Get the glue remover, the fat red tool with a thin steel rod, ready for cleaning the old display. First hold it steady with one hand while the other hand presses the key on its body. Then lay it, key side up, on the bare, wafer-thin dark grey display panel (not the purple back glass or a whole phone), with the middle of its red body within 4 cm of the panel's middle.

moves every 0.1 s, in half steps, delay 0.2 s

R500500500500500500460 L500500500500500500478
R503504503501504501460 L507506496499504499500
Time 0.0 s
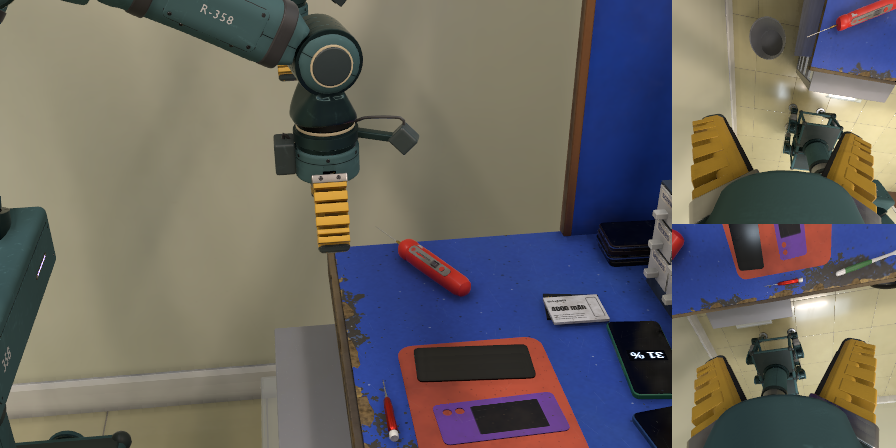C529 R495626476500600500508500400087e420543457 L478623594500600500508500400087e400544584

R504508507500512503460 L519516488499512496500
R508516514500522508460 L532532479497522494500
R513522523501530510460 L545544469495530491500
R516526526501534513460 L554552464493534490500
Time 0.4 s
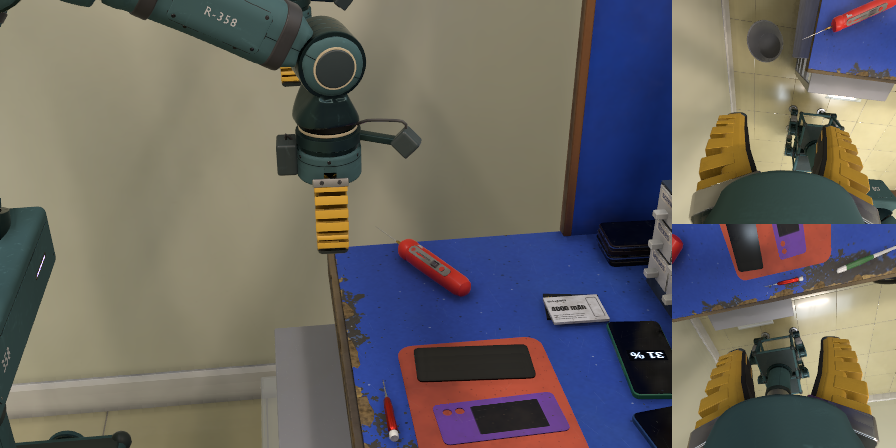C529 R496628477498600500500500400050e422545459 L482626592502600499500499400066e403545584

R516526523501536513460 L555554463495536488500
R516524523501536513480 L555552463495536488500
R515524525501538513500 L555550463495536488500
R514526527501538513500 L558552463493538487500
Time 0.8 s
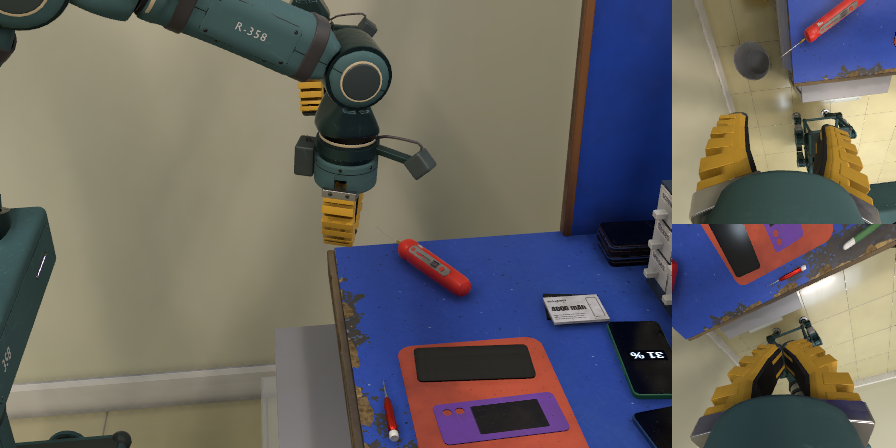C529 R499633482489599503475500403000e429551464 L493636584508599493475496403066e412553585

R514528527501536510500 L555552465493536487500
R514526527502536511500 L555552465493536487500
R514526527502536511500 L557552464495536488500
R515526525501536513500 L555554465495536488500
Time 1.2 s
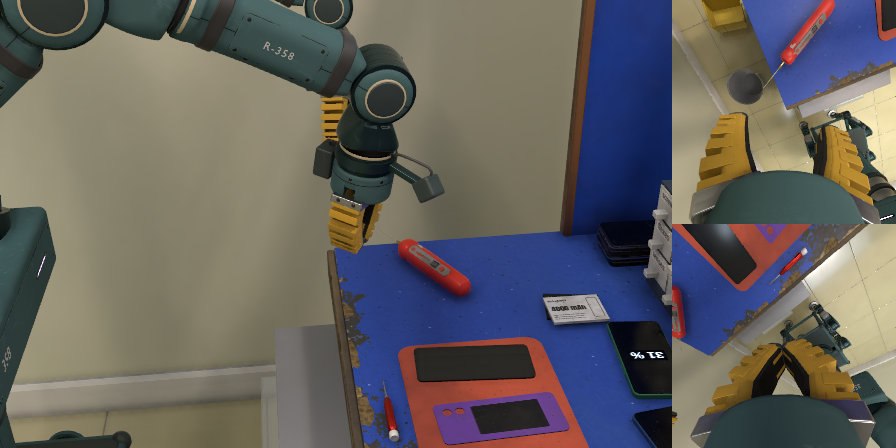C529 R502639489481598508448497415000e435558469 L506648576514598485448494415066e422563586

R515526525501538513500 L555554463495536488500
R515526525501538513500 L552556465493536487500
R515526525501536513500 L550560465493536487500
R515526525502534511500 L544566468495534488500
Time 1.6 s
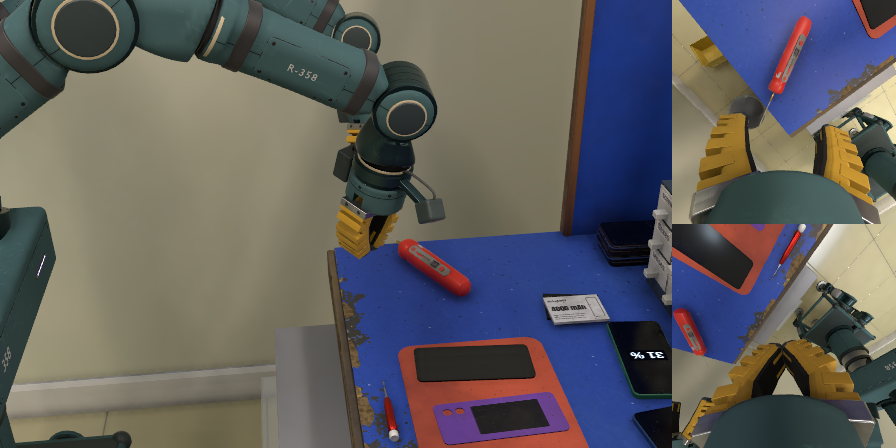C529 R505643493476596514430492429000e440565472 L516658569516596478429496429066e431576586

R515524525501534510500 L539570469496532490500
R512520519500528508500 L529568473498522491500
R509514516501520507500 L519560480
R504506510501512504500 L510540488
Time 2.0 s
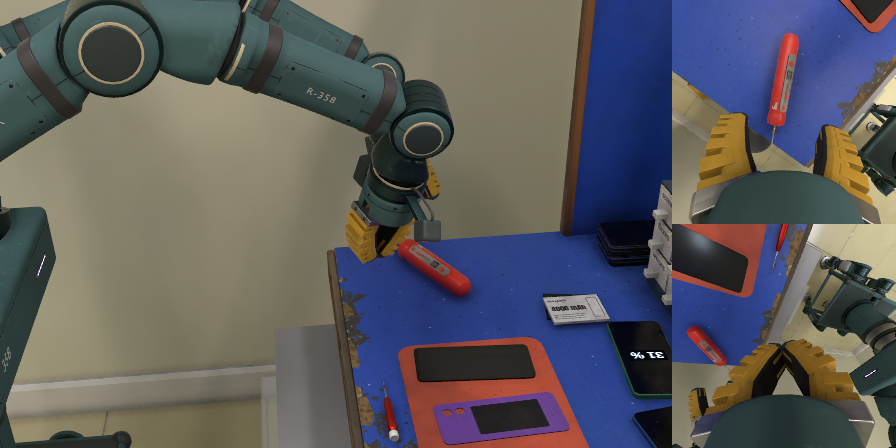C529 R508648498472594520417487447000e444572474 L524672563517594471416499446066e438592585

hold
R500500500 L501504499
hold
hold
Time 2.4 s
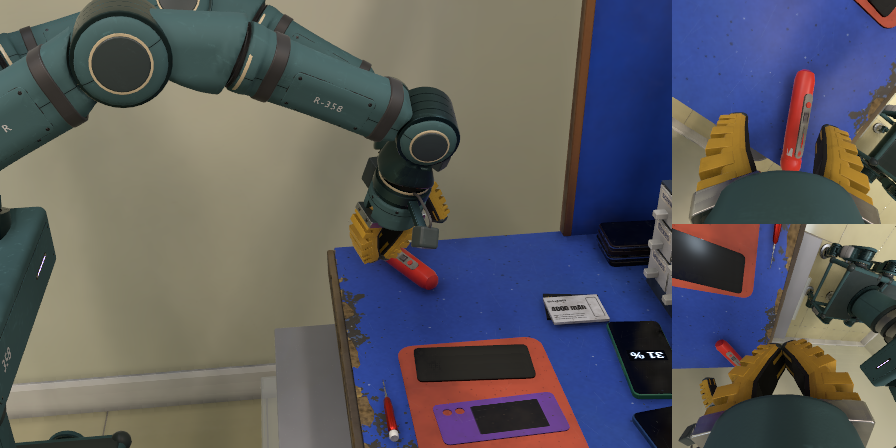C529 R508649499471593522414485451000e445574474 L525677561518594471416500447066e440596583

L486502505
L466506513
L451510518
L446512518
L458510514
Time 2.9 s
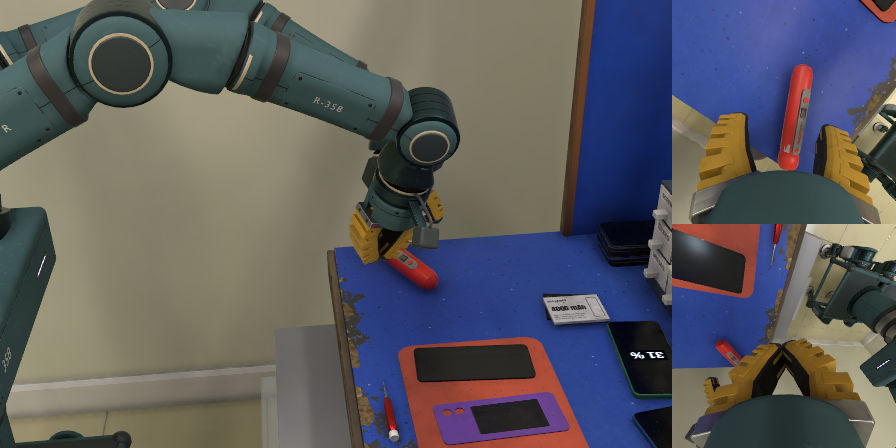C529 R508649499472593522414485451000e445574474 L521678563518594471416500446066e437592587

hold
hold
hold
L500502500
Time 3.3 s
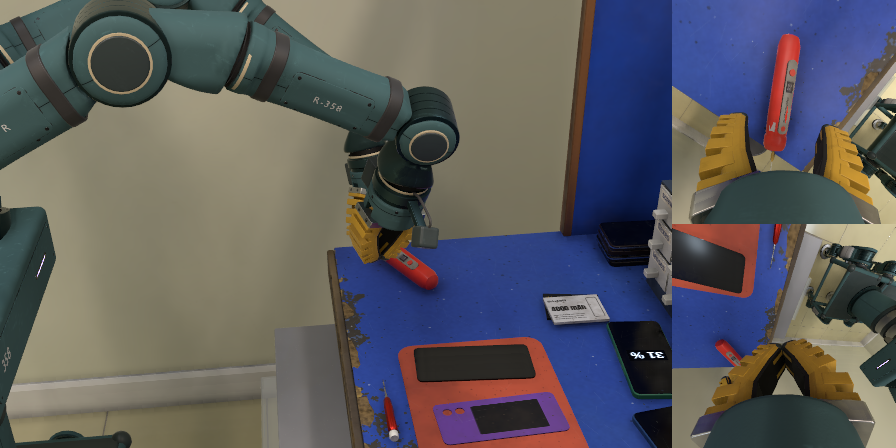C529 R508649499472593522414485451000e445574474 L514680565518594471416500446066e434589590

R500500500 L503512500500502500500
L508526500500502500490
L512540495
L510546493500502500500
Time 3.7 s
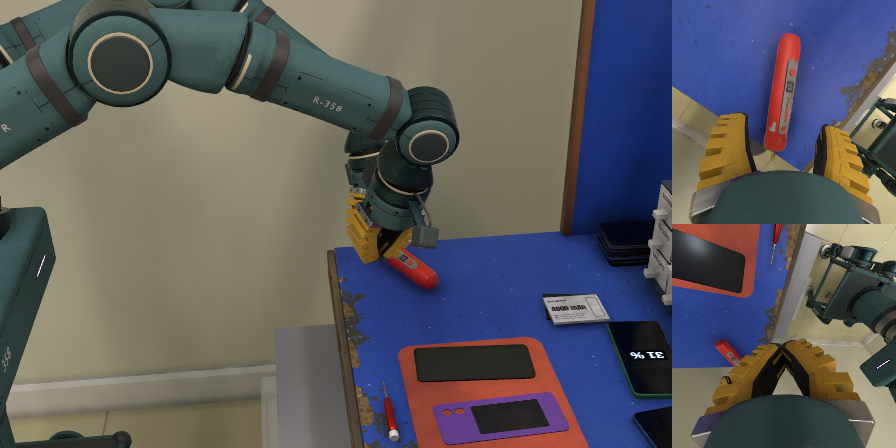C529 R508649499472593522414485451000e445574474 L514681565518594471415500447066e435591590

L507538490
L506526495
L503512497
hold
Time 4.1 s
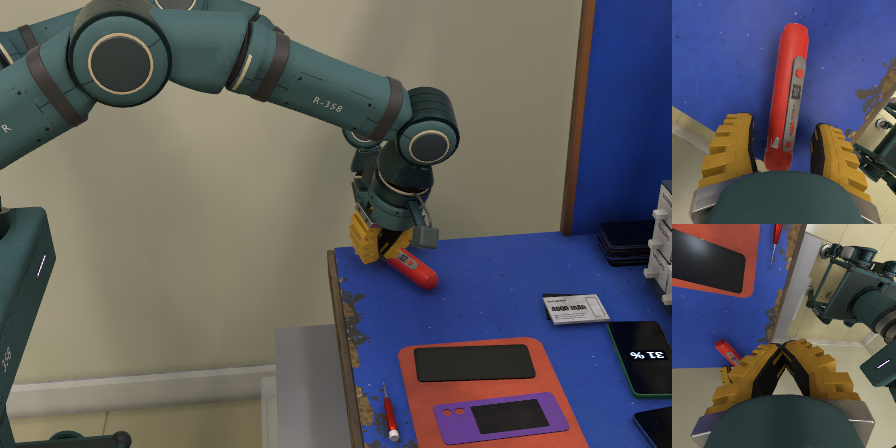C529 R508649499472593522414485451000e445574474 L516690564517594471415500448058e438598588

L499500499
L499500499500500500460
L500500500500500500460
L500500500500500500460
hold
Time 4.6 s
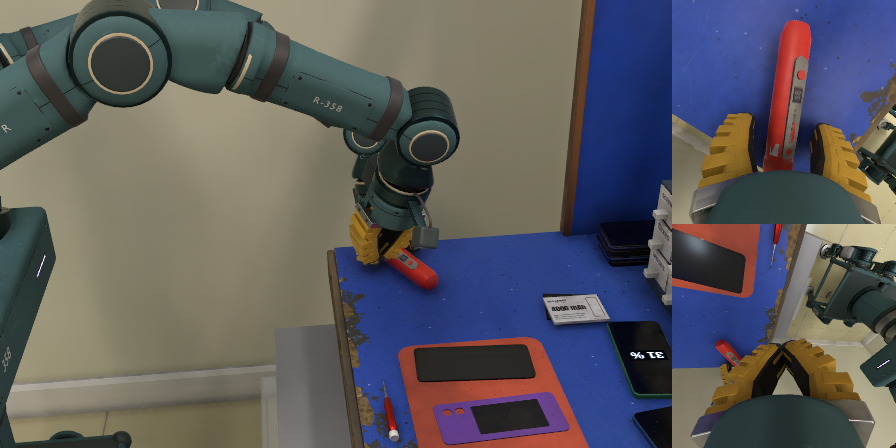C529 R508649499472593522414485451000e445574474 L516690564518594471415500448058e438598588

L500500500500500500460
L500500500500500500490
L500502500500500500490
L500502500500500500490
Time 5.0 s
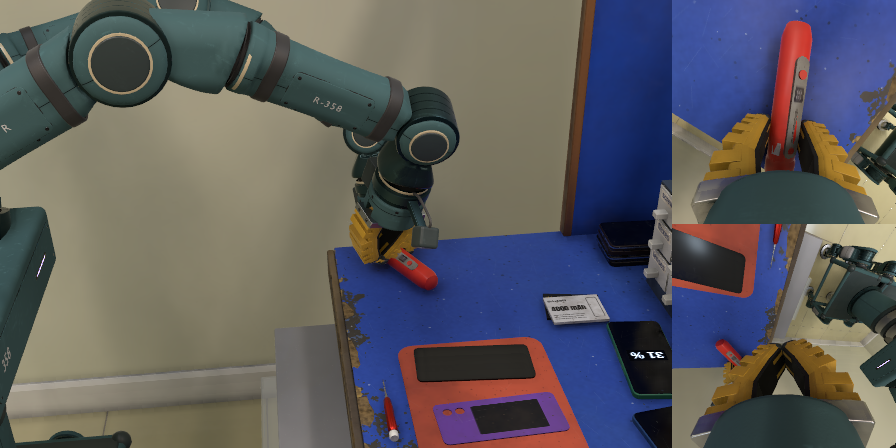C529 R508649499472593522414485451000e445574474 L516690564518594471415500448029e438598588

L500502500500500500490
hold
hold
hold
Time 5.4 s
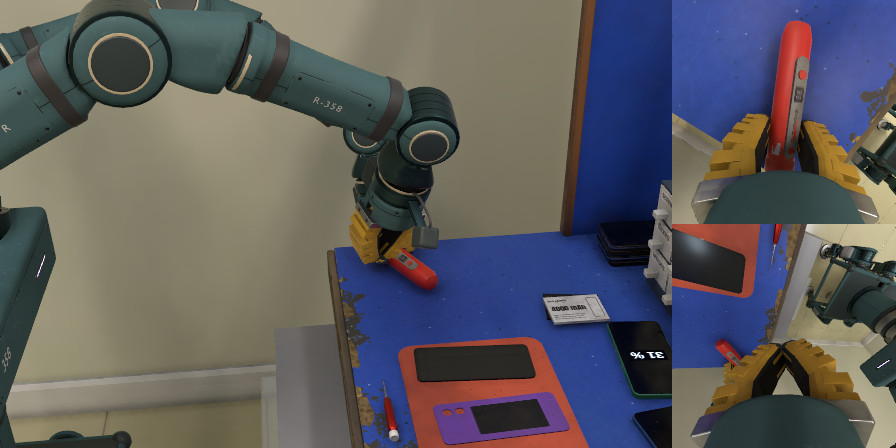C529 R508649499472593522414485451000e445574474 L516690564518594471415500448029e438598588

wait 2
R504504504 L499484496
R508506509 L496464487
R514512515 L492452461501492499500
R516516518 L483456437500482497500
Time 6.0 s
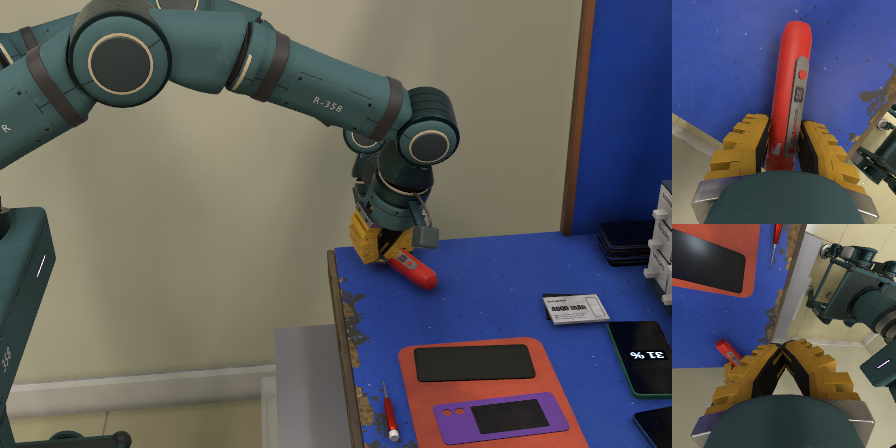C529 R509650500471593522414485451000e445575475 L516688563518594471415500448028e437595588

R520522525499502499500 L478470420502474496500
R523524528 L475484417502468496500
R521526529 L474492413503466494500
R520528525 L474492410503464494500
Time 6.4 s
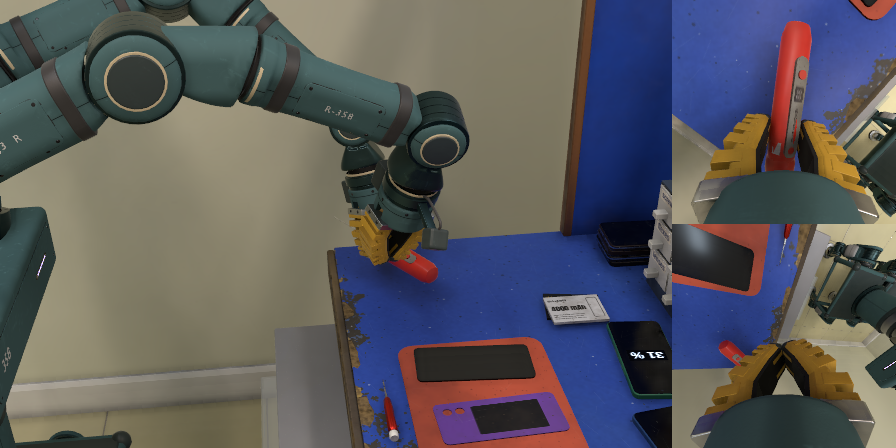C529 R513653504472594521414485452000e448582478 L512681550523594475423502437028e437582579

R513526520 L475494417504468496500
R508524517500502497500 L479492430503472497500
R502520514 L482494446502478496500
R500516508 L487496463502484496500
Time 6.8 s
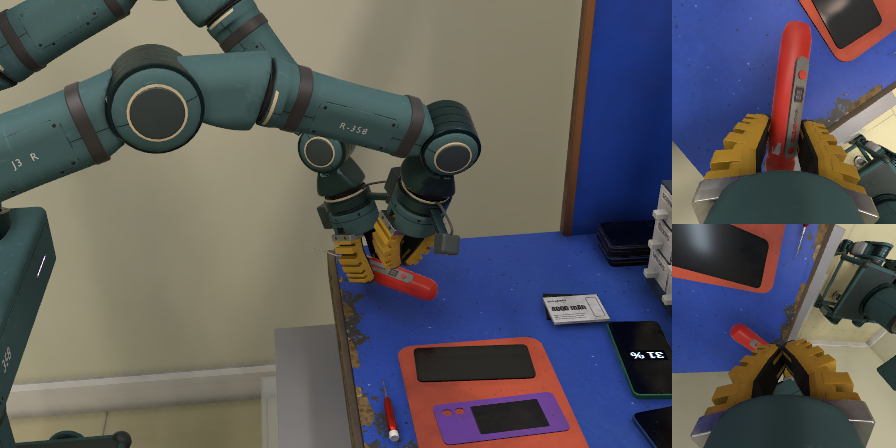C529 R516658509472594521414485452000e450591480 L507680533532593483440506420028e437571557

L494500481
L499500493500496500500
hold
hold
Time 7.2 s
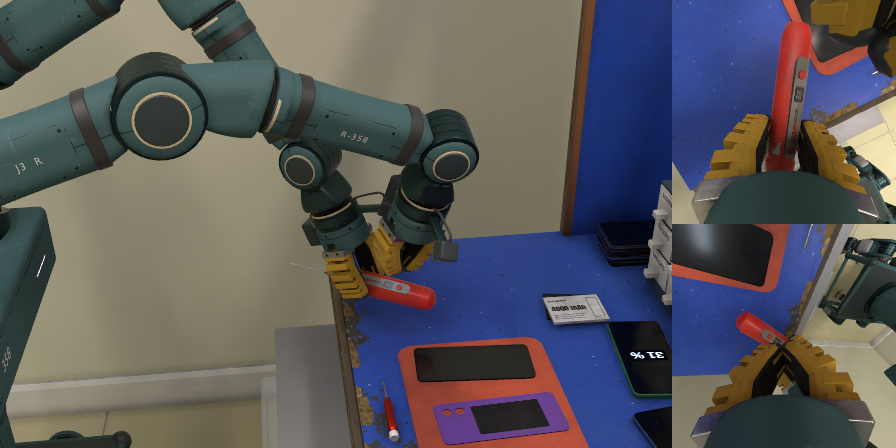C529 R516661510473594521413486453000e451592481 L505679526535593487448508415028e436569549

R495520507
R491540514
R487552518
R488544514
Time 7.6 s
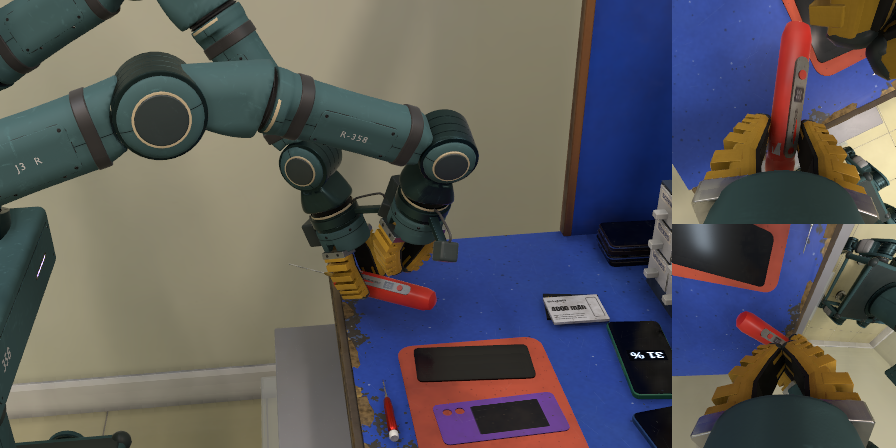C529 R515665511473594521413486453000e451593482 L505679526535593487449508415028e436569549

R490534509
R493524507
R496518504
R498514504
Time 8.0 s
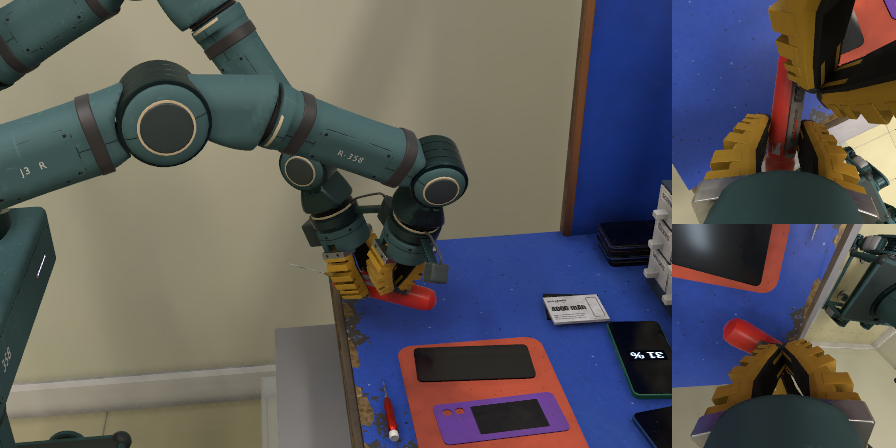C529 R513672514473594521413486453000e451595483 L505679526535593487449508415028e436569549

R501494499
R506472492
R515442486
R520428484
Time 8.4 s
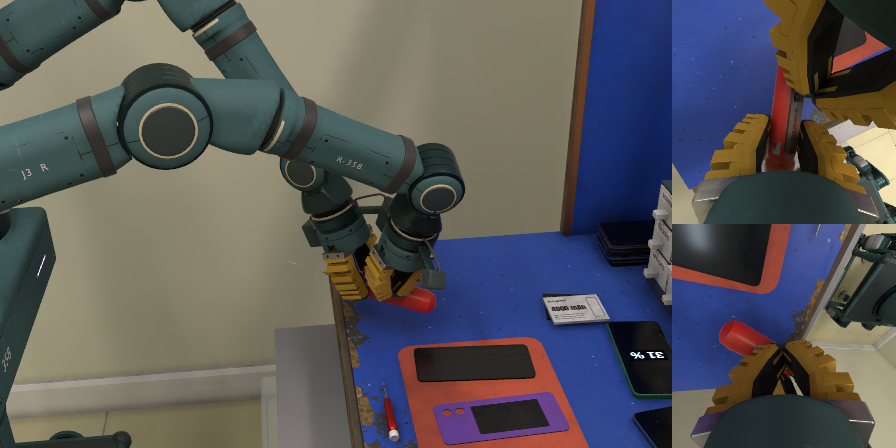C529 R513672514473594522413486453000e451595483 L505679526535593487449508414028e436569549

R516448488
hold
hold
hold
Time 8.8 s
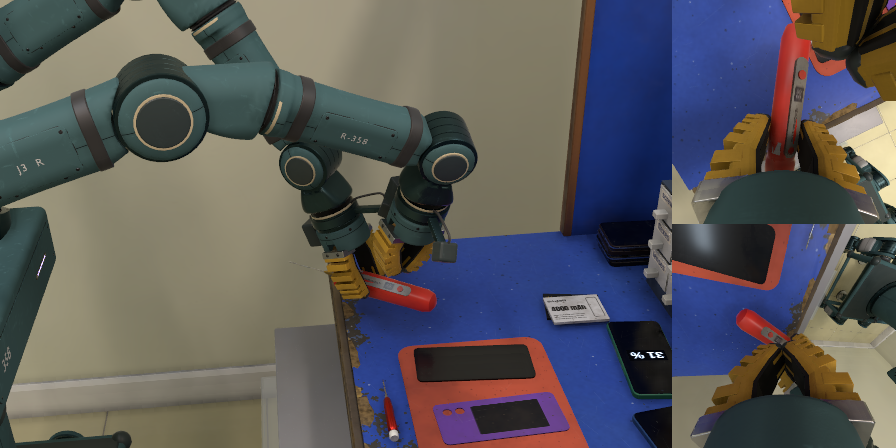C529 R517661511474594521413486453000e451592481 L505679526535593487449508415028e436569549

hold
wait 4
R497522500506496503500
R494544500510492507500
R492554500510492507500
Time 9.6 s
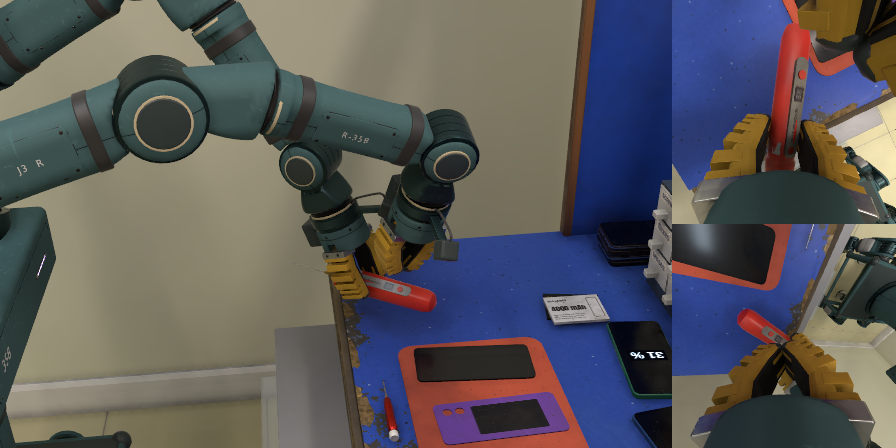C529 R516663511473594522414486451000e451594481 L505679526535593487449508415028e437569549

R490548504507496505500
R490534507504498502500
R493524504
R497518506
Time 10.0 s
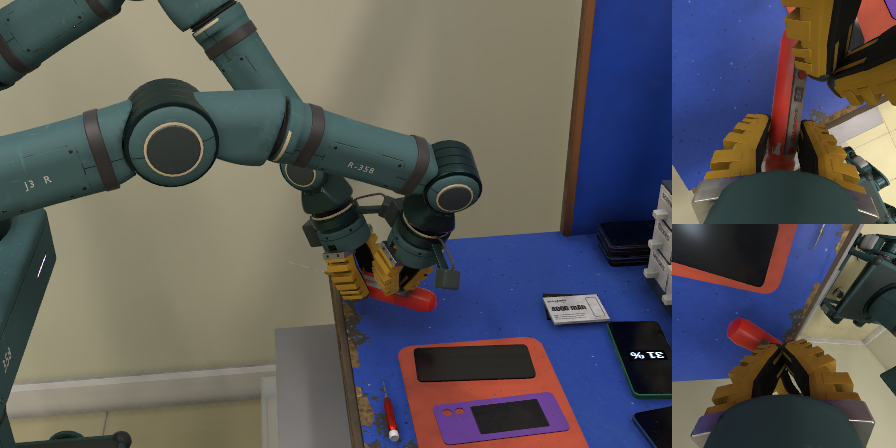C529 R515672512468591526416486448000e453600480 L505679526535593487449508415028e436569549

R497514506
R501494501
R506472492
R518444484
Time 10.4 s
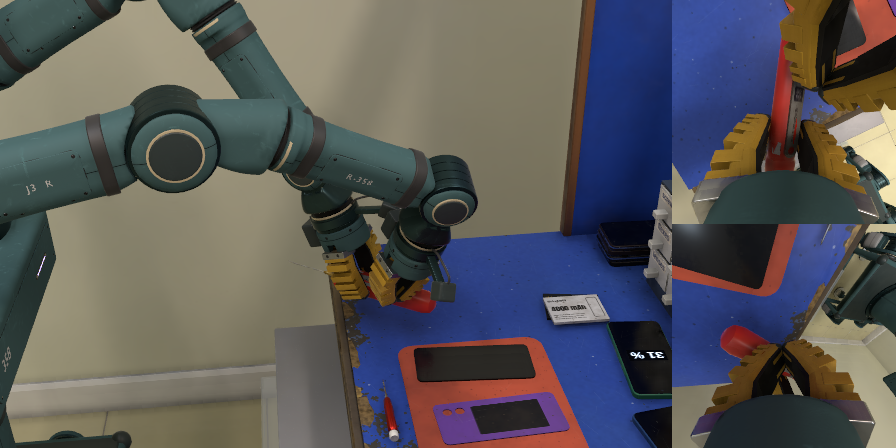C529 R514674512468591526416486447000e453601480 L505679526534593488449508414028e437569549

R524430478
R519450485
R507480493
hold
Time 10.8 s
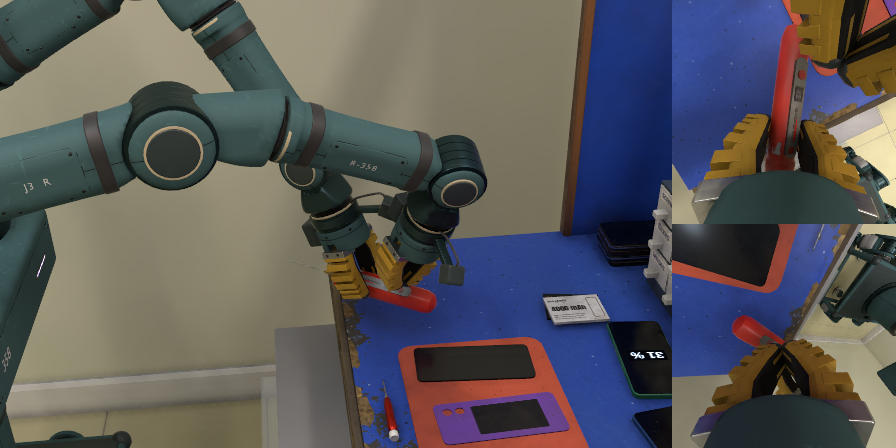C529 R518664509468591526416486447000e453599478 L505679526535593487449508415028e436569549

hold
R493518507
R487538512501498501500
R484548515
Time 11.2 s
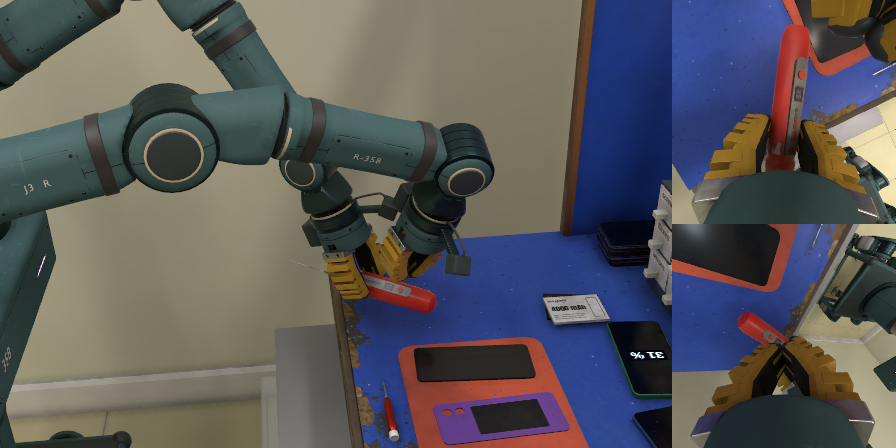C529 R518663509468591526416486447000e453600478 L505679526535593487449508415028e436569549

R485544514
R487534509
R491524508
R495520507
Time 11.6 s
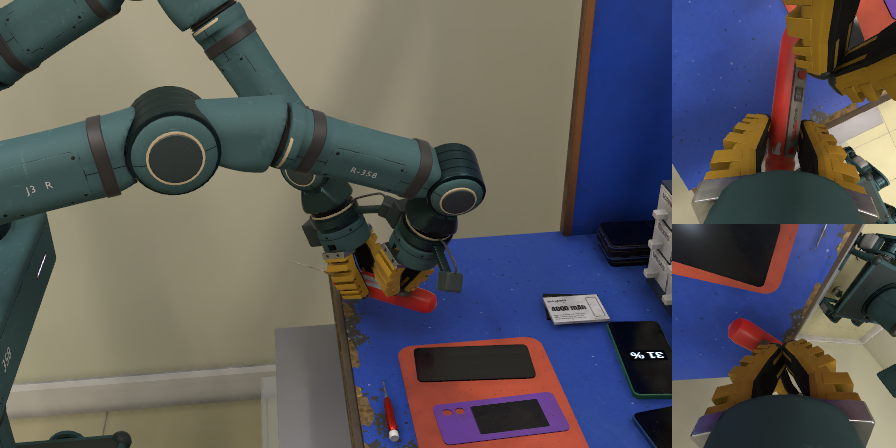C529 R515672512467591526417485447000e453601480 L505679526535593487449508415028e437569549

R497516508
R503496500
R507468490
R518440481
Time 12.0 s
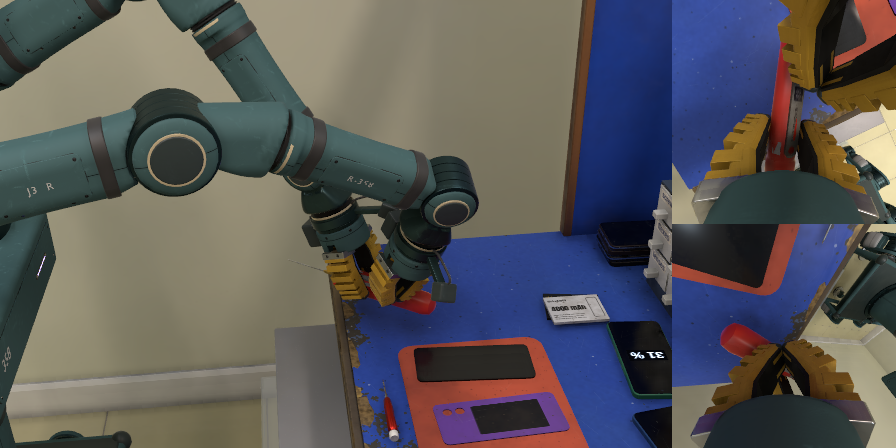C529 R514675513467591526417486447000e453602480 L505680526534593488449508414028e437569548

R524430478
R518450487
hold
hold
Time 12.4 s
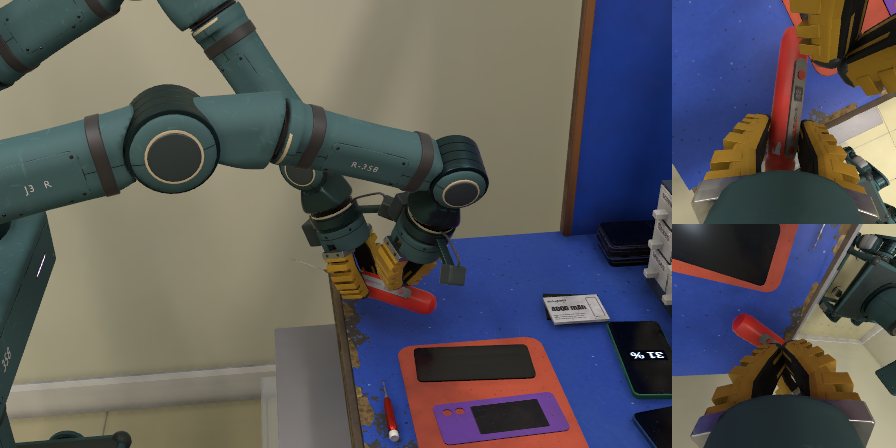C529 R518663509468591526417486447000e453601478 L505679526535593487449508415028e436569549

R499502499
hold
hold
hold
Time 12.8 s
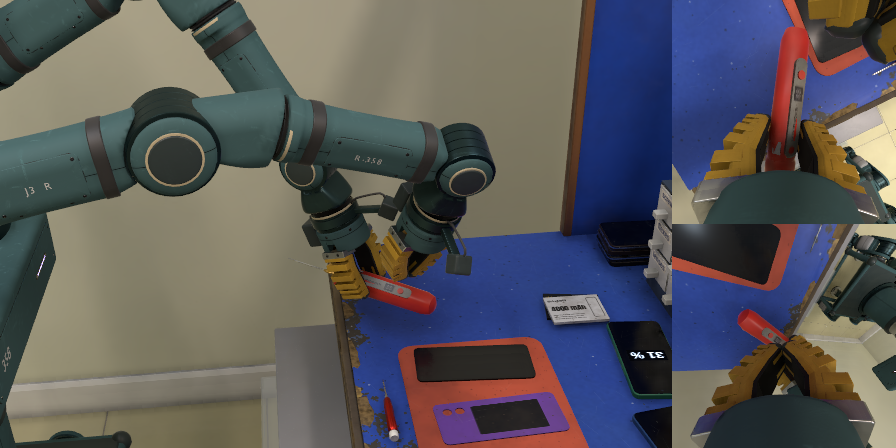C529 R518663509467591526417486447000e453601478 L505679526535593487449508415028e436569549

hold
hold
hold
hold
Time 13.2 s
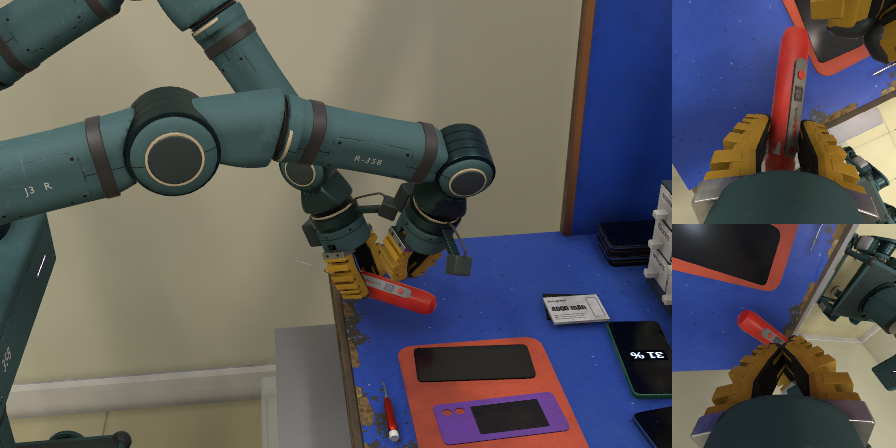C529 R518663509467591526417486447000e453601478 L505679526535593487449508415028e436569549

hold
hold
hold
hold
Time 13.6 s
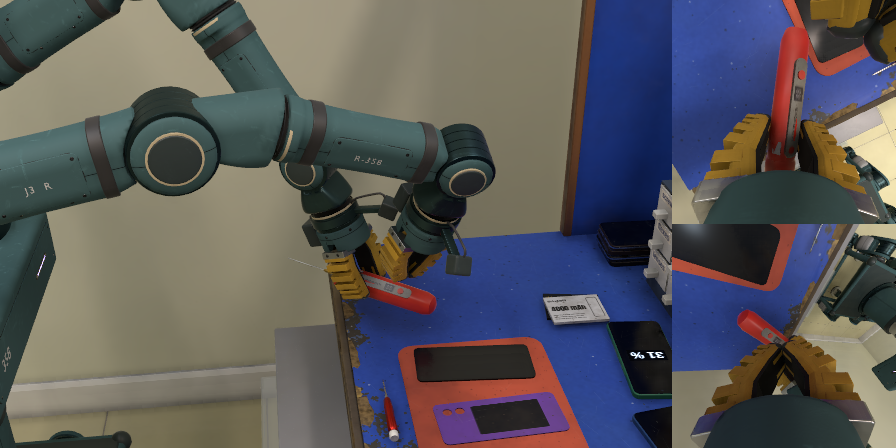C529 R518663509467591526417486447000e453601478 L505679526535593487449508415028e436569549

hold
hold
hold
hold
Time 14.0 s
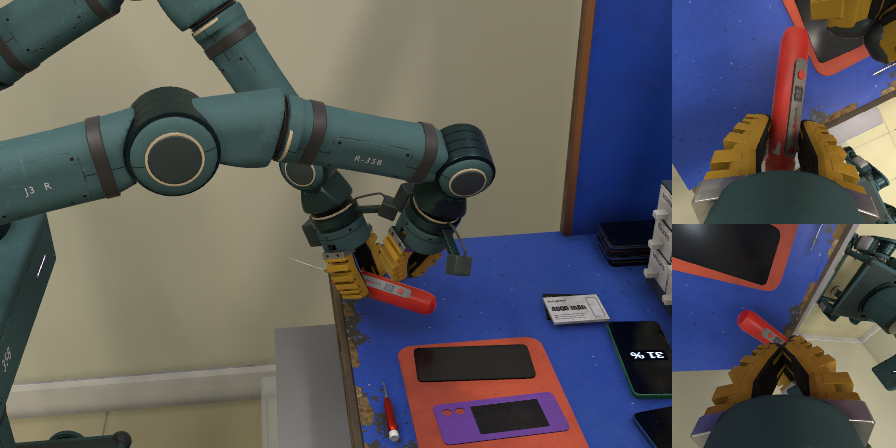C529 R518663509467591526417486447000e453601478 L505679526535593487449508415028e436569549

hold
hold
hold
hold
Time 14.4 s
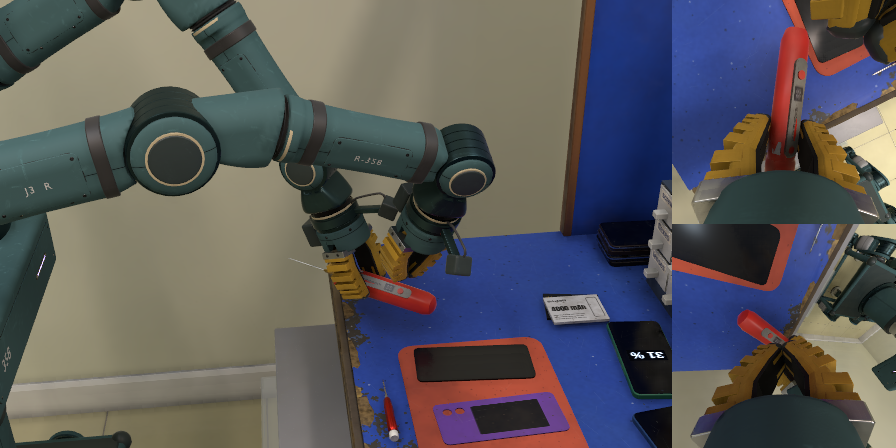C529 R518663509467591526417486447000e453601478 L505679526535593487449508415028e436569549

hold
hold
hold
hold
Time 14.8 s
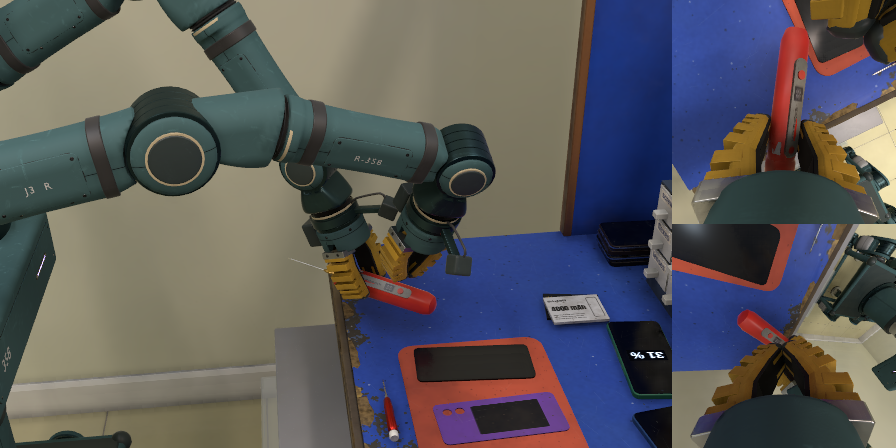C529 R518663509467591526417486447000e453601478 L505679526535593487449508415028e436569549

hold
hold
hold
hold
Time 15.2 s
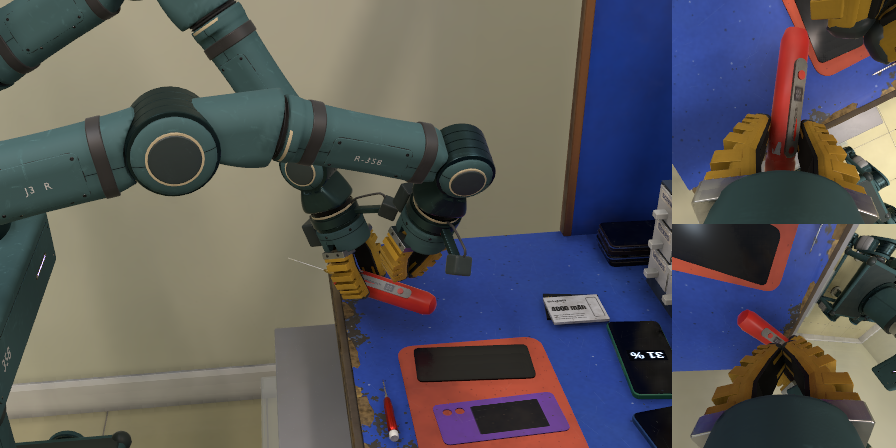C529 R518663509467591526417486447000e453601478 L505679526535593487449508415028e436569549

hold
hold
hold
hold
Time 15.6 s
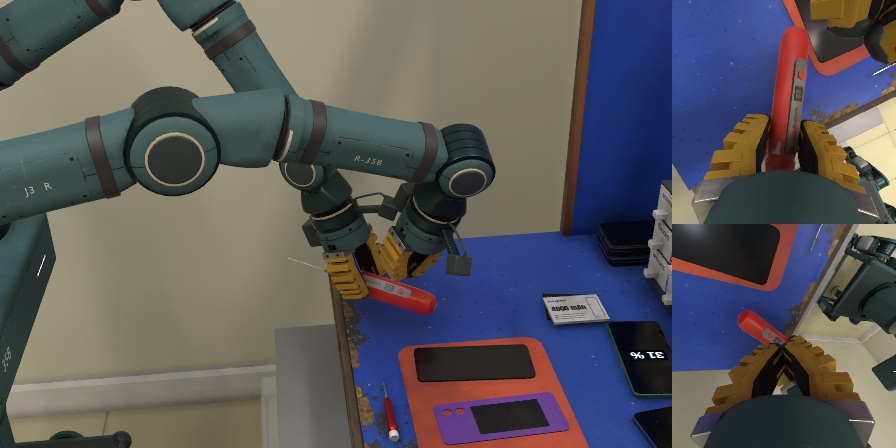C529 R518663509467591526417486447000e453601478 L505679526535593487449508415028e436569549

hold
hold
hold
hold
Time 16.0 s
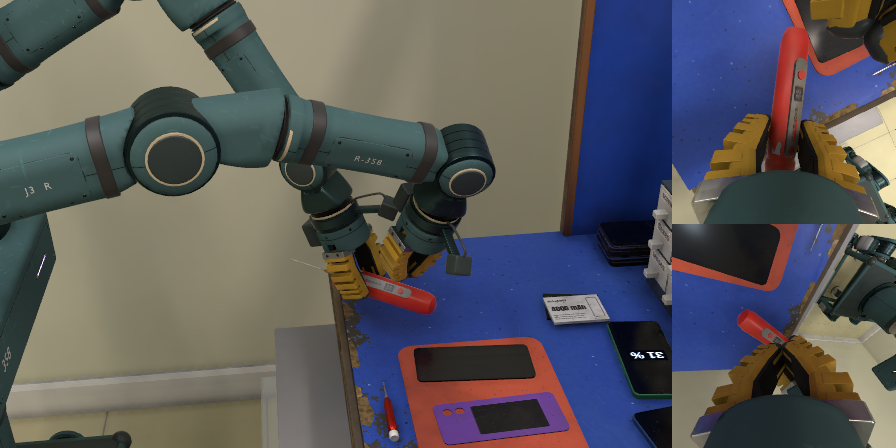C529 R518663509467591526417486447000e453601478 L505679526535593487449508415028e436569549

hold
hold
hold
hold
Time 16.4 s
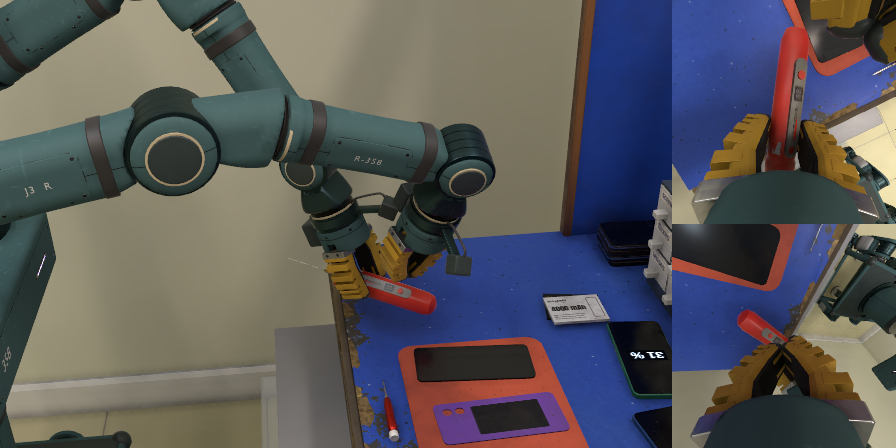C529 R518663509467591526417486447000e453601478 L505679526535593487449508415028e436569549

R501476477 L507498490500496500500
R501454450 L518498478497490500500
R492440423 L531498460496480498500
R481446411500500500540 L540500449496474498500
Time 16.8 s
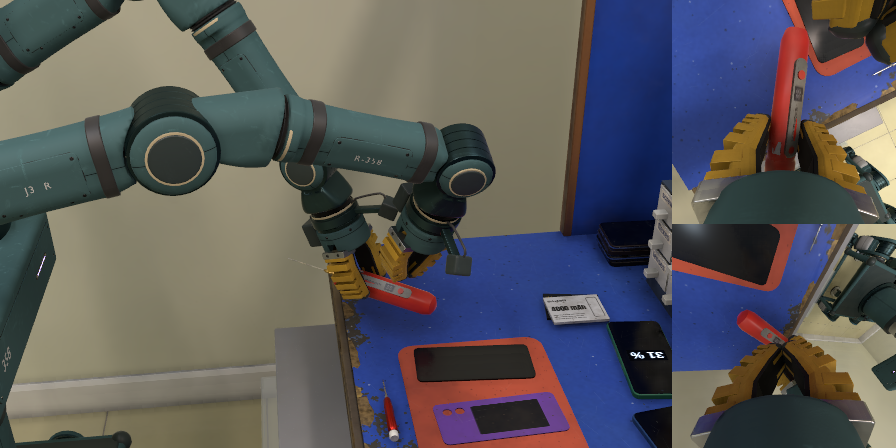C529 R518660506467591526417486447000e453596475 L506679525535593488450507414028e437570547

R478448409500500500540e479420460 L553498440496468498500
R478448406499500501540 L559498434494466497500
R480448407500500503540 L561500430494464497500
R480448407499500501540 L558502433494464497500
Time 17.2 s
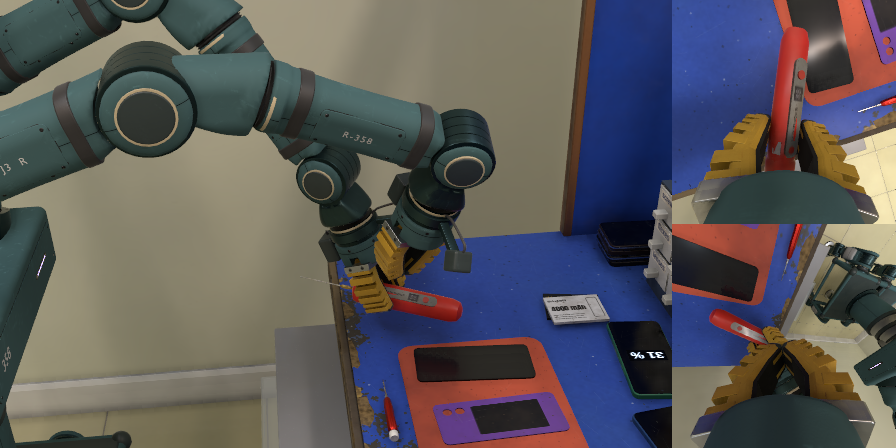C529 R514649489468591527417486447017e449580466 L515679514537592492468504405028e439576533

R478448406500500500540 L555508436494466497500
R480450410 L547518445494474497500
R479452413 L534534460496484498500
R481458417 L522542474
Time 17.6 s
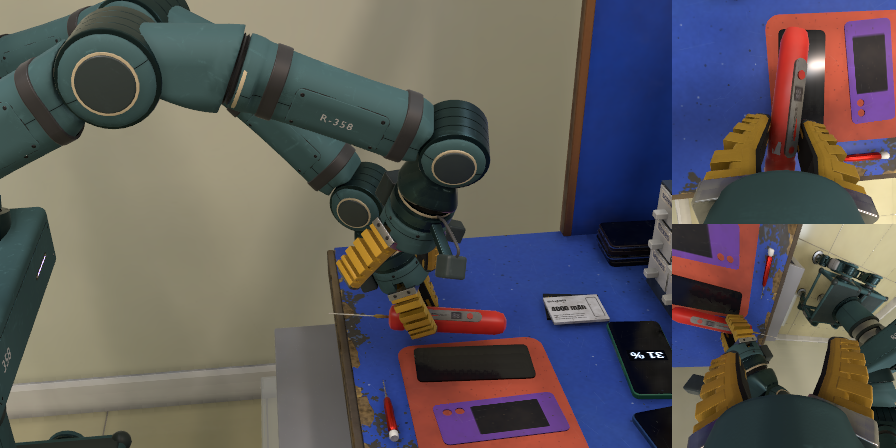C529 R510638470468591527416486447087e444570456 L527680501540592497492501400028e441589519

R483464431 L512536489
R488474449 L504524496
R494486476 L501512501
R498496491
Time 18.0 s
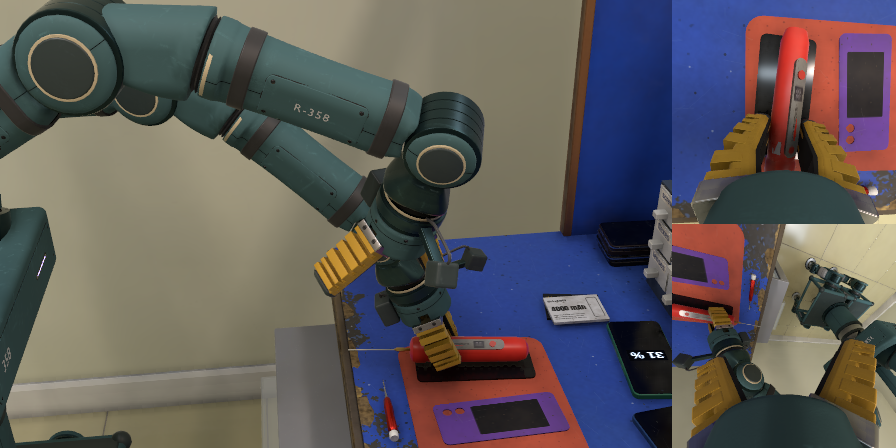C529 R506630453468591527416486447087e440565449 L531688496540592498496500400028e443598517

hold
R500500500
hold
hold
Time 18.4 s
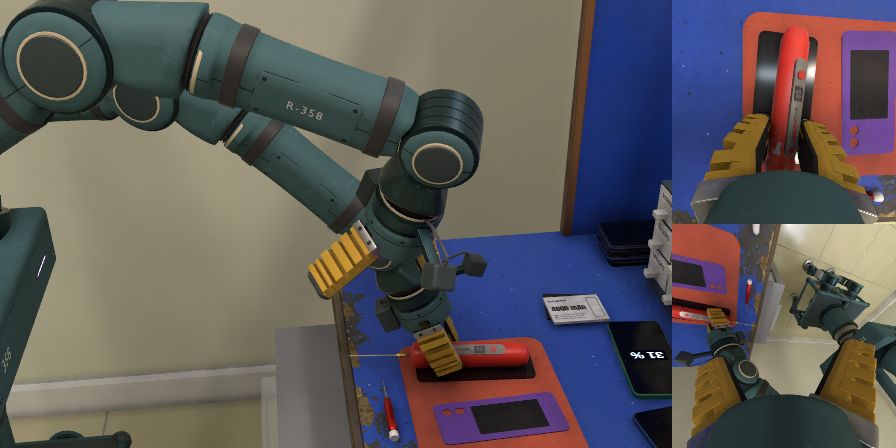C529 R506629452467591527417486447087e440564449 L531688496541591498496500400028e443599517

hold
hold
hold
hold
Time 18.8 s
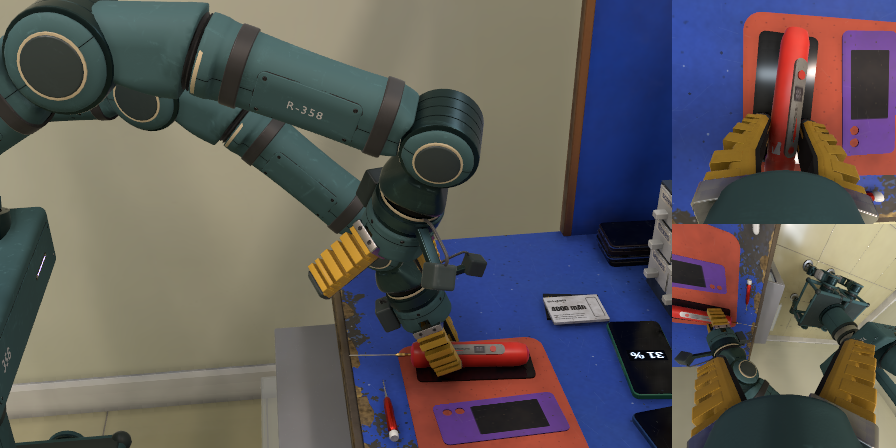C529 R506629452467591527417486447087e440564449 L531689496541591498496500400028e443598517

L499502499500500500524
hold
hold
hold
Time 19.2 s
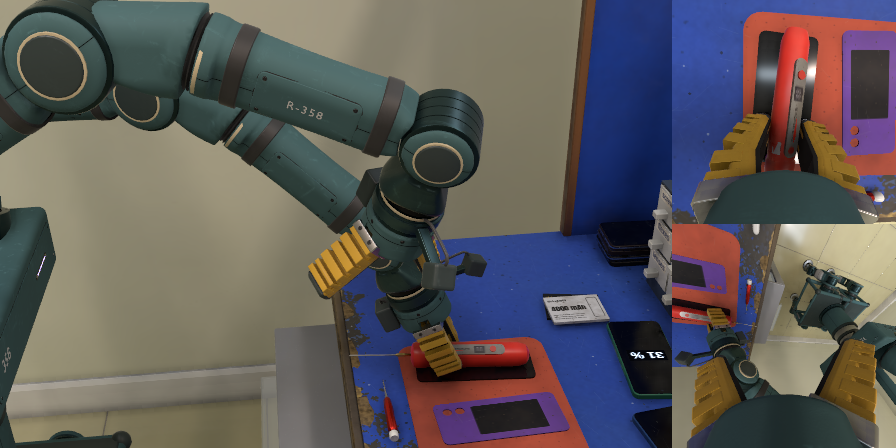C529 R506629452467591527417486447087e440564449 L531689496541591498496499400028e443598517

hold
hold
L499496501
L491478502
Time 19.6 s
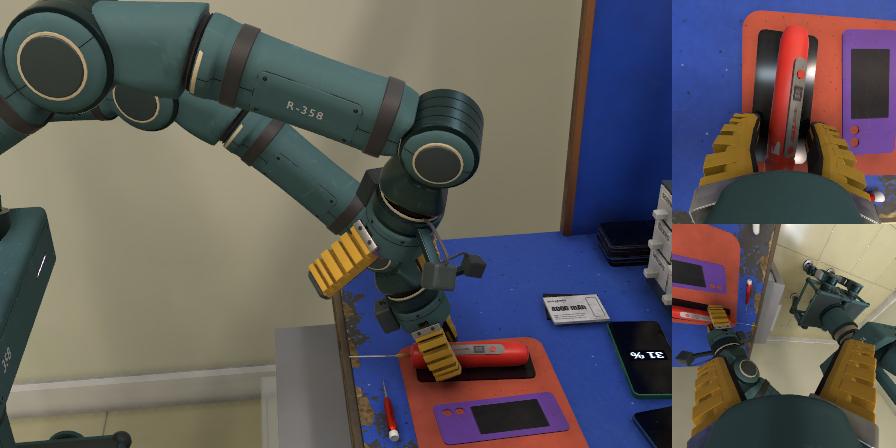C529 R506629452467591527417486447087e440564449 L531689496541591498496500400050e443599517

L484456501500500500511
L476426500
L469412499501500501537
L470400500
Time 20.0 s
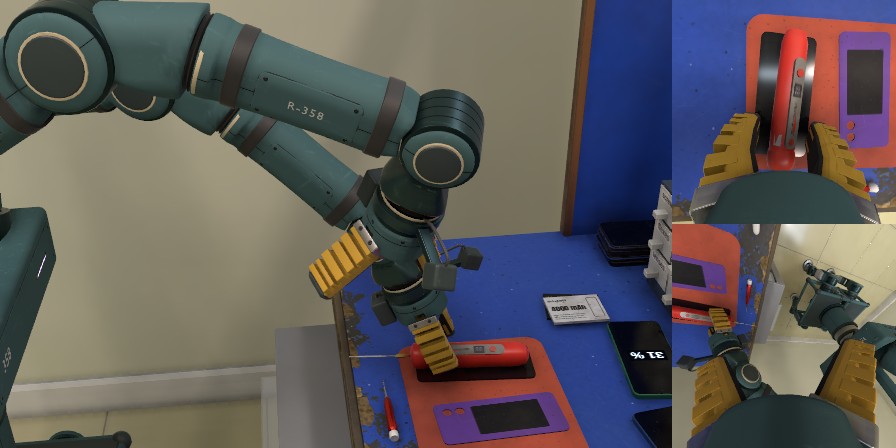C529 R506629452467591527417486447087e440564449 L529683496541591498496499400050e440590517

L475408499
L483424499
L487444501
L493470501
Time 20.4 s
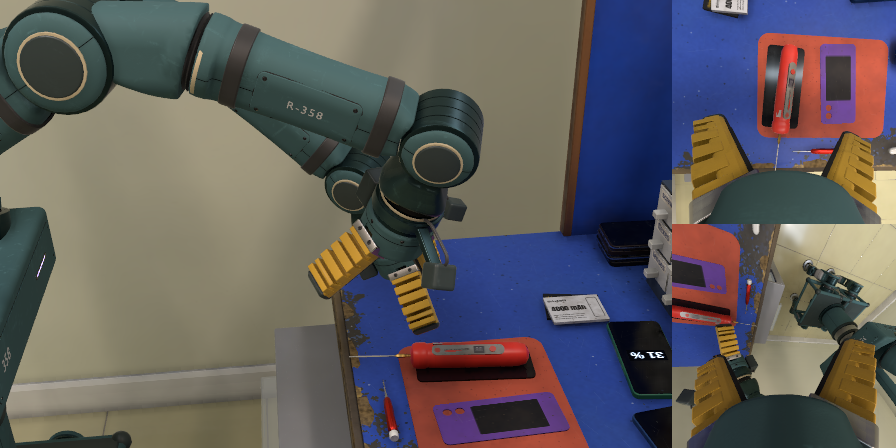C529 R506629452467591527417486447087e440565449 L523664496541591498496500400087e434574518

L499490501
hold
hold
hold
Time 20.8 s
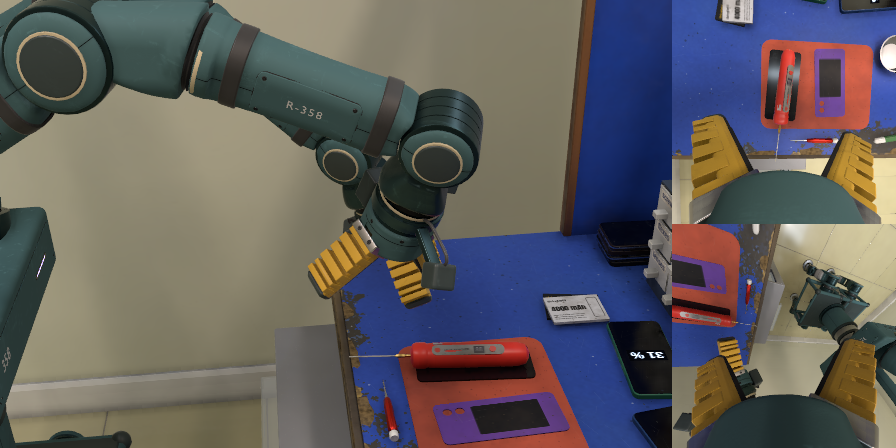C529 R506629452467591527417486447087e440564449 L522658496540591498496500400087e432571518

hold
hold
hold
hold
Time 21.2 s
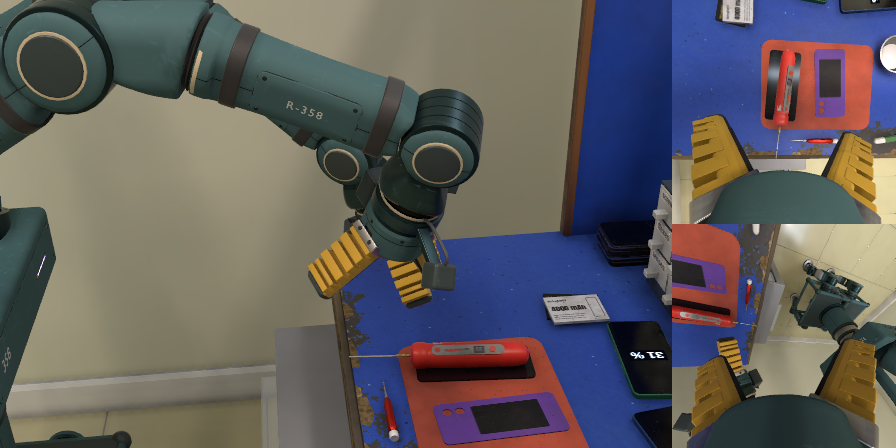C529 R506629452467591527417486447087e440564449 L522658496540591498496500400087e432571518

hold
hold
hold
hold
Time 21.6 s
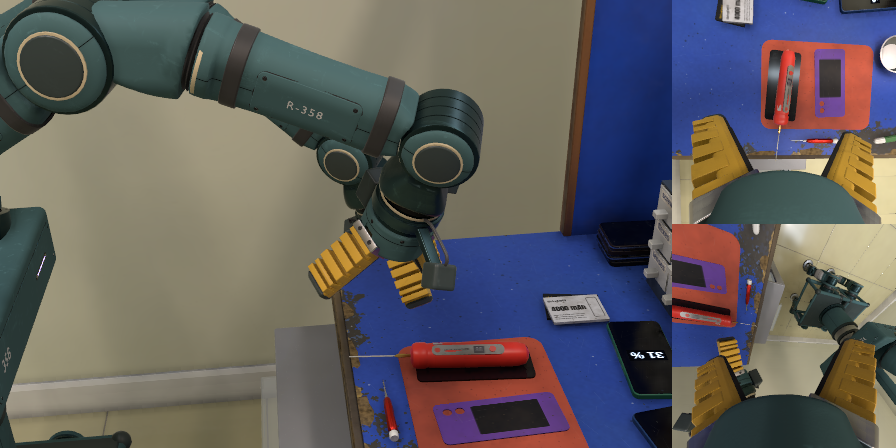C529 R506629452467591527417486447087e440564449 L522658496540591498496500400087e432571518

hold
hold
hold
hold
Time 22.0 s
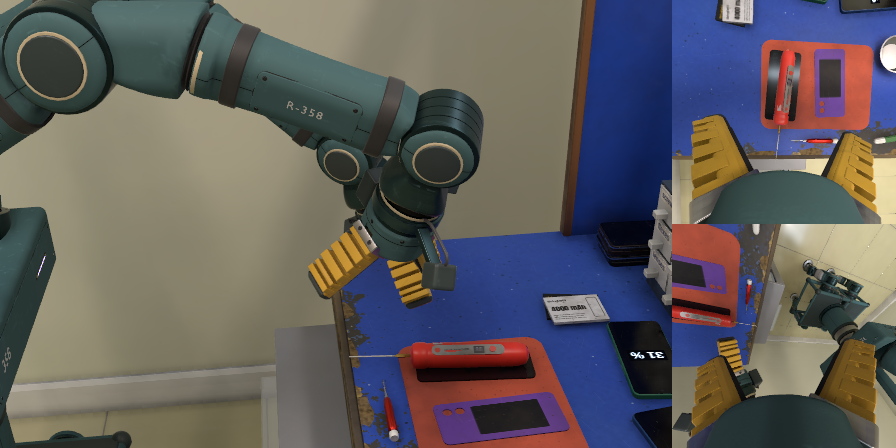C529 R506629452467591527417486447087e440564449 L522658496540591498496500400087e432571518

hold
hold
hold
hold
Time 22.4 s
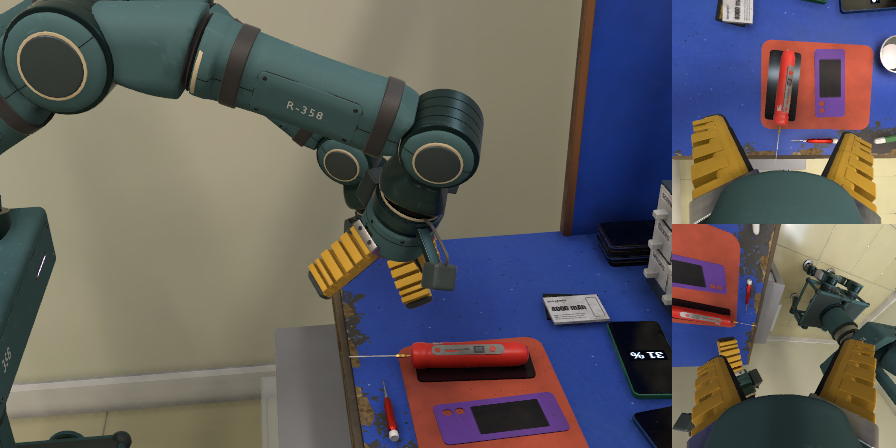C529 R506629452467591527417486447087e440564449 L522658496540591498496500400087e432571518

hold
hold
hold
hold
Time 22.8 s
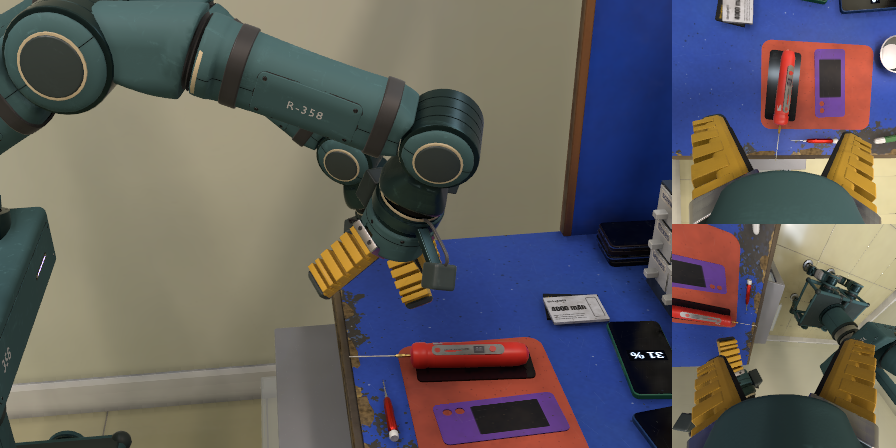C529 R506629452467591527417486447087e440564449 L522658496540591498496500400087e432571518

hold
hold
hold
hold
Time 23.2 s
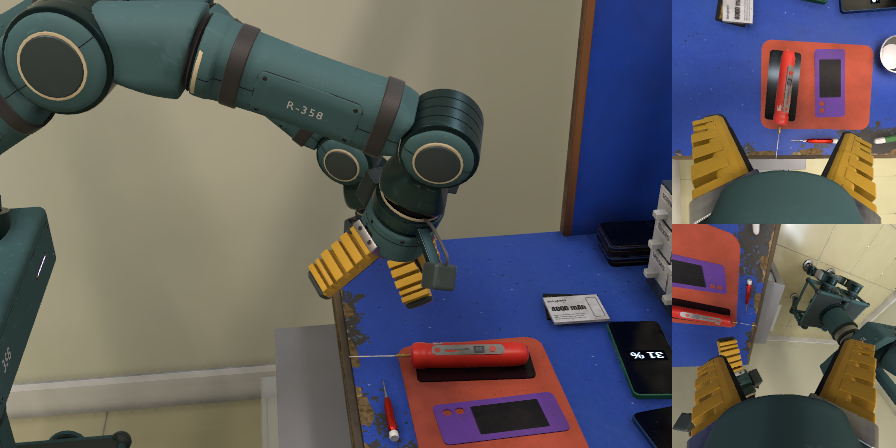C529 R506629452467591527417486447087e440564449 L522658496540591498496500400087e432571518

hold
hold
hold
hold
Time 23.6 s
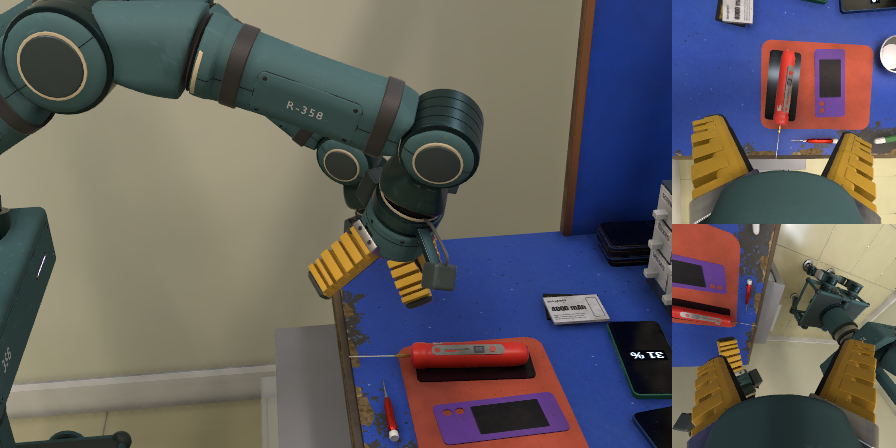C529 R506629452467591527417486447087e440564449 L522658496540591498496500400087e432571518

hold
hold
hold
hold
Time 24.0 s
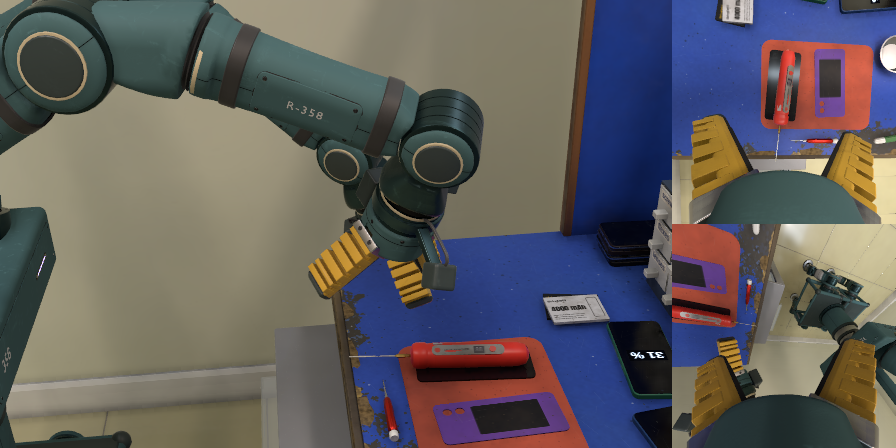C529 R506629452467591527417486447087e440564449 L522658496540591498496500400087e432571518

hold
hold
hold
hold
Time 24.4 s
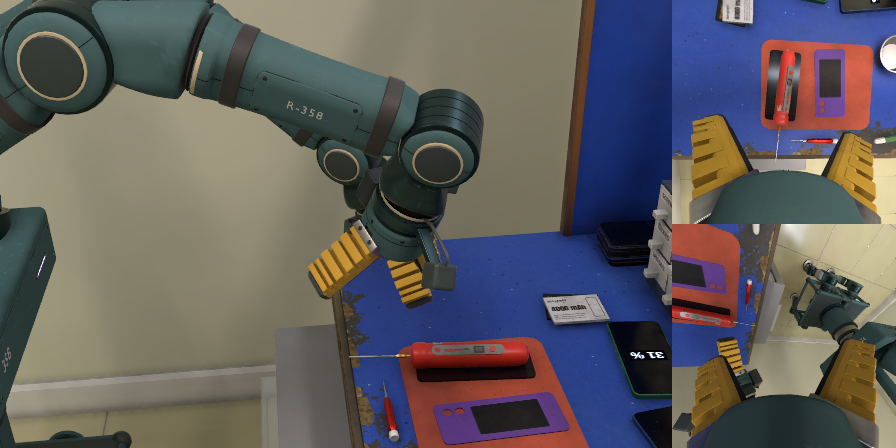C529 R506629452467591527417486447087e440564449 L522658496540591498496500400087e432571518

hold
hold
hold
hold
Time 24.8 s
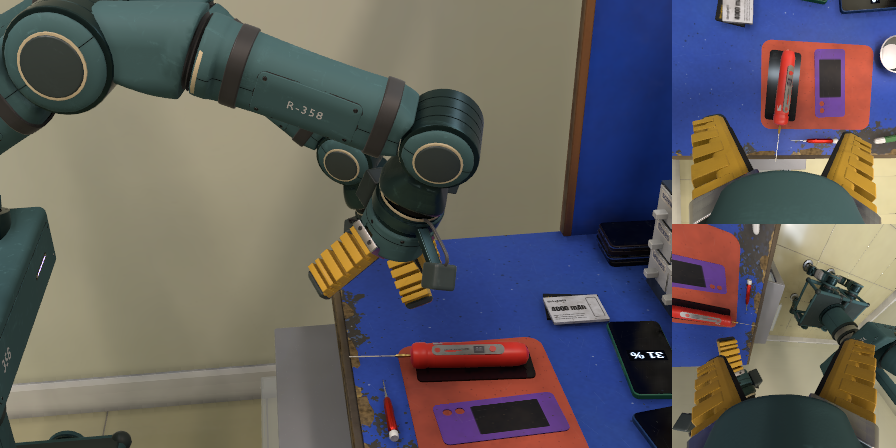C529 R506629452467591527417486447087e440564449 L522658496540591498496500400087e432571518

hold
hold
hold
hold
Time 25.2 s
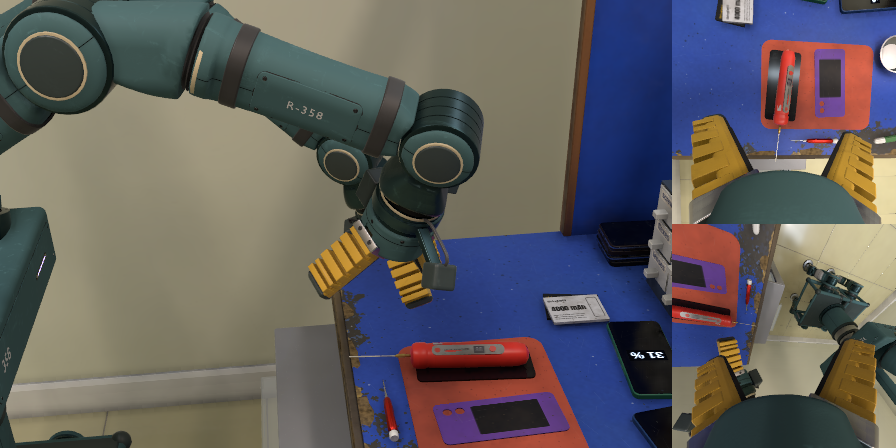C529 R506629452467591527417486447087e440564449 L522658496540591498496500400087e432571518

hold
hold
hold
hold
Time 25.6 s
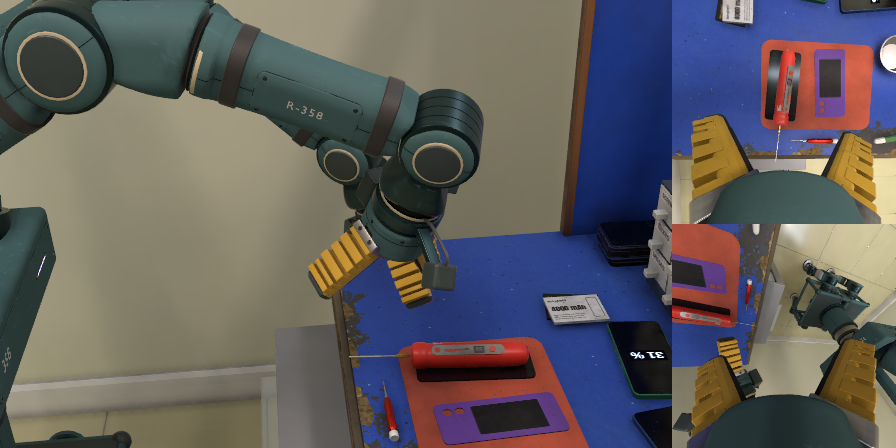C529 R506629452467591527417486447087e440564449 L522658496540591498496500400087e432571518

hold
hold
hold
hold
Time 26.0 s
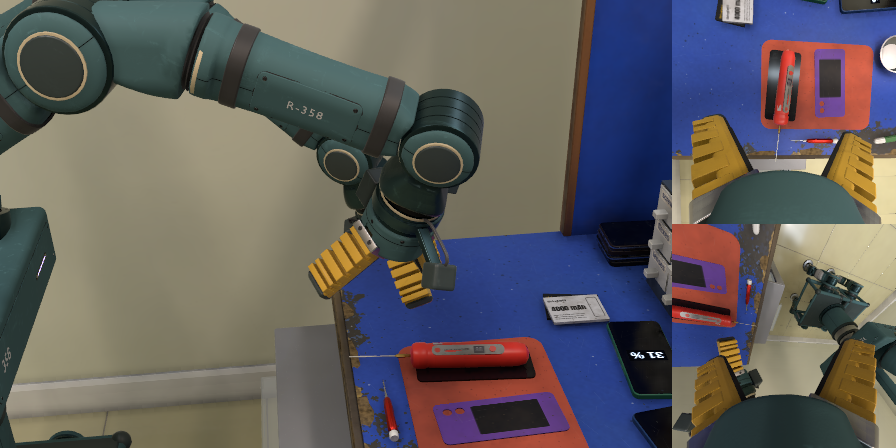C529 R506629452467591527417486447087e440564449 L522658496540591498496500400087e432571518

done
